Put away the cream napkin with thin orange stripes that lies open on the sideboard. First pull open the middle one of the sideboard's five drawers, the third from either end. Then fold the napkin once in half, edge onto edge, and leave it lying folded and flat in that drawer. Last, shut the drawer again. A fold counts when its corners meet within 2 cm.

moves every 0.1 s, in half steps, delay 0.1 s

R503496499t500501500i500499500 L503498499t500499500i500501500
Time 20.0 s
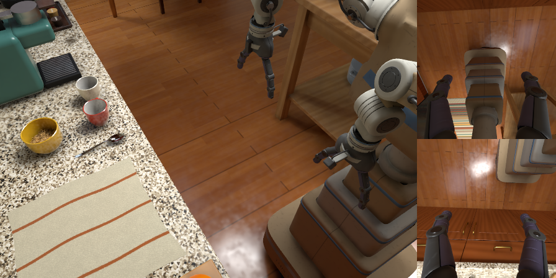C551 R533644424500600500549500413126t500426646i500574647e553552470 L577662350500600500450500587126t500575646i500426647e601575305

R498498499497498501500t500512500i500488500 L499496497501500503500t500488500i500512500
R491498500493494505500 L496494495503498504500e503494495
R480500498484490507500t500511499i500489499 L486492492502494508500t500489500i500511500e507484492
R469500499475484512500t500507499i500490499 L477488487505492512500t500493500i500510500e509482484
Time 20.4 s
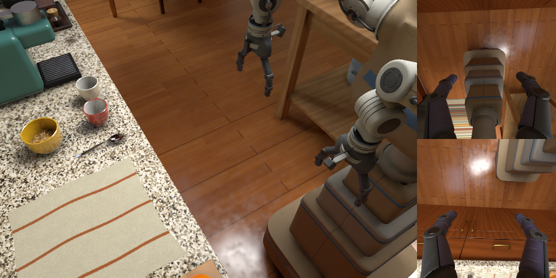C551 R531645424498600496552498414109t500437646i500563647e553553472 L576662349499600501450499586110t500564646i500437647e601574304

R458502497472478514500t500506500i500489500 L470486484507490516500t500494500i500511500e509488475
R452502496468476517500t500505500i500488500 L468486480507490517500t500495500i500511500
R452502496468476517500t500506500i500488500 L466484479507490517500t500494500i500511500
R452502496465476517500t500507500i500488500 L465484481508490518500t500493500i500511500
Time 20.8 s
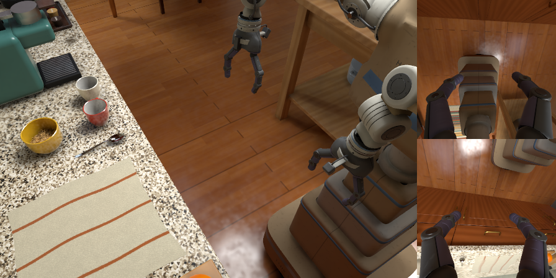C551 R522645423492596475564486425089t500444646i500550647e555563484 L569659346488599504444490583091t500556646i500449647e603571300

R452504496467476518500t500508500i500488500 L464484483508490518500t500493500i500511500
R452506496469476519500t500508500i500488500 L465484481508490518500t500492500i500511500
R453512495474476522500t500508500i500488500 L467484482507488517500t500492500i500505500
R455520494476478528500t500508500i500489500 L467486482507488517500t500492500i500505500
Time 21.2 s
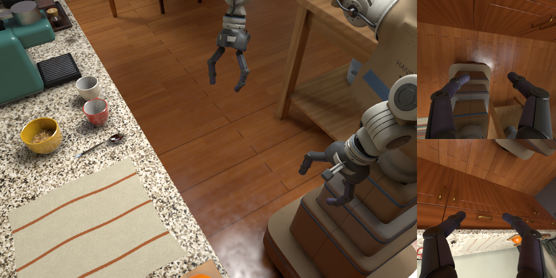C551 R511647421487586451578479442066t500454646i500536647e558581494 L561656342475596508440478577069t500547646i500461647e605571294

R458526493480480532500t500508500i500495500 L467486482507490517500t500492500
R459530491482478533500t500511500i500496500 L467486482508490518500t500501500i500501500e505514475
R459532491485478535500t500512500 L467486482508490518500t500494499i500512498e505516475
R459532491484480537500t500502500i500494499e509558500 L467486482508490518500t500496500i500501500e504514480
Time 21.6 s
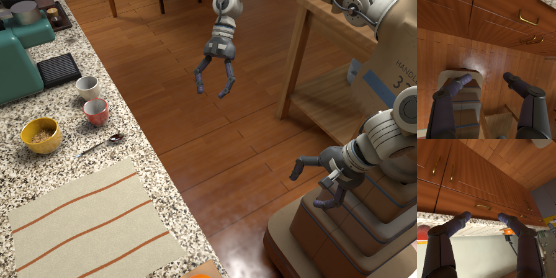C551 R501653419479575437590489458047t500465646i500529647e559599497 L553654339463592510438467571060t500541647i500464647e607572289

R462534486484480537500t500510498i500481495e504544497 L467484482507490517500t500492499i500509498
R465534481489480537500t500504499i500495499e498536492 L467484482507488517500t500498500i500495500
R470538472492480539500t500512498i500489497e494550485 L465486481507488520500
R476542464496480541500t500499501i500510502 L465486481507490520500
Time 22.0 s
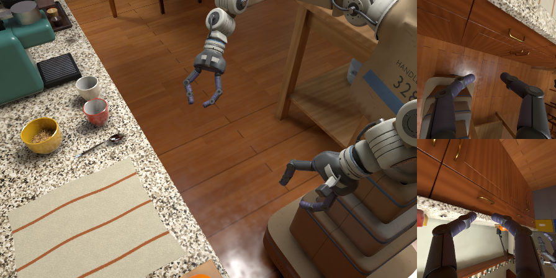C551 R493660416472562426595509472027t500474645i500517644e560608497 L545651335451587511437456565049t500535646i500469646e608574284

R481542455500480541500 L467484482507490517500
R484542455503480540500 L467484482507490517500
R483542452503480540500i500505501 L466486483508488518500
R485544453503480540500 L466486483508488518500
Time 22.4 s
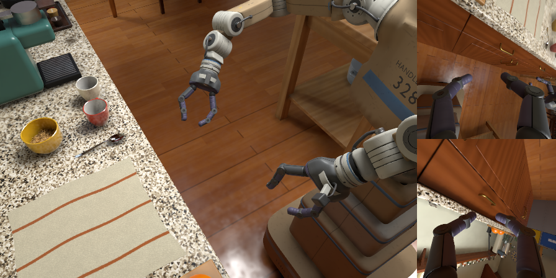C551 R488670407468553421592535486036t500473646i500526646e558621492 L537649331440579511439446558054t500535646i500465646e609576281

R486540451503482540500 L464484483508490518500
R489534449505482541500 L465486481506490519500
R493528446507482541500 L467486482506490519500
R498526442508480539500 L467486484507490517500
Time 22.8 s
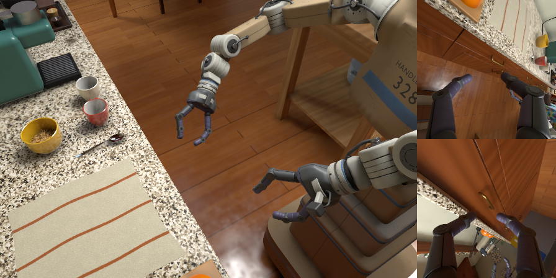C551 R485678396465545418580560499038t500472646i500527646e556632484 L529646327430570509442436550054t500535646i500465646e610580278

R501522439511480538500 L466486483508490518500
R502520437511482538500 L465484481508488518500
R501520439511482538500 L467484482508488518500
R501520444509482537500 L469486485507490517500
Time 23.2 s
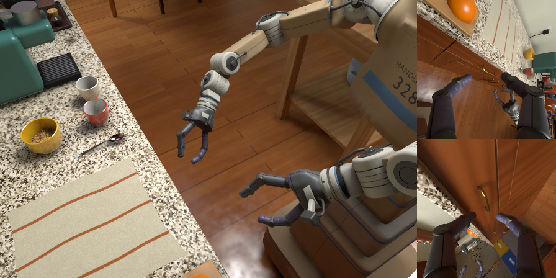C551 R484683383465541416560579514038t500472646i500527646e553638476 L521643324421561507447426542054t500535646i500465646e610583276

R501514453508486532500 L474488488506492515500
R502508467506490522500 L484492491503494511500
R503504481505494512500 L492494493
L499496497501500503500
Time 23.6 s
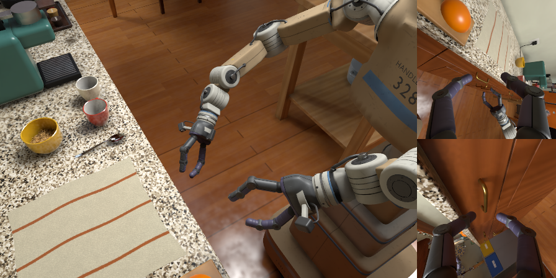C551 R484687375466539414542588523038t500472646i500527646e551641468 L516642321416554505452421537054t500535646i500465646e610586276

hold
hold
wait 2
R504494500 L504494500
L506494501
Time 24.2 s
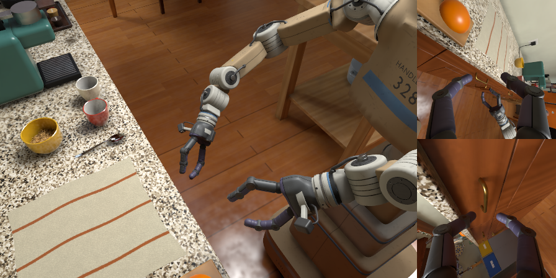C551 R484687374466539414541588524038t500472646i500527646e551641468 L516641321415553505452420537054t500535646i500465646e610587276

R504494500
hold
hold
R499500493t500505500i500496500 L503496499
R495504484
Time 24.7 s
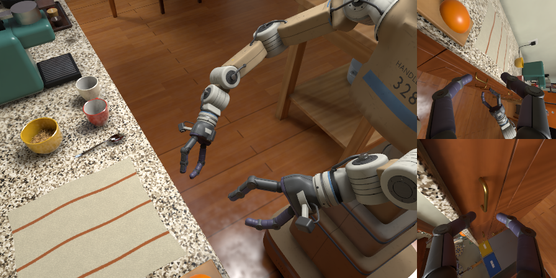C551 R484687374466539414541588524038t500472646i500527646e551641468 L516641321415553505452420537054t500535646i500465646e610586276

R488510468i500496500
R483514456t500505500i500496500
R480518450i500496500
R480518448t500505500i500496500
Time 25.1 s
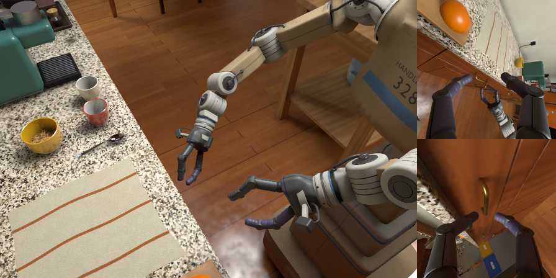C551 R482689369466539414541588524028t500478646i500522646e549643461 L516641321415553505452420537054t500535646i500465646e610586276

R481518451t500505500i500496500
R485516457500502500500t500505500i500496500
R490508472t500505500i500496500
R496502486t500505500i500496500
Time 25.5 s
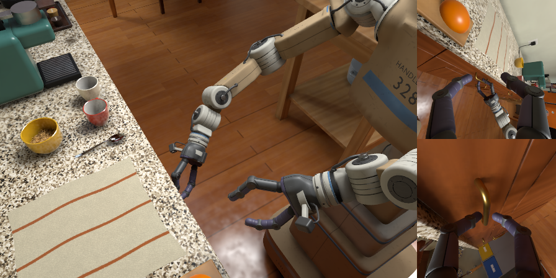C551 R477694359466538414541588523017t500484646i500518646e545644448 L516641321415553505452420537054t500535646i500465646e610586276

R498498495t500505500i500496500
Rt500505500i500496500
Rt500505500i500496500
Rt500505500i500496500
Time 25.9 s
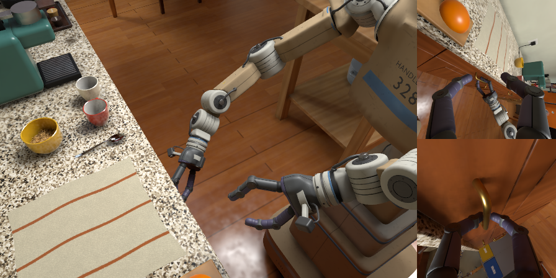C551 R476695357466538414541588523007t500490646i500513646e545644445 L516641321415553505452420537054t500535646i500465646e610586276

Rt500502500i500496500
Rt500499500i500498500
Rt500506497i500492497
R508496502t500516492i500480489
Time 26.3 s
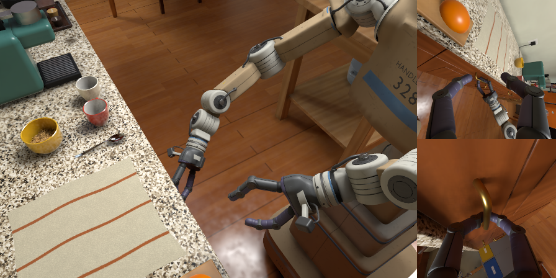C551 R476694357465538414541588523000t500492646i500509646e545644445 L516641321415553505452420537054t500535646i500465646e610586276

R515496506t500524486i500470480
R527498513t500525484i500469478
R548498524t500526484i500469479
R573498538500498500500
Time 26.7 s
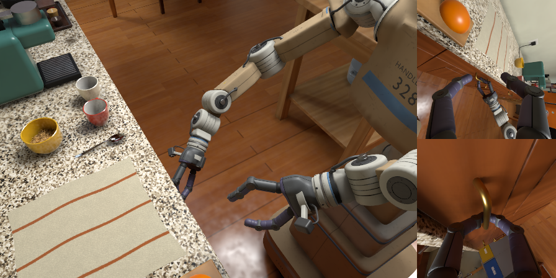C551 R477694357465538415541588523000t500494646i500505645e546644447 L516641321416553505452421537054t500535646i500465646e610586276

R594498549
R603498554
R608498557
R611498559e561498584
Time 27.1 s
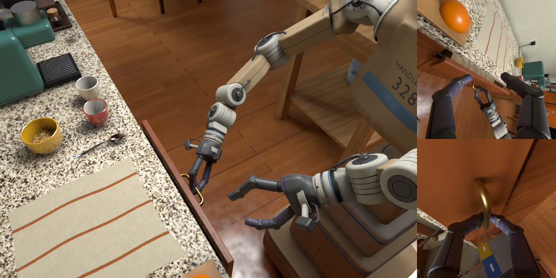C551 R491694365464538415541588523000t500494646i500505645e554647463 L516641321415553505452420537054t500535646i500465646e610586276

R610498558e561492577
R610498558
R610498558
R613498560
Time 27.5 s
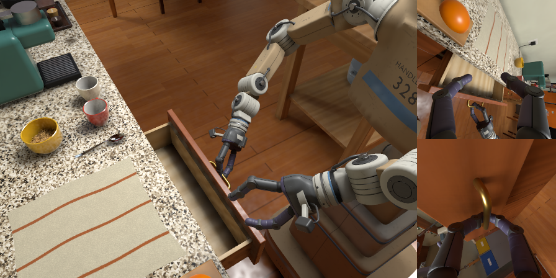C551 R510694376464538415541588523000t500494646i500505645e565646479 L516641321415553505452420537054t500535646i500465646e610586276

R611498559
R611498559
R608498557
R601498553
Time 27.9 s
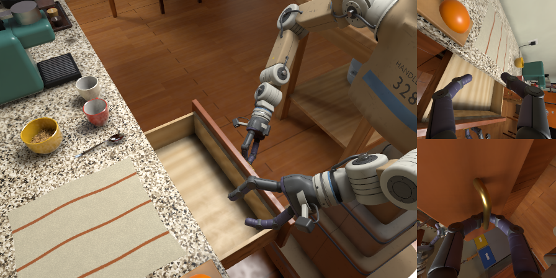C551 R529694387464538415541588523000t500494646i500505645e575639491 L516641321415553505452420537054t500535646i500465646e610586276

R582498543
R561498531
R538498518i500469478
hold
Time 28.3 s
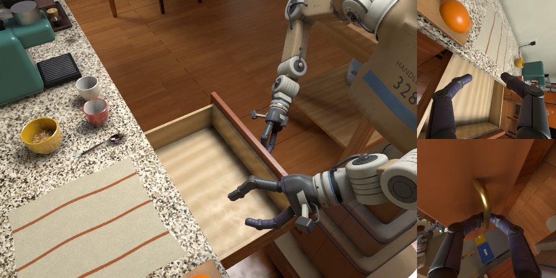C551 R543694394465538415541588523000t500494646i500505645e581633498 L516641321415553505452420537054t500535646i500465646e610586276

hold
hold
R503496499500500500500
hold
hold
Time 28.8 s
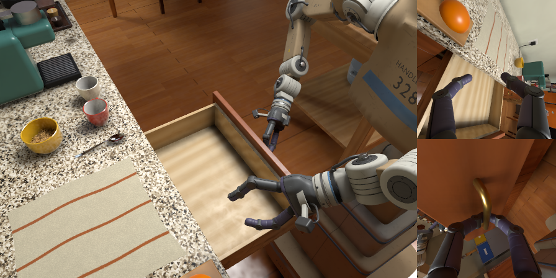C551 R543694395465538415541589522000t500495646i500505645e581633498 L516641321415553505452420537054t500535646i500465646e610586276

hold
hold
R503498499
hold
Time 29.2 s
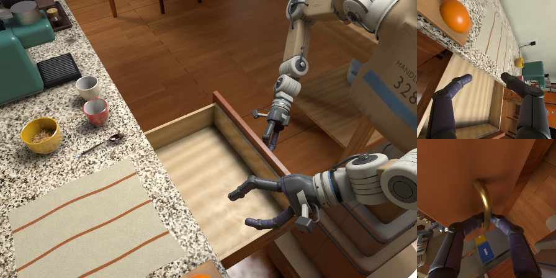C551 R543694395464538415541589522000t500495646i500505645e581633498 L516641321415553505452420537054t500535646i500465646e610586276

Rt500524484i500470479
Rt500523484i500471479
R503498499i500472479
Rt500522484
Rt500521485i500473480
Rt500520485i500474480
Rt500519486i500475481
Rt500512490i500482487 L503496499504496500500
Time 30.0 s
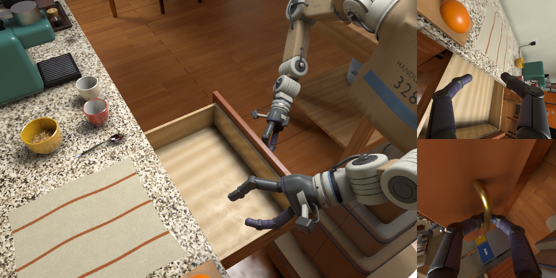C551 R543694394465538415541589522000t500495644i500505643e581634498 L516641321415553505452420537054t500535646i500465646e610586276

R504496502t500492499i500505499 L503496499512492500500
Rt500472503i500527505 L504498500523486499500
Rt500469503i500533506 L504498500535480499500
Ri500528505 L503498499542474498500
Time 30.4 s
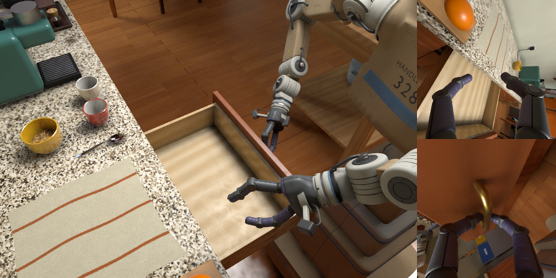C551 R543694395465538415541588522022t500479644i500517645e581633498 L516641321415553505450417524054t500535646i500465646e610588275

Rt500488501i500512501 L501500498545472497500
R496494495500500500500t500493502i500502500e481494497 L501500498533478498500
Ri500498499e462486495 L503498499516490500500
Rt500494503i500497500e452484492 L503496499504498500500
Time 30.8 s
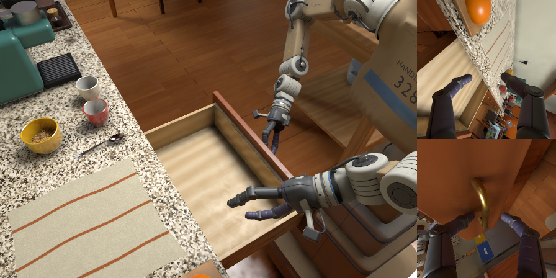C551 R544695395465538414541588523049t500471644i500536647e580633498 L516641321415553505447415493054t500535646i500465646e610593274

Rt500494503e456486489
Ri500498500e458488489
Re459488487
Ri500498499e462490486
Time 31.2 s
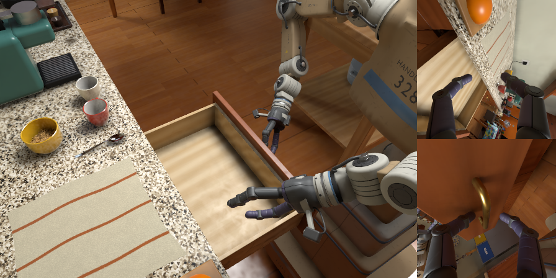C551 R544694395465538414541588523045t500471646i500533647e571630496 L516641321415553505447416493054t500535646i500465646e610593274

Rt500493502e465490485
Re466492483
Re467492484 L503498499
Ri500499500e470494484
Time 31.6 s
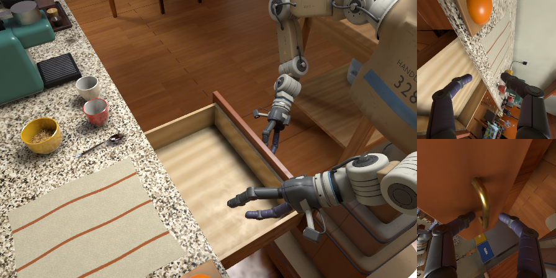C551 R544694395465538414541588522044t500471646i500531646e565628493 L516641321415553505447416493054t500535646i500465646e610593274

Rt500492502e468492483
Re468492480
R496496495t500491502e468492480
R504494505e481492489 L503498499514492499500
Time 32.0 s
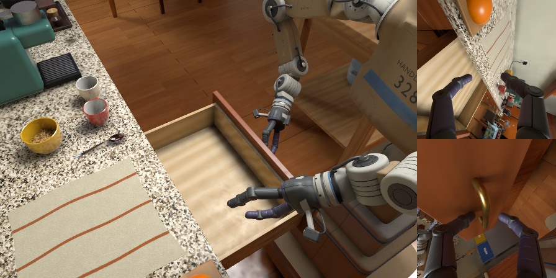C551 R544694395465538414541588523043t500471646i500531646e559626490 L516641321415553505447415493054t500535646i500465646e610593274

R515490518t500491501 L503498499533480498500
R520476529 L503498499545472497500
R518462537501498498500t500501499 L504498500547470498500
R504442530503498495500t500506499 L504496500548470499500
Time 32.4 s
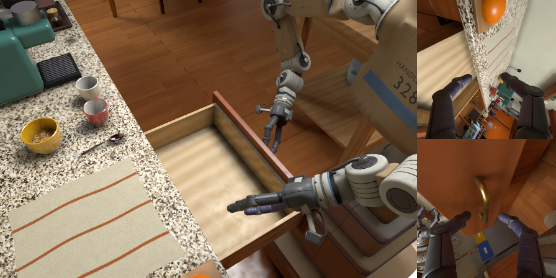C551 R546692400465538415541588523052t500462647i500531646e558624491 L516641321415553505449421466054t500535646i500465646e610596273

R492422518504500493500t500506499 L503498499549470497500
R483406507505500491500 L503498499548470496500
R477400501505498491500 L503498499547470498500
R468406492507498495500 L504500502547470498500
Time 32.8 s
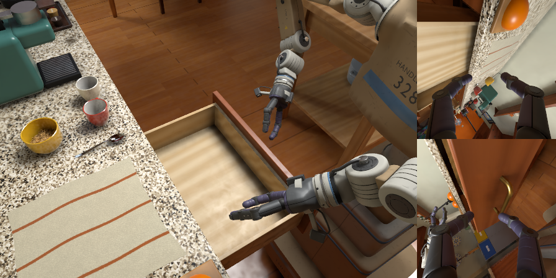C551 R544676403467543416546585526046t500468646i500531646e562608498 L516642321415552505459440432054t500535646i500465646e611603273

R462420482511496504500 L502502501547472498500
R449440468520494518500 L501504503548472499500
R438460455525492530500 L503506504548474499500
R432472442530490537500 L502508505550474500500e507534504
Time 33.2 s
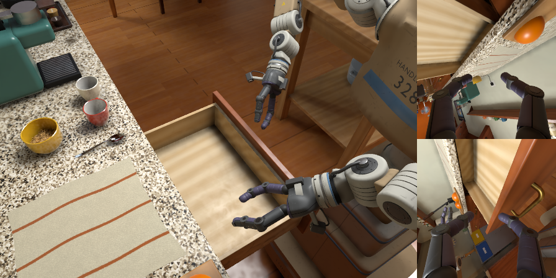C551 R535662399467550420539585536046t500468646i500531646e566596502 L516643322414551505475468409054t500535646i500465646e612610274

R429478438532490541500 L502508505548474499500
R429480438533490543500 L502508505548474499500
R427480437532490545500 L503510506548474499500
R427478437532488545500e424526422 L502508505549472502500
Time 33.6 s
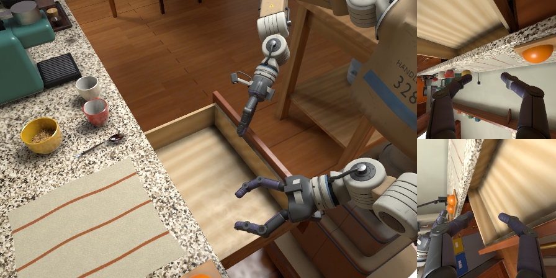C551 R519658386457555429511582556046t500468646i500530646e554604494 L515645323414550507493502400054t500535646i500465646e613617275

R427480437533490543500e426518414 L502508505549472502500
R427480437535490544500 L502510508550474500500
R429482438533490543500 L503508506548474499500
R429482438531490542500 L503508506547474501500
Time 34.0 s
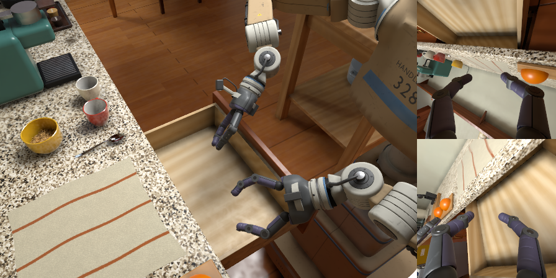C551 R503654373445555437482566573046t500468646i500530646e540609477 L515648325412547507512536408054t500535646i500465646e615626277

R429484438531490542500 L502508505547474501500
R429486438532490541500 L501510507547474501500
R427492437531492540500e473494417 L501510507550474500500
R423500433527494533500 L501514510550474500500
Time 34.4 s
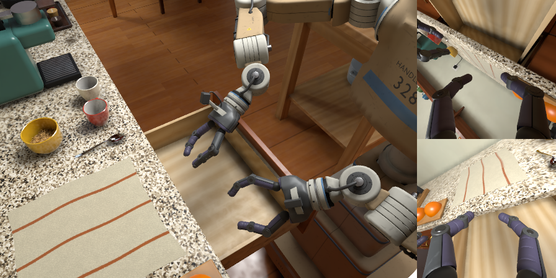C551 R487651360434550444460540583046t500468646i500530646e532611460 L515650326411545506528564429054t500535646i500465646e618634281

R420508433523496529500 L501516510551476503500
R420518433520496522500 L501520510550476505500
R418522432519496520500 L500520512550476505500
R422524434520498518500e500488384 L500518512548478504500e513528523
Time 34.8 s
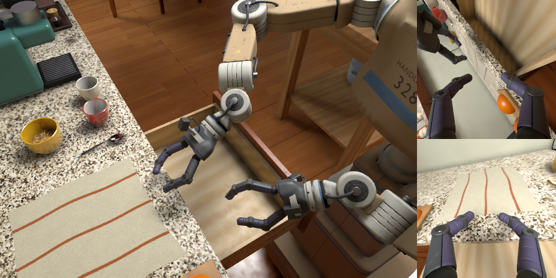C551 R470654346426545450452517586046t500468646i500530646e529610442 L514654328409542506537585463054t500535646i500465646e621642285

R426522439518498517500e510478378 L500516512545480504500
R442514452513498514500e517484391 L502514508537484504500
R461508467509500509500e521496416 L503508506526490503500
R481504485503500506500e515504451 L503502504513494501500
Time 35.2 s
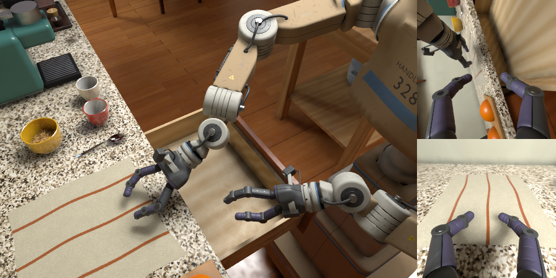C551 R456657334422543454450502587046t500468646i500530646e531606419 L514658330408538505537593494054t500535646i500465646e624648290

hold
R502500501500500500500
R504498502
hold
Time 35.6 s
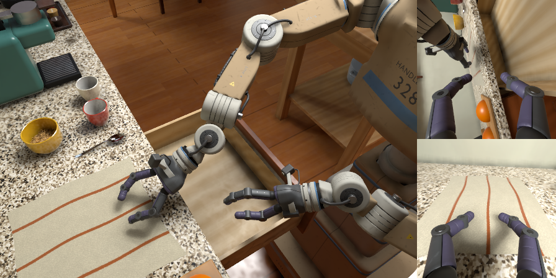C551 R454658333421542455450500587046t500468646i500530646e532606413 L514658331407538505538593498054t500535646i500465646e624649291

hold
R504502502
R504506502
R504508500
R504508500
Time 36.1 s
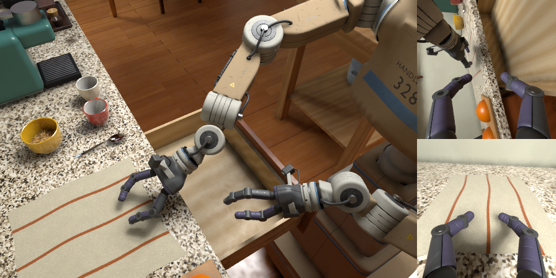C551 R454659333422542455450500587046t500468646i500530646e532607413 L514658331407538505537593498054t500535646i500465646e624649291

R504508500
R504508500
R504508502
R504508502
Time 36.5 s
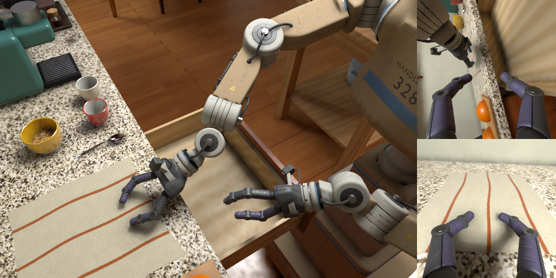C551 R454662333422542455450500587046t500468646i500530646e533608413 L514658331407538505537593498054t500535646i500465646e624649291

R504508500
R504508500
R504496502
hold
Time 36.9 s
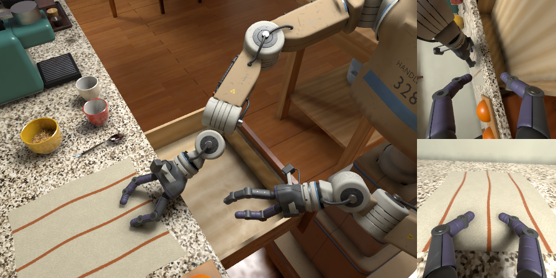C551 R454663333421542454450501587045t500469646i500531646e533610412 L514658331407537505537593498054t500535646i500465646e624649291

hold
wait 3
R504498500
R506500501
R516500509t500501499
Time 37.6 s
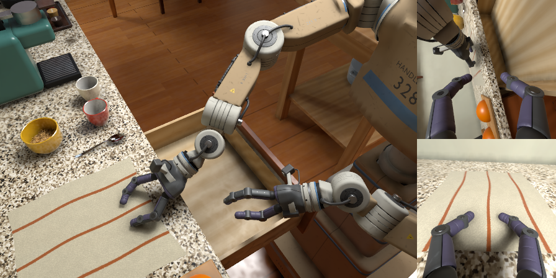C551 R454663333422542455450500587045t500469646i500531646e533609412 L514658331407538505537593498054t500535646i500465646e624649291

R528500520
R538500530
R544500536
R547500539500502500500
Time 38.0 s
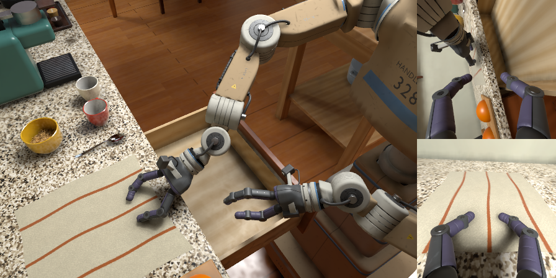C551 R458663336421542454450500587044t500470645i500530646e531608418 L514658331407537505537593498054t500535646i500465646e624649291

R549500540t500499501i500500501
R550500539
R548500538
R543500535
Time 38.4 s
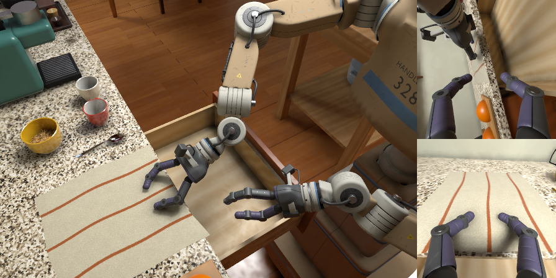C551 R467663344421541455451500587045t500469646i500530647e529605428 L514658331407538505537593498054t500535646i500465646e624649291

R535500528501502498500
R521500516i500501500
Rt500501500
hold
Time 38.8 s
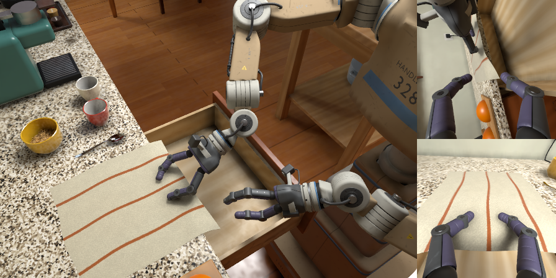C551 R474663349421542456451501587045t500468646i500530647e528604434 L514658331407538505537593498054t500535646i500465646e624649291

hold
hold
Ri500501499
hold
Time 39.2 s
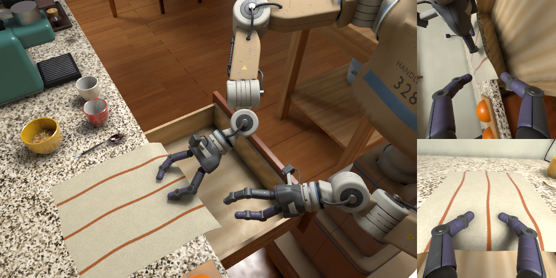C551 R474663349421542456451501587045t500469646i500530647e528604434 L514658331407538505537593498054t500535646i500465646e624649291

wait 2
Rt500501499
hold
Rt500497499i500505500
R504494502t500495500i500506500 L503498499
R504488505500500500500t500494500i500507500 L502500501
R507478520491502495500i500506501 L500504500
R511470538482506490500t500499501i500501501 L497506501501500503500
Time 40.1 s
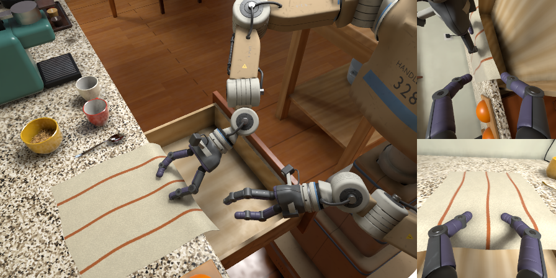C551 R474662350421542456452501587055t500464645i500536646e528604434 L513659331407538505537593498054t500535646i500465646e624649292

R515470563469510485500i500499501 L497508501
R519472581460514481500 L497510501500500504500
R519482586454514475500t500501500i500498500 L497510501
R516492575454512472500 L497510501
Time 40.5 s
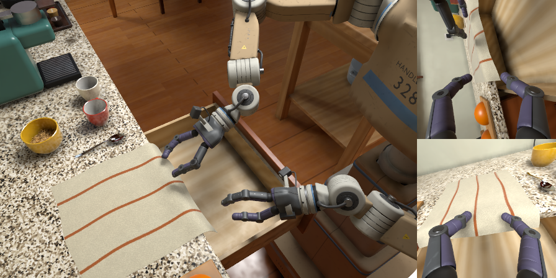C551 R477657364423542452460527588056t500464646i500536647e529602450 L512661331407536505535593498054t500535646i500465646e624649292

R508504559455510471500 L496510500501500503500
R501514544456508469500 L496510498
R496520537457506467500 L496510498501500503500
R497520535457504467500 L497510501
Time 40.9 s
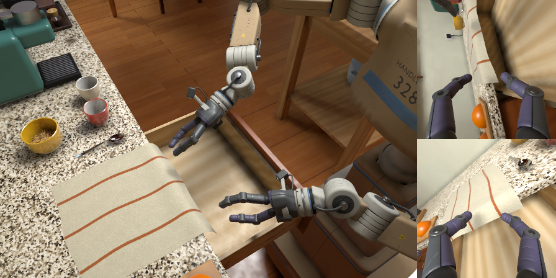C551 R478659375428542444476561576054t500464646i500535647e534605467 L511663331406534506534594498054t500535646i500465646e624649293

R497520535456504469500 L497510501501500503500
R498522533454506468500 L497508501
R498522533455506466500 L497510501498500504500
R496520532457506467500 L496510500
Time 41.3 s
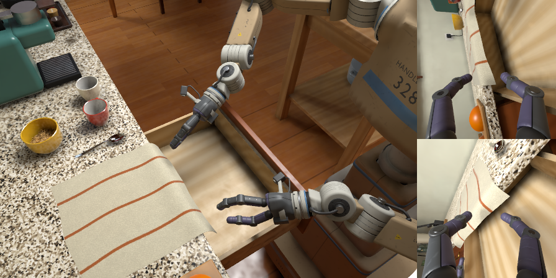C551 R477664382436539434497585553054t500464646i500535647e539608475 L510666331406533506533594498054t500535646i500465646e624650294

R492520527461504472500 L492508498501500503500
R489518517465504476500 L486506497
R478512499475504484500 L474506490
R467508482487502491500 L459504484
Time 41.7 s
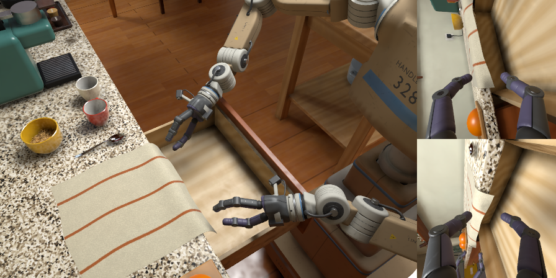C551 R474668387441532426516594528054t500464646i500535647e541612477 L507668331405531506531595498054t500535646i500465646e623650296

R462502470495500497500 L451502482
R461500467 L450500484
R469500474 L462498486499500502500
R478498481e484502466 L475498491
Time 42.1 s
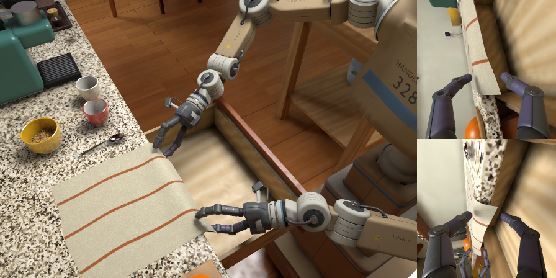C551 R466670381442531425519595524054t500464646i500535647e538615470 L496669327405531506531595498054t500535646i500465646e617645300

R490496490 L489498494
hold
hold
hold
hold
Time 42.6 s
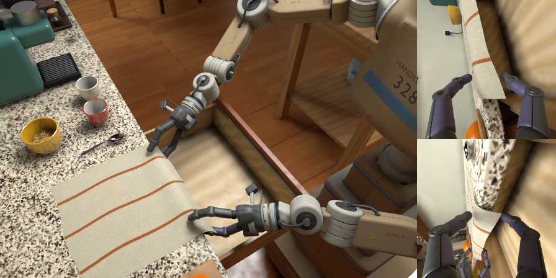C551 R464670379441531425519595524054t500464646i500535647e536615466 L493670327405531506531595498054t500535646i500465646e614642303

R504488497t500504500i500496500 L503488499t500496500i500503500
R506478497501502498500t500512500i500488500 L504478500t500488500i500511500
R510470499t500512500i500488500 L511472501t500488500i500511500
R514470503t500513500i500487500 L516474504t500488500i500511500
R517474507t500504499i500494499 L518476508t500495500i500510500
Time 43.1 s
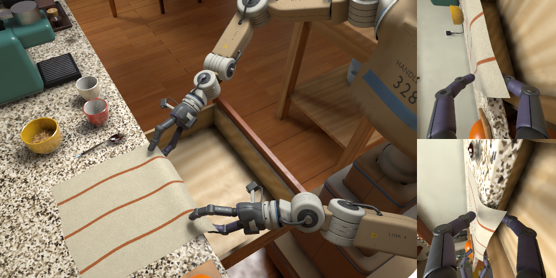C551 R464667379441532426520595524036t500474646i500527647e536613468 L494667327405531505531595498037t500526646i500473646e614642301

R518476508t500512496i500482494 L518476508t500495500i500504500
R518478508t500504499i500494498 L518476505i500504500e502500488
R515480506t500511497i500485495 L516478504t500497499i500502499e500498488
R507484504t500499501i500500501 L509484500t500493498i500511497
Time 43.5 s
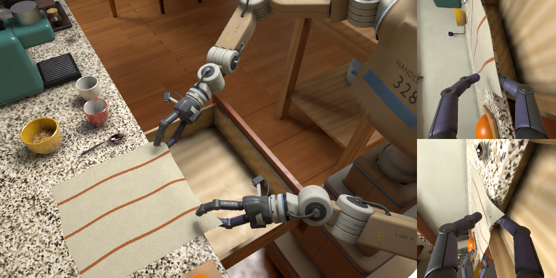C551 R467663381441532426520595525011t500485644i500512644e538611472 L497662328405531506531595498022t500519646i500480646e616643299

R500488500t500506498i500490497 L501490498t500497499i500503499
R494496494t500494503i500508504 L495498493t500494498i500508498
R490502492 L493502492t500503501i500497502
R492504493 L492504493
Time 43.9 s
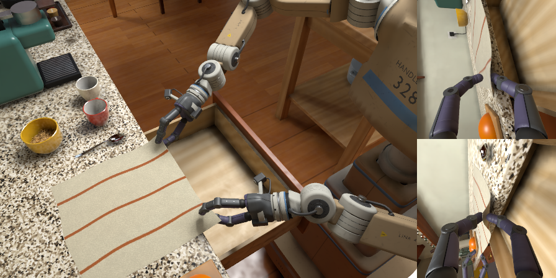C551 R467661381441532426520595525003t500488644i500507643e538610473 L497661328405531505531595498011t500514645i500486645e616643298

R494502494i500505501 L494502494
L499500497501500498500t500502501
hold
hold
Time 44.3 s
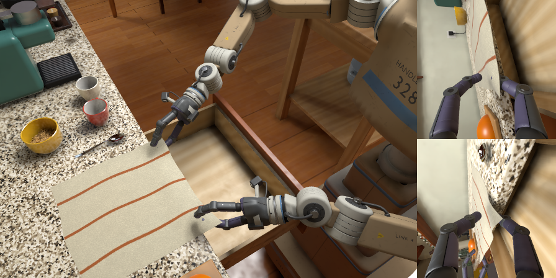C551 R465662380441532426520595525018t500482646i500517646e537611471 L495662327405531506531595498017t500517646i500484646e615642298

hold
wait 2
L503496499e489480487
Le480464473
Le476452469
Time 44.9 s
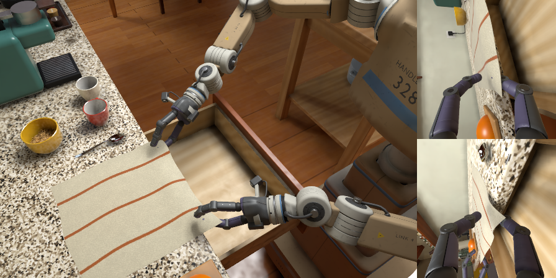C551 R465662380441532426520595525018t500482646i500517646e537611471 L495662327405532506532595498017t500517646i500484646e614641298

Le477450476
Le477446480
L504498500e475446487
Le474446493
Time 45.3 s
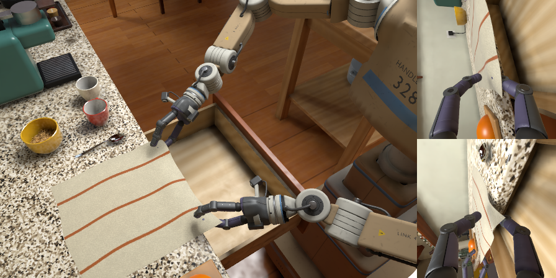C551 R465662380441532426520595525018t500482646i500517646e537611471 L495662327405531505531595498017t500517646i500484646e610631291

Le476444498
Rt500506500i500495500 Lt500495500i500505500e480450503
R502496501
R504498502t500506499 L504500500t500495500
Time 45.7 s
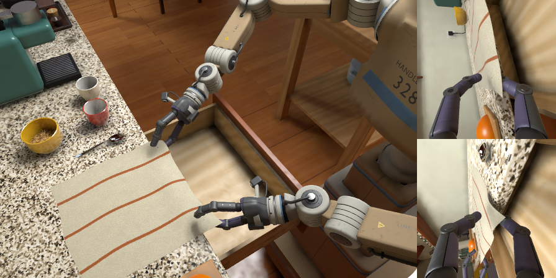C551 R465662380441532426520595525017t500483646i500517646e537611471 L495662327405531505531595498016t500517646i500484646e606620290

R504500502499500502500t500506500i500495500 L506502501500500500500t500495500i500505500
R506502501t500506500i500495500 L506502501t500495500i500505500
R506502501i500495500 L506502501t500495500i500505500
R505502503t500506500i500495500 L504502500t500495500i500505500
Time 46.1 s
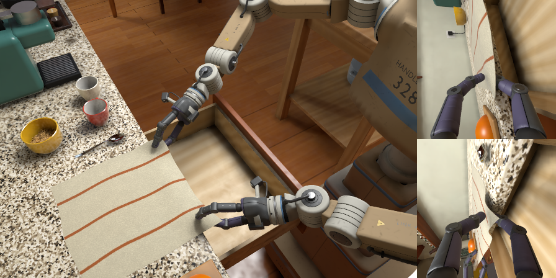C551 R466663380441531426519595524003t500491646i500511647e537612471 L496663327405531505531595498003t500510646i500490647e606620290

R504502502t500506500i500494500 L505502498t500495500i500505500
Rt500507499i500493499 L505500498t500494499i500507499
R503498499t500504498i500495498 L505500498t500496498i500504498
R506496501t500511495i500485494 L506496501t500490495i500514494
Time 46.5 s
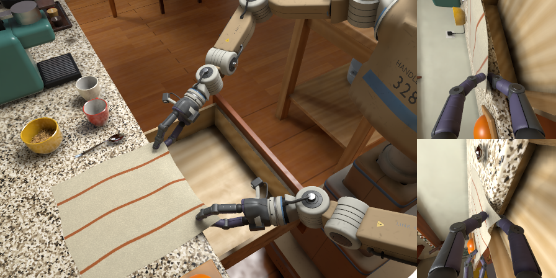C551 R466664381441531426519595524000t500494648i500510648e537612471 L496664327405531505531595498000t500508648i500491648e606620290

R510490503504498497500t500517491i500477488 L509490505502502496500t500484492i500522489
R518480505508498493500t500520490i500473486 L516482509506504489500t500481490i500527486
R531468510514498487500t500519490 L527470517511508481500e500466475
R540458518520500481500 L537460525514510474500e499454472
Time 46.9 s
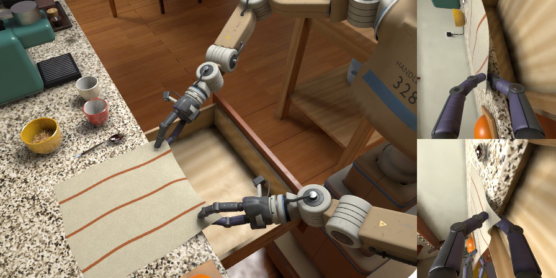C551 R467663381442534426521594527000t500496647i500507647e538610473 L497663328406534507534594499000t500507647i500492648e606619288

R548452522523500474500 L544452531518510471500
R553448524524502470500 L549448531521508470500
R554448527522504464500 L552448531523504471500
R552448531522508460500i500476487 L553450532523500474500
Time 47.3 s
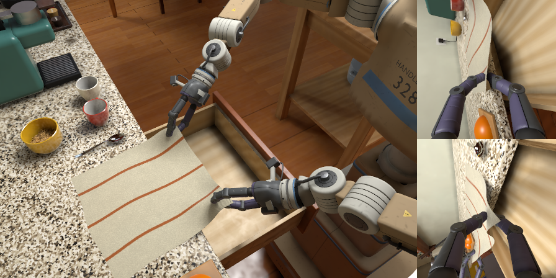C551 R476654386449553433536585540000t500495647i500507647e541600479 L506655334415549518551586508000t500507647i500492648e607611282

R552448533523510458500 L553450532525498475500e496472498
R553446532523510458500 L555450533525496475500e496470500
R554448530523510458500 L555450533524496477500e495470502
R553450532523510458500 L554450534526496478500
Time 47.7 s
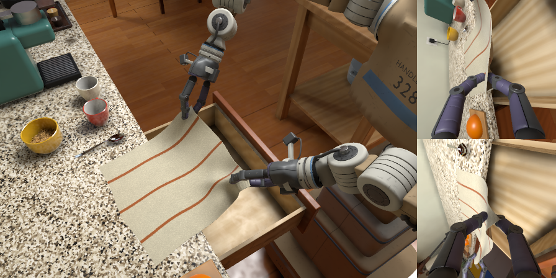C551 R487645393463575445559565548000t500495648i500506646e541590479 L516645341424559527565573523000t500507647i500492648e607605280

R553448532523510458500e487436457 L554450534527494476500
R553448529523510458500e491426454 L552452533525494475500
R551450528523512458500e496424452 L553454532524496477500
R547456526518510462500e499432452 L548456529522496480500
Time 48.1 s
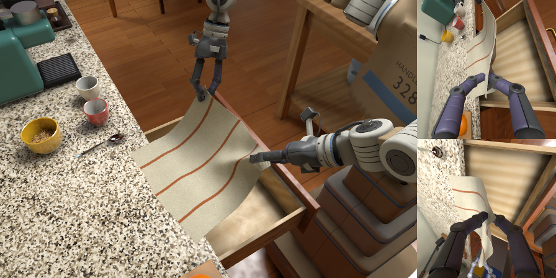C551 R497636400482590460577538551000t500495648i500506646e539578473 L527636348432565535574557537000t500507647i500492648e606600281

R537464520514508471500e501450462 L537468520518498485500
R524476511511504481500e498470470 L525478513510500490500
R512488502e498482478 L512490507505500496500
R507494499
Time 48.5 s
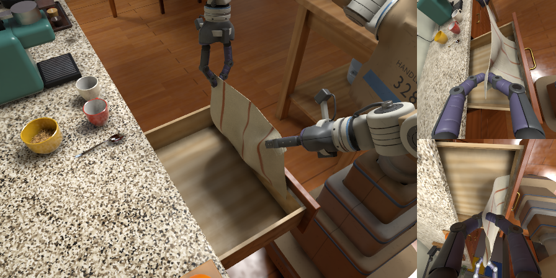C551 R505629405499595470586516549000t500494648i500506646e540568467 L534629353439567542578543545000t500507647i500492648e605597281

hold
L503496499
hold
R503498499
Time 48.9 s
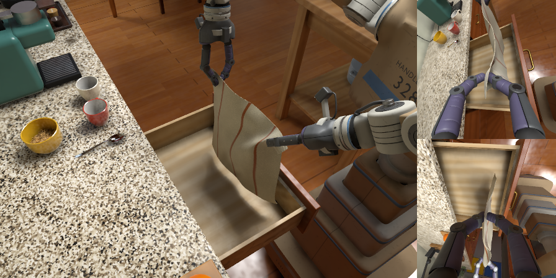C551 R505629405501596471586515549000t500494648i500506646e540567466 L535629354439567543578543545000t500507647i500492648e605597281

R504498497
hold
hold
hold
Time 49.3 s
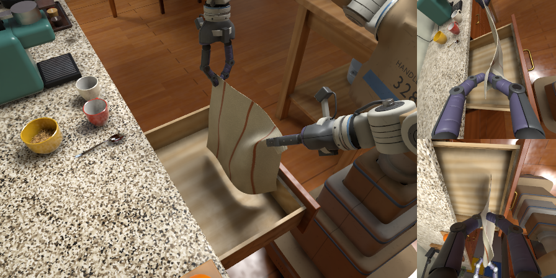C551 R505629405501596471586514549000t500494648i500506646e540567466 L534629354439567543578543545000t500507647i500492648e605597281

hold
hold
hold
hold
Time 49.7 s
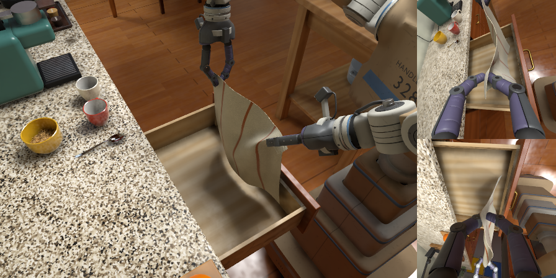C551 R505629405501596471586514549000t500494648i500506646e540567466 L534629354439567543578543545000t500507647i500492648e605597281

hold
hold
hold
hold
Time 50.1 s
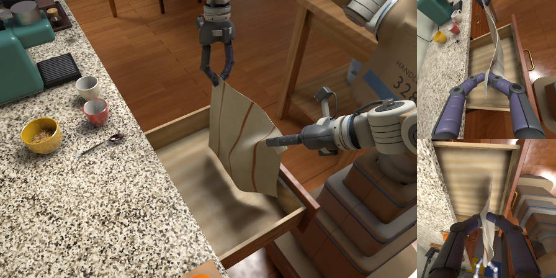C551 R505629405501596471586514549000t500494648i500506646e540567466 L534629354439567543578543545000t500507647i500492648e605597281

hold
hold
hold
hold
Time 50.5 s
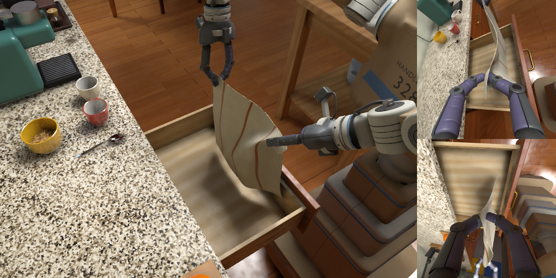C551 R505629405501596471586514549000t500494648i500506646e540567466 L534629354439567543578543545000t500507647i500492648e605597281

hold
hold
hold
hold
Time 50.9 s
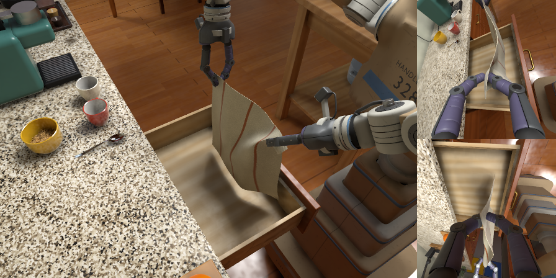C551 R505629405501596471586514549000t500494648i500506646e540567466 L534629354439567543578543545000t500507647i500492648e605597281

hold
hold
hold
hold
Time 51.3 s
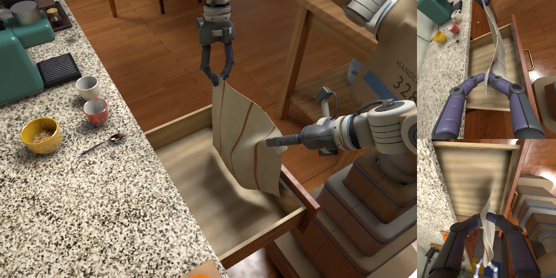C551 R505629405501596471586514549000t500494648i500506646e540567466 L534629354439567543578543545000t500507647i500492648e605597281

hold
hold
hold
hold
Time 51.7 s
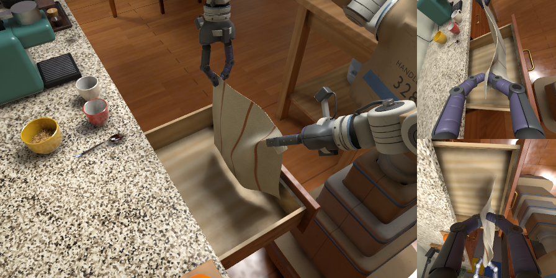C551 R505629405501596471586514549000t500494648i500506646e540567466 L534629354439567543578543545000t500507647i500492648e605597281

hold
hold
hold
hold
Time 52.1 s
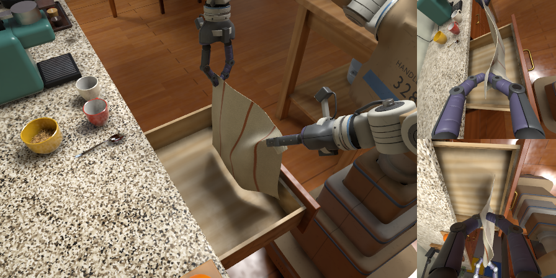C551 R505629405501596471586514549000t500494648i500506646e540567466 L534629354439567543578543545000t500507647i500492648e605597281

hold
hold
hold
hold
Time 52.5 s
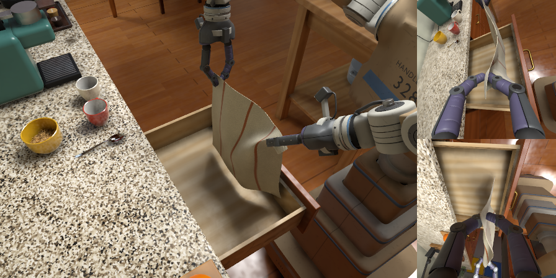C551 R505629405501596471586514549000t500494648i500506646e540567466 L534629354439567543578543545000t500507647i500492648e605597281

hold
hold
hold
hold
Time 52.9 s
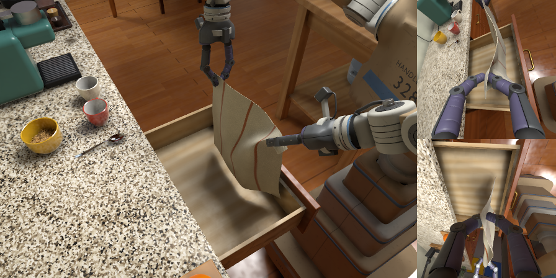C551 R505629405501596471586514549000t500494648i500506646e540567466 L534629354439567543578543545000t500507647i500492648e605597281

hold
hold
hold
hold
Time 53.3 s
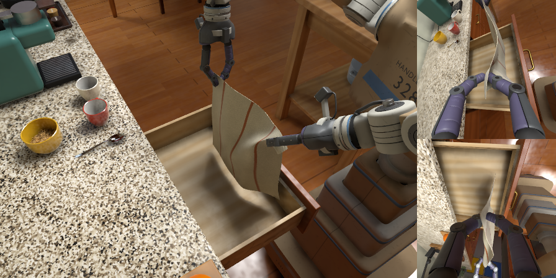C551 R505629405501596471586514549000t500494648i500506646e540567466 L534629354439567543578543545000t500507647i500492648e605597281

hold
hold
hold
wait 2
R503498499 L504498497498498499500
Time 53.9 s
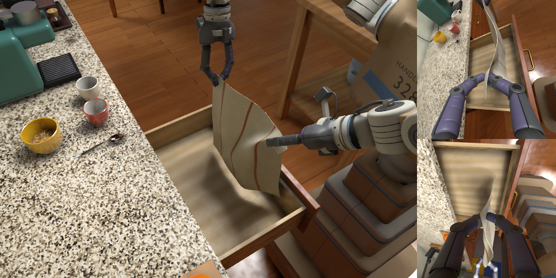C551 R505629405501596471586514549000t500494648i500506646e540567466 L534629354439567543578543545000t500507647i500492648e605597281

R501498498 L502498496495498497500
R496498498499502502500e502494496 L498498495492496493500
R494500499498502504500e503494499 L496500495489494492500
R492502498498500504500e497502496 L495502493487494491500
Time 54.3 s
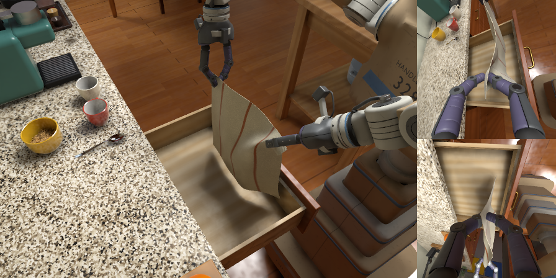C551 R504629405500595470586515549000t500494648i500506646e540567466 L534629353440570539579542545000t500507647i500492648e605595283

R489506496498500504500 L491506491487494491500
R481516489497500505500 L483514486491496491500
R475526484497498510500 L474524481493498492500
R468536480496496511500 L467534477495500493500
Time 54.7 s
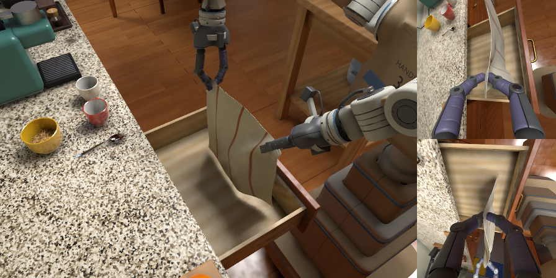C551 R500632403497595469585519549000t500494648i500506646e540568465 L531632350445577531580540545000t500507647i500492648e602590289

R464540478495496513500 L462540477496500495500
R463544480495498513500 L462544477496502498500
R464548478494498515500 L463548475497502501500
R466550479494498515500 L467550477496502503500
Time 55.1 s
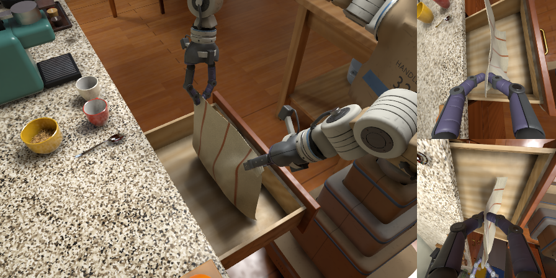C551 R492641399490593466582527550000t500495648i500506646e537572464 L523641346448580529582538542000t500507647i500492648e601592292

R468550480496498516500 L469550478497502505500
R469550481496498516500 L469550481496504507500
R469550481494498515500 L470552479496504507500
R469550481494498515500 L468550480496502507500
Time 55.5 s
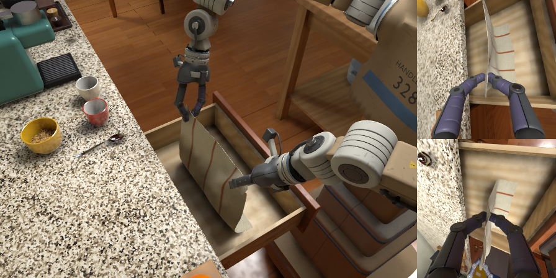C551 R485652394481591462578537551000t500495648i500506646e534579462 L515652341446579529582541539000t500507647i500492648e600597294

R469550481494498515500 L468550480496502507500
R471548482497498514500 L470548479497504505500
R473544483497498514500 L474544481497504505500
R480534487496498511500 L481534485
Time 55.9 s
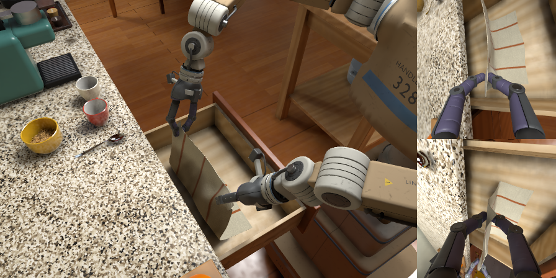C551 R478663391474587459573546550000t500495648i500506647e532585460 L508663337444578528582545536000t500507647i500492648e599603299

R489520492496498507500 L489522492498500504500
R496506495
R501500498
hold
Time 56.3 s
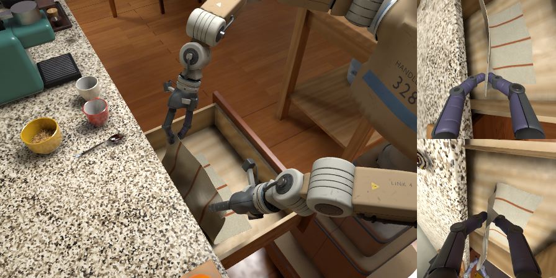C551 R475668389470585457571550550000t500495648i500506647e531589458 L505668336443578528581547535000t500507647i500492648e598605304

L505498498
hold
hold
L507496499
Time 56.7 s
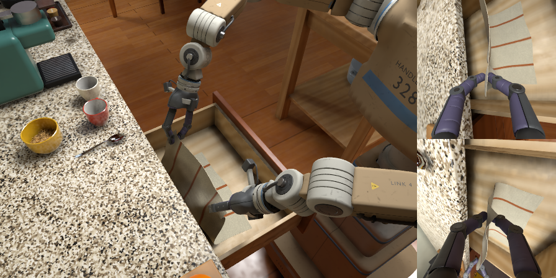C551 R475668389470585457571550550000t500495648i500506647e531589459 L505668336443578528581547535000t500507647i500492648e598605304

hold
hold
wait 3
R509506500501500503500 L512506502500498500500
R516518504 L520518504499496502500
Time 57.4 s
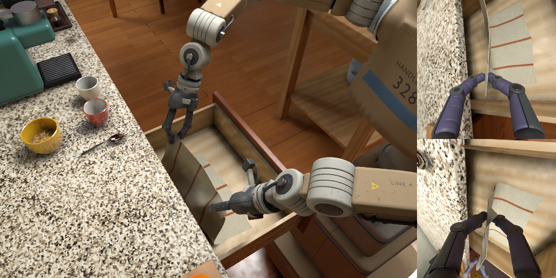C551 R475668389470585457571550550000t500495648i500506647e531589459 L505668336443578527581547536000t500507647i500492648e598605304

R525534509504502502500 L529532509497492501500
R533544511505504503500 L534544512496490500500
R536552513507504504500e501518503 L535554515496488500500e509534491
R535556515507502504500e501518503 L535556515496488500500
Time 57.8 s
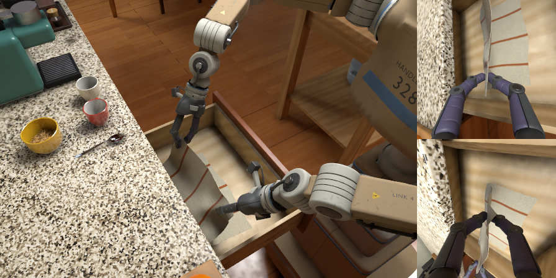C551 R480676391468586460571550550000t500495648i500506647e531592461 L510676338442578522579548539000t500507647i500492648e600611299

R533552511505502503500 L532552513496490500500
R529550509504502502500 L528550511497490501500
R523548508504502502500 L523548508497490501500
R523548508505502503500 L521548507497490501500
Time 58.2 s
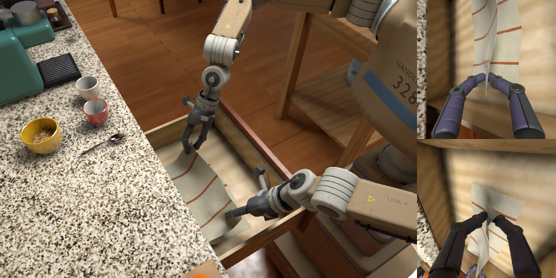C551 R485688394466587464571549551000t500495648i500506647e532596461 L515687340440579516575549544000t500507647i500492648e602618299

R519544506505502503500 L518544508497492501500
R519542506504502502500 L519544506496492500500
R516532504504502502500 L516534504497492501500
R512520502 L511520504
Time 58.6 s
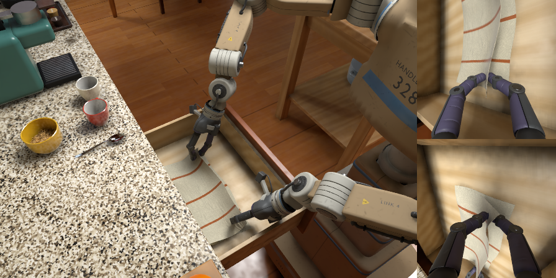C551 R489697395464587467571549551000t500495648i500506647e531601460 L518697342439579510573550547000t500507647i500492648e604624301

R507508499 L508508502500498500500
hold
R502496501
hold
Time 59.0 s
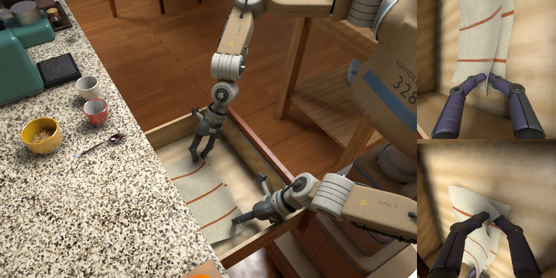C551 R490699395464587468571548551000t500495648i500506647e531603460 L519699342439579509572550548000t500507647i500492648e604626302

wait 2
Li500526486
Rt500510493i500485492 Lt500489494i500517491
Rt500495497i500502497 Lt500504498i500500497
Rt500486499i500514500 L504496500t500514499i500488499
Rt500484499i500516501 Lt500516500i500485500
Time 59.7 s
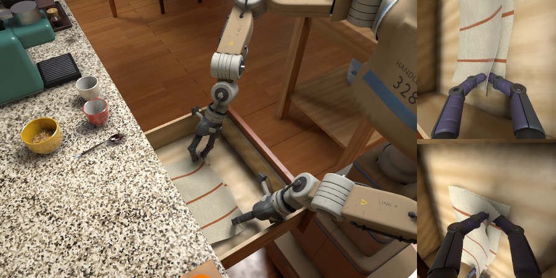C551 R490699396464587468571548551000t500491646i500508645e531603460 L519699342439579509572550548001t500509646i500492646e604626302

Ri500515501 Li500486501
Rt500494500i500507501 Lt500505500i500493500
R503496499t500499500 Li500498500
R503496499
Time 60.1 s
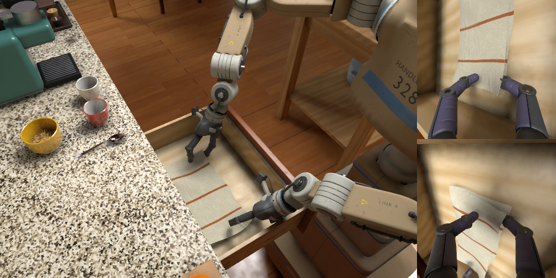C551 R490699396464587468571549551028t500477646i500521646e531603460 L519699342439579509572550548027t500521645i500478646e604626302

R503494499 L503496499
R504492500 L503494499t500503501
R504492500 L504492500
R503492499 L504490500
R503492499
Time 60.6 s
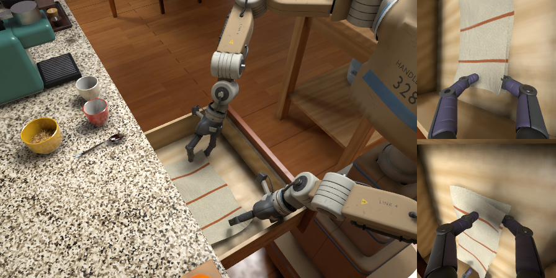C551 R490699396464587468571549551029t500477646i500522647e531603460 L519698342439579509572550548029t500524646i500478647e604626302

R504492500 L505492498501500498500t500499500
R509492505502500496500 L511492501503500495500
R516490509507500492500 L517490507507502492500
R519490511508500489500 L522490510508504489500
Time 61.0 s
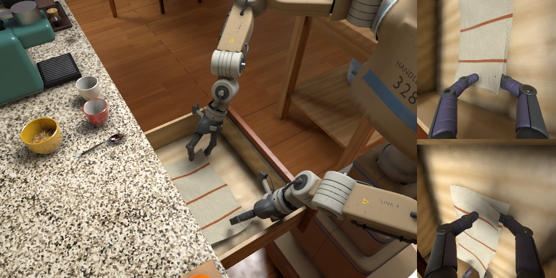C551 R491698396465588468572547552029t500477646i500522647e531602461 L520697343441580510573548549029t500523646i500478647e604625302

R521488512509500487500 L524490511509504487500
R521486512509500487500 L522486510509502487500e495486502
R520478513508500489500 L520478509508502490500e492480498
R518460512502500492500 L518462505506502494500e494478490
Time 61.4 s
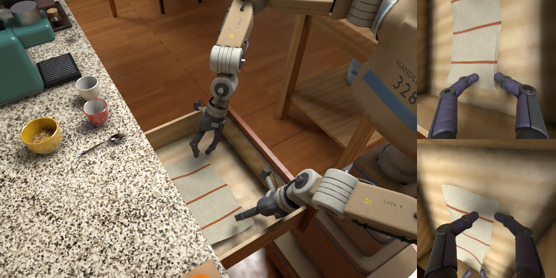C551 R495696399473593474575537554029t500477646i500522647e531599460 L524695345448584517578538550029t500523646i500478647e604624300

R516442513497498496500 L513446501504502497500
R516418520493494496500 L511424497503504499500
R520402527489492496500e529458559 L510408494503506499500e494480490
R526398532484490496500 L508406493504508500500e492452477
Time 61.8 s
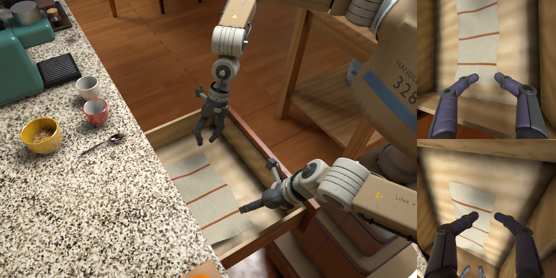C551 R498683403477593471575536555029t500477646i500522647e533594466 L526684345450584520580536549029t500523646i500478647e603619296

R534406537481490497500 L509412491504508500500
R555434549475490500500 L506430489504506502500
R576460557466492504500 L505448491505504503500
R592482564459492507500 L505464491505504503500
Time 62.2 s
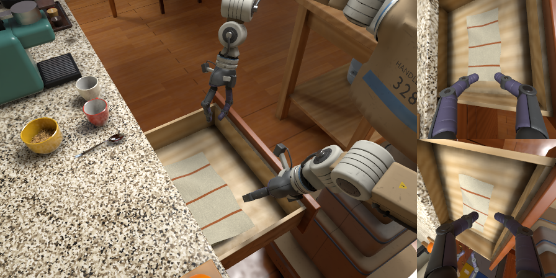C551 R506667411480587456572544554029t500477646i500522647e545591485 L527668344450583525581535546029t500523646i500478647e602611291

R600490564456492510500 L505466491504504505500
R595500559458492511500e673574572 L504470489504502505500
R586514552462494511500e662564541 L504472489504502505500
R561544531471496516500e619552515 L504472489504502505500
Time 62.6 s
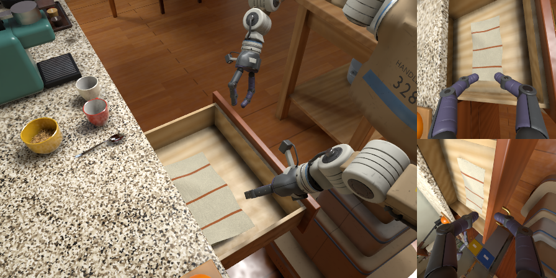C551 R525665423477569431566563542029t500477646i500522647e578606506 L528661342448581528581536546029t500523646i500478647e604609287

R538572514480500521500e575544500 L503472490504502505500
R515570501489502517500e532534495 L502478492
R507552499494502511500e511530492 L503486495504502502500
R500540504499502511500e525554484 L504488497
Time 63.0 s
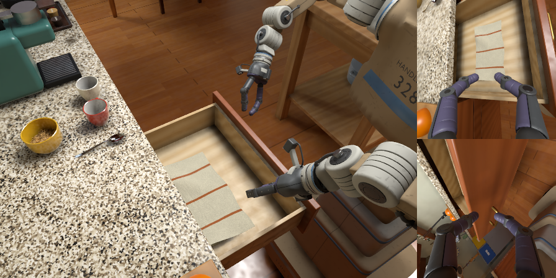C551 R531678426470556423558575532029t500477646i500522647e596616508 L528657341447579531581537546029t500523646i500478647e605608284

R504538502499502511500e558618452 L505488496
R507538492497502510500e555620441 L505486496501500503500
R509540487495500509500e537592445 L503486495
R507544492498500508500e524566452 L503488495504502502500
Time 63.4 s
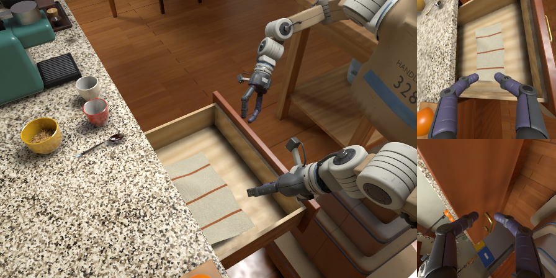C551 R531686425465552422552580530029t500477646i500522647e605634500 L528655340446578532581538546029t500523646i500478647e606607283

R505534496499502506500e518552460 L502490496
R502514496
hold
R502498501500500500500
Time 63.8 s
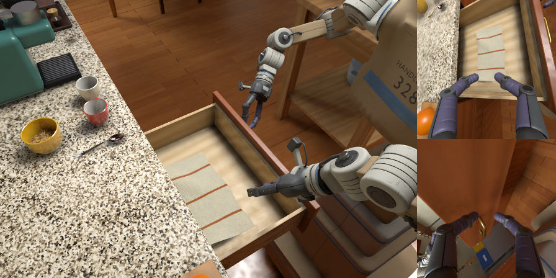C551 R532692424463550422550582528029t500477646i500522647e610644493 L528654340446577534581537546029t500523646i500478647e606607282

hold
hold
R501496503
R498498512502502501500
R495500529504506500500e498478517
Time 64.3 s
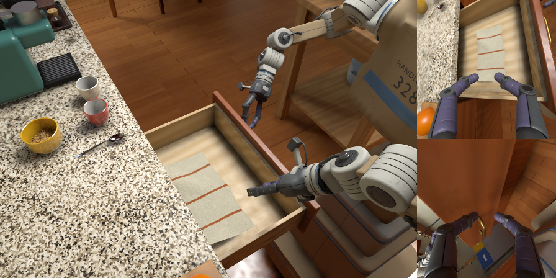C551 R532693425463550421550582528029t500477646i500522647e609644493 L528654340446577534581537546029t500523646i500478647e606607282

R490500547508510498500e495462529
R487500566511512497500e492446539
R480498578513514501500e488434543
R473494586515514501500e479422546
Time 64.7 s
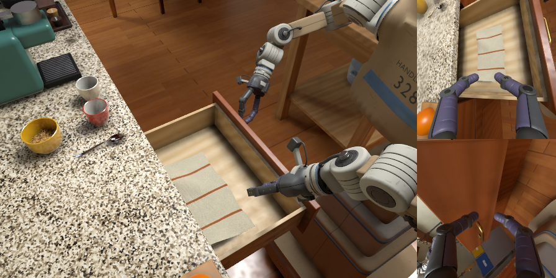C551 R529693434459554426552580529029t500477646i500522647e609637498 L528654340446577534581537546029t500523646i500478647e606607282

R472488585516512504500e471412544
R468482576515508506500e456408538
R466476561513504505500e442408530
R464476540511500506500e428414520
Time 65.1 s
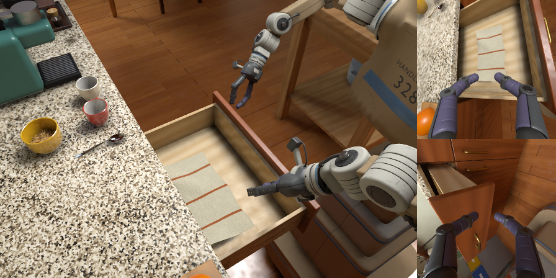C551 R523692451452560436553578534029t500477646i500522647e603619507 L528653340446577534581537546029t500523646i500478647e606607282

R470478513505494507500e420422509
R476484489500488504500e412438498
R489492466495484502500e408454488
R503500449489482499500e407474479
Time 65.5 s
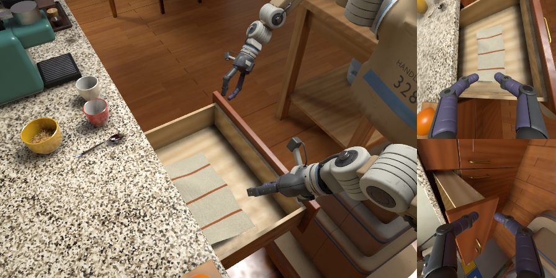C551 R516688455453561436549578539029t500477646i500522647e588603509 L528654340446577534581537546029t500523646i500478647e606607282

R518508434483480498500e410492473
R529512431481482494500e421510470
R538514432480484491500e432522470
R542512436480486491500
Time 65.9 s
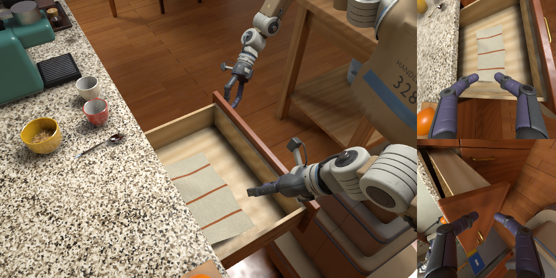C551 R518690443464555425546580537029t500477646i500522647e570600504 L528654340446577534581537546029t500523646i500478647e606607281

R544510444480488491500
R540506456483490493500
R532504467488492493500
R520500481493496496500
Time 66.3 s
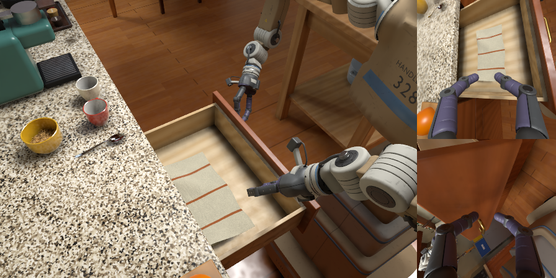C551 R527693431475546415549582530029t500477646i500522647e561605499 L528654340446577534581537546029t500523646i500478647e606607281

R511498492496498498500
R506496497498500499500
hold
hold
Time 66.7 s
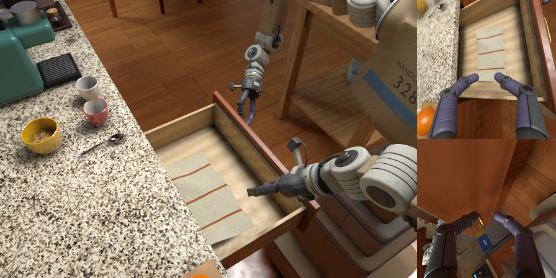C551 R530693429477544413550582528029t500477646i500522647e560607497 L528654340446577534581537546029t500523646i500478647e606607281

hold
hold
R500496500
hold
hold
R502496501
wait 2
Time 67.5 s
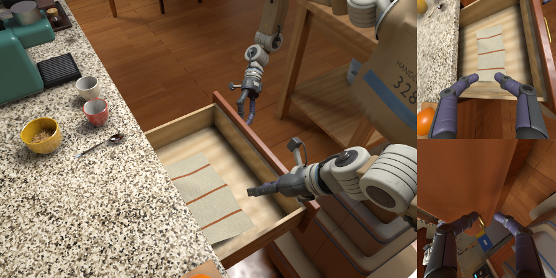C551 R529693429477544413550582528029t500477646i500522647e560607497 L528654340446577534581537546029t500523646i500478647e606607281

R497498496
R490498492
R478496486e496504495
R466496479502502501500e496508495
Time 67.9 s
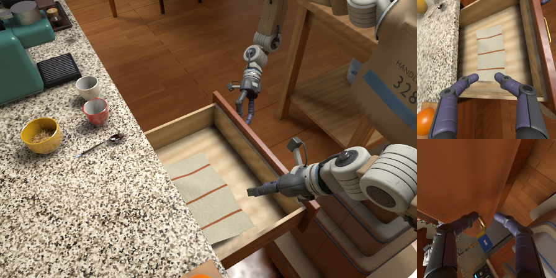C551 R528693428477544413550582528029t500477646i500522647e559607497 L528654340446577534581537546029t500523646i500478647e606607281

R450496470504504502500e488512489
R433494461504508505500e480514482
R408496447506512506500t500490504
R394498440509514505500t500485506
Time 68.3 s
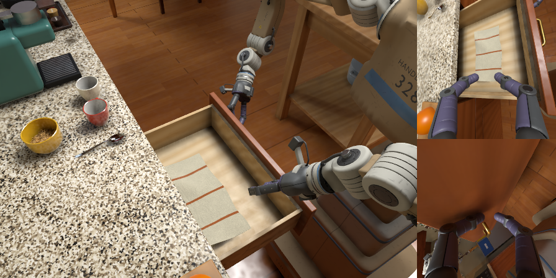C551 R519693422474545415550582528017t500489641i500522647e558609496 L529653340446577533581537545029t500523646i500478647e606607282

R392498439509516505500t500483507
R394496440511516506500t500480507
R396494441511516506500t500479507
R395492438509514505500t500478506
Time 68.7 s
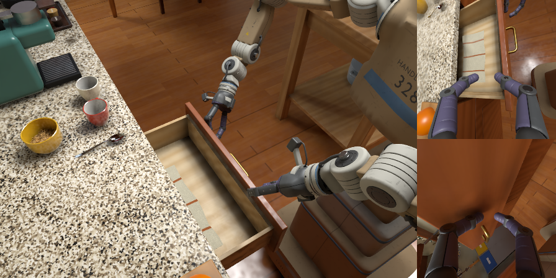C551 R499693411465549420550582529019t500487643i500522647e551612489 L528654340446577533581537546029t500523646i500478647e606607282

R393492437508514507500t500476506
R397492439508516507500t500475506
R398490441508516507500t500474506e452514426
R403488444508514507500t500474505
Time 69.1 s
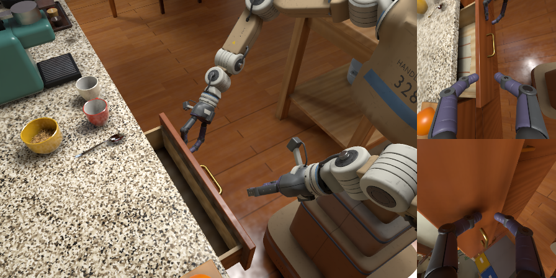C551 R480694400456553427551581529023t500483644i500522647e543616478 L528654340446577533581537546029t500523646i500478647e606607282

R413486450505510507500t500474505
R427486458503508506500t500474504
R446486470t500473504
R458484477
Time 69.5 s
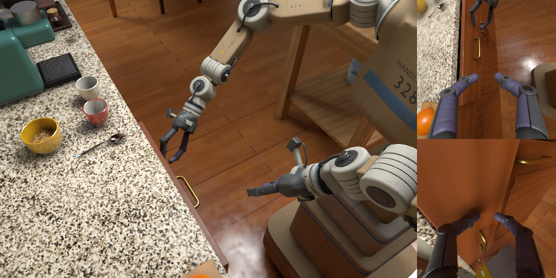C551 R466694392451555432550581529026t500480645i500522647e537619466 L528654340446577533581537546029t500523646i500478647e606607282

R468484483
R472484485
R474484486
R475484487
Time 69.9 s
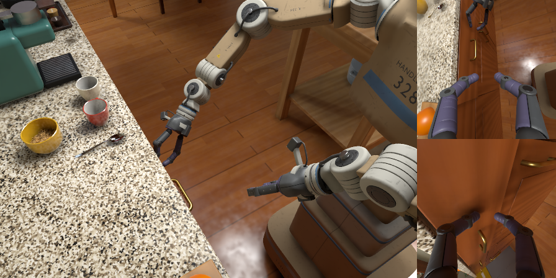C551 R462694390451555432550581529026t500480645i500522647e535620461 L528653340446577533581537546029t500523646i500478647e606607282

R475484487t500475503
R475484487
R475484487
R477482487
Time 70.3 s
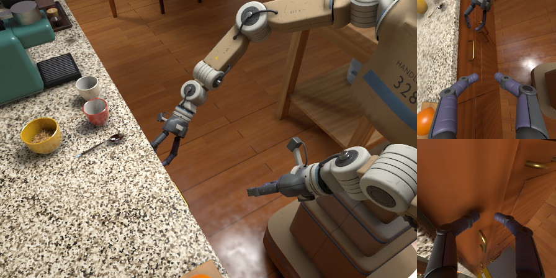C551 R460695388451555432550581529026t500480645i500522647e535621458 L528654340446577534581537546029t500523646i500478647e606607282

R479482488
R482482490
R484484491
hold
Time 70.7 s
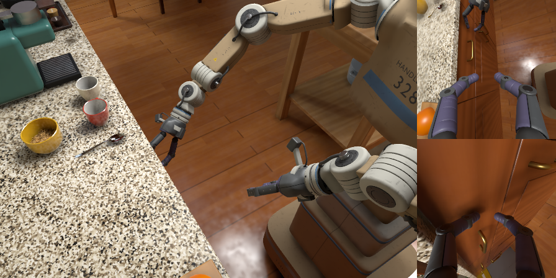C551 R458694388451555432550581529026t500480644i500522647e534621456 L528654340446577534581537546029t500523646i500478647e606607282

hold
hold
R499482502t500462501i500511499
R511480513t500460501i500511500
R532476529t500462500
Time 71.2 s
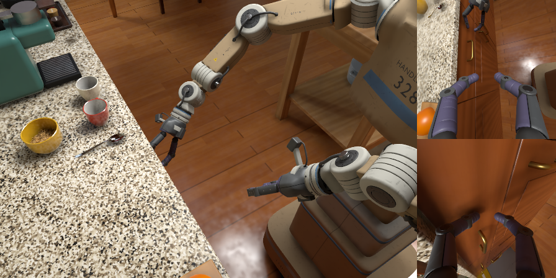C551 R459694388451555432550581529031t500477645i500524647e534621457 L528654340446577534581537546029t500523646i500478647e606607282

R550470541t500470499i500504500
R567464553t500485498
R574460561t500515501
R568456560t500525502
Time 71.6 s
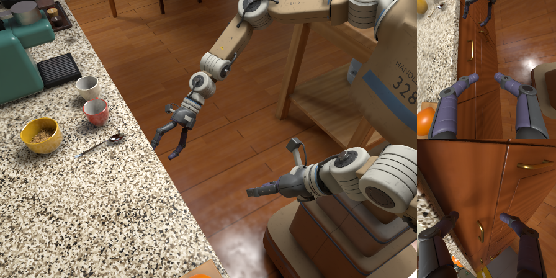C551 R468690396450554432550582528077t500439645i500533647e538615471 L528654340446577534581537546029t500523646i500478647e606607281

R561454554t500523501
R547464539t500513500
R535474528
R517486514
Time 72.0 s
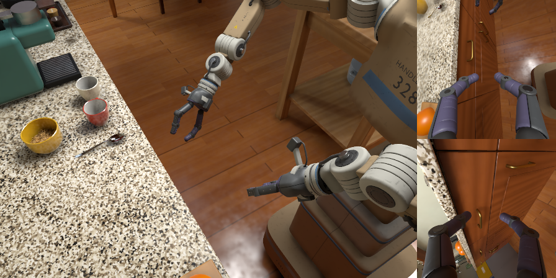C551 R479682407450554432549582528052t500464646i500533647e547608486 L528654340446577534581537546029t500523646i500478647e606607281

hold
R503496499500500500500
hold
hold
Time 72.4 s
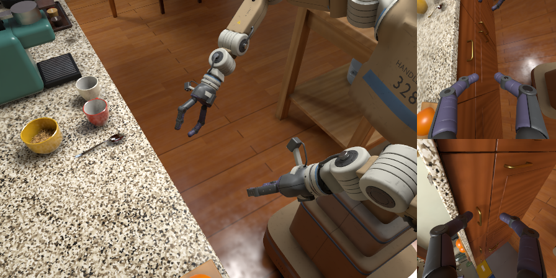C551 R481681409450554432550582528050t500466646i500533647e549607488 L528654340446577534581537546029t500523646i500478647e606607281

hold
hold
hold
hold
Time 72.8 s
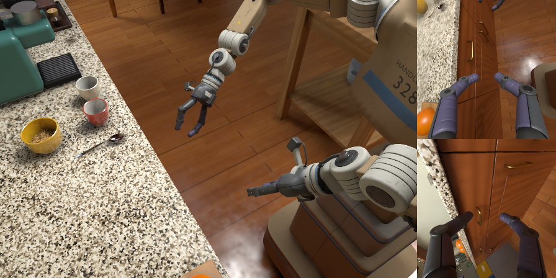C551 R481681409450554432550582528050t500466646i500533647e549607488 L528654340446577534581537546029t500523646i500478647e606607281

hold
hold
hold
hold
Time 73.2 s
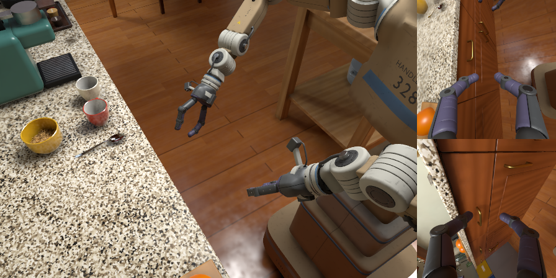C551 R481681409450554432550582528050t500466646i500533647e549607488 L528654340446577534581537546029t500523646i500478647e606607281

done
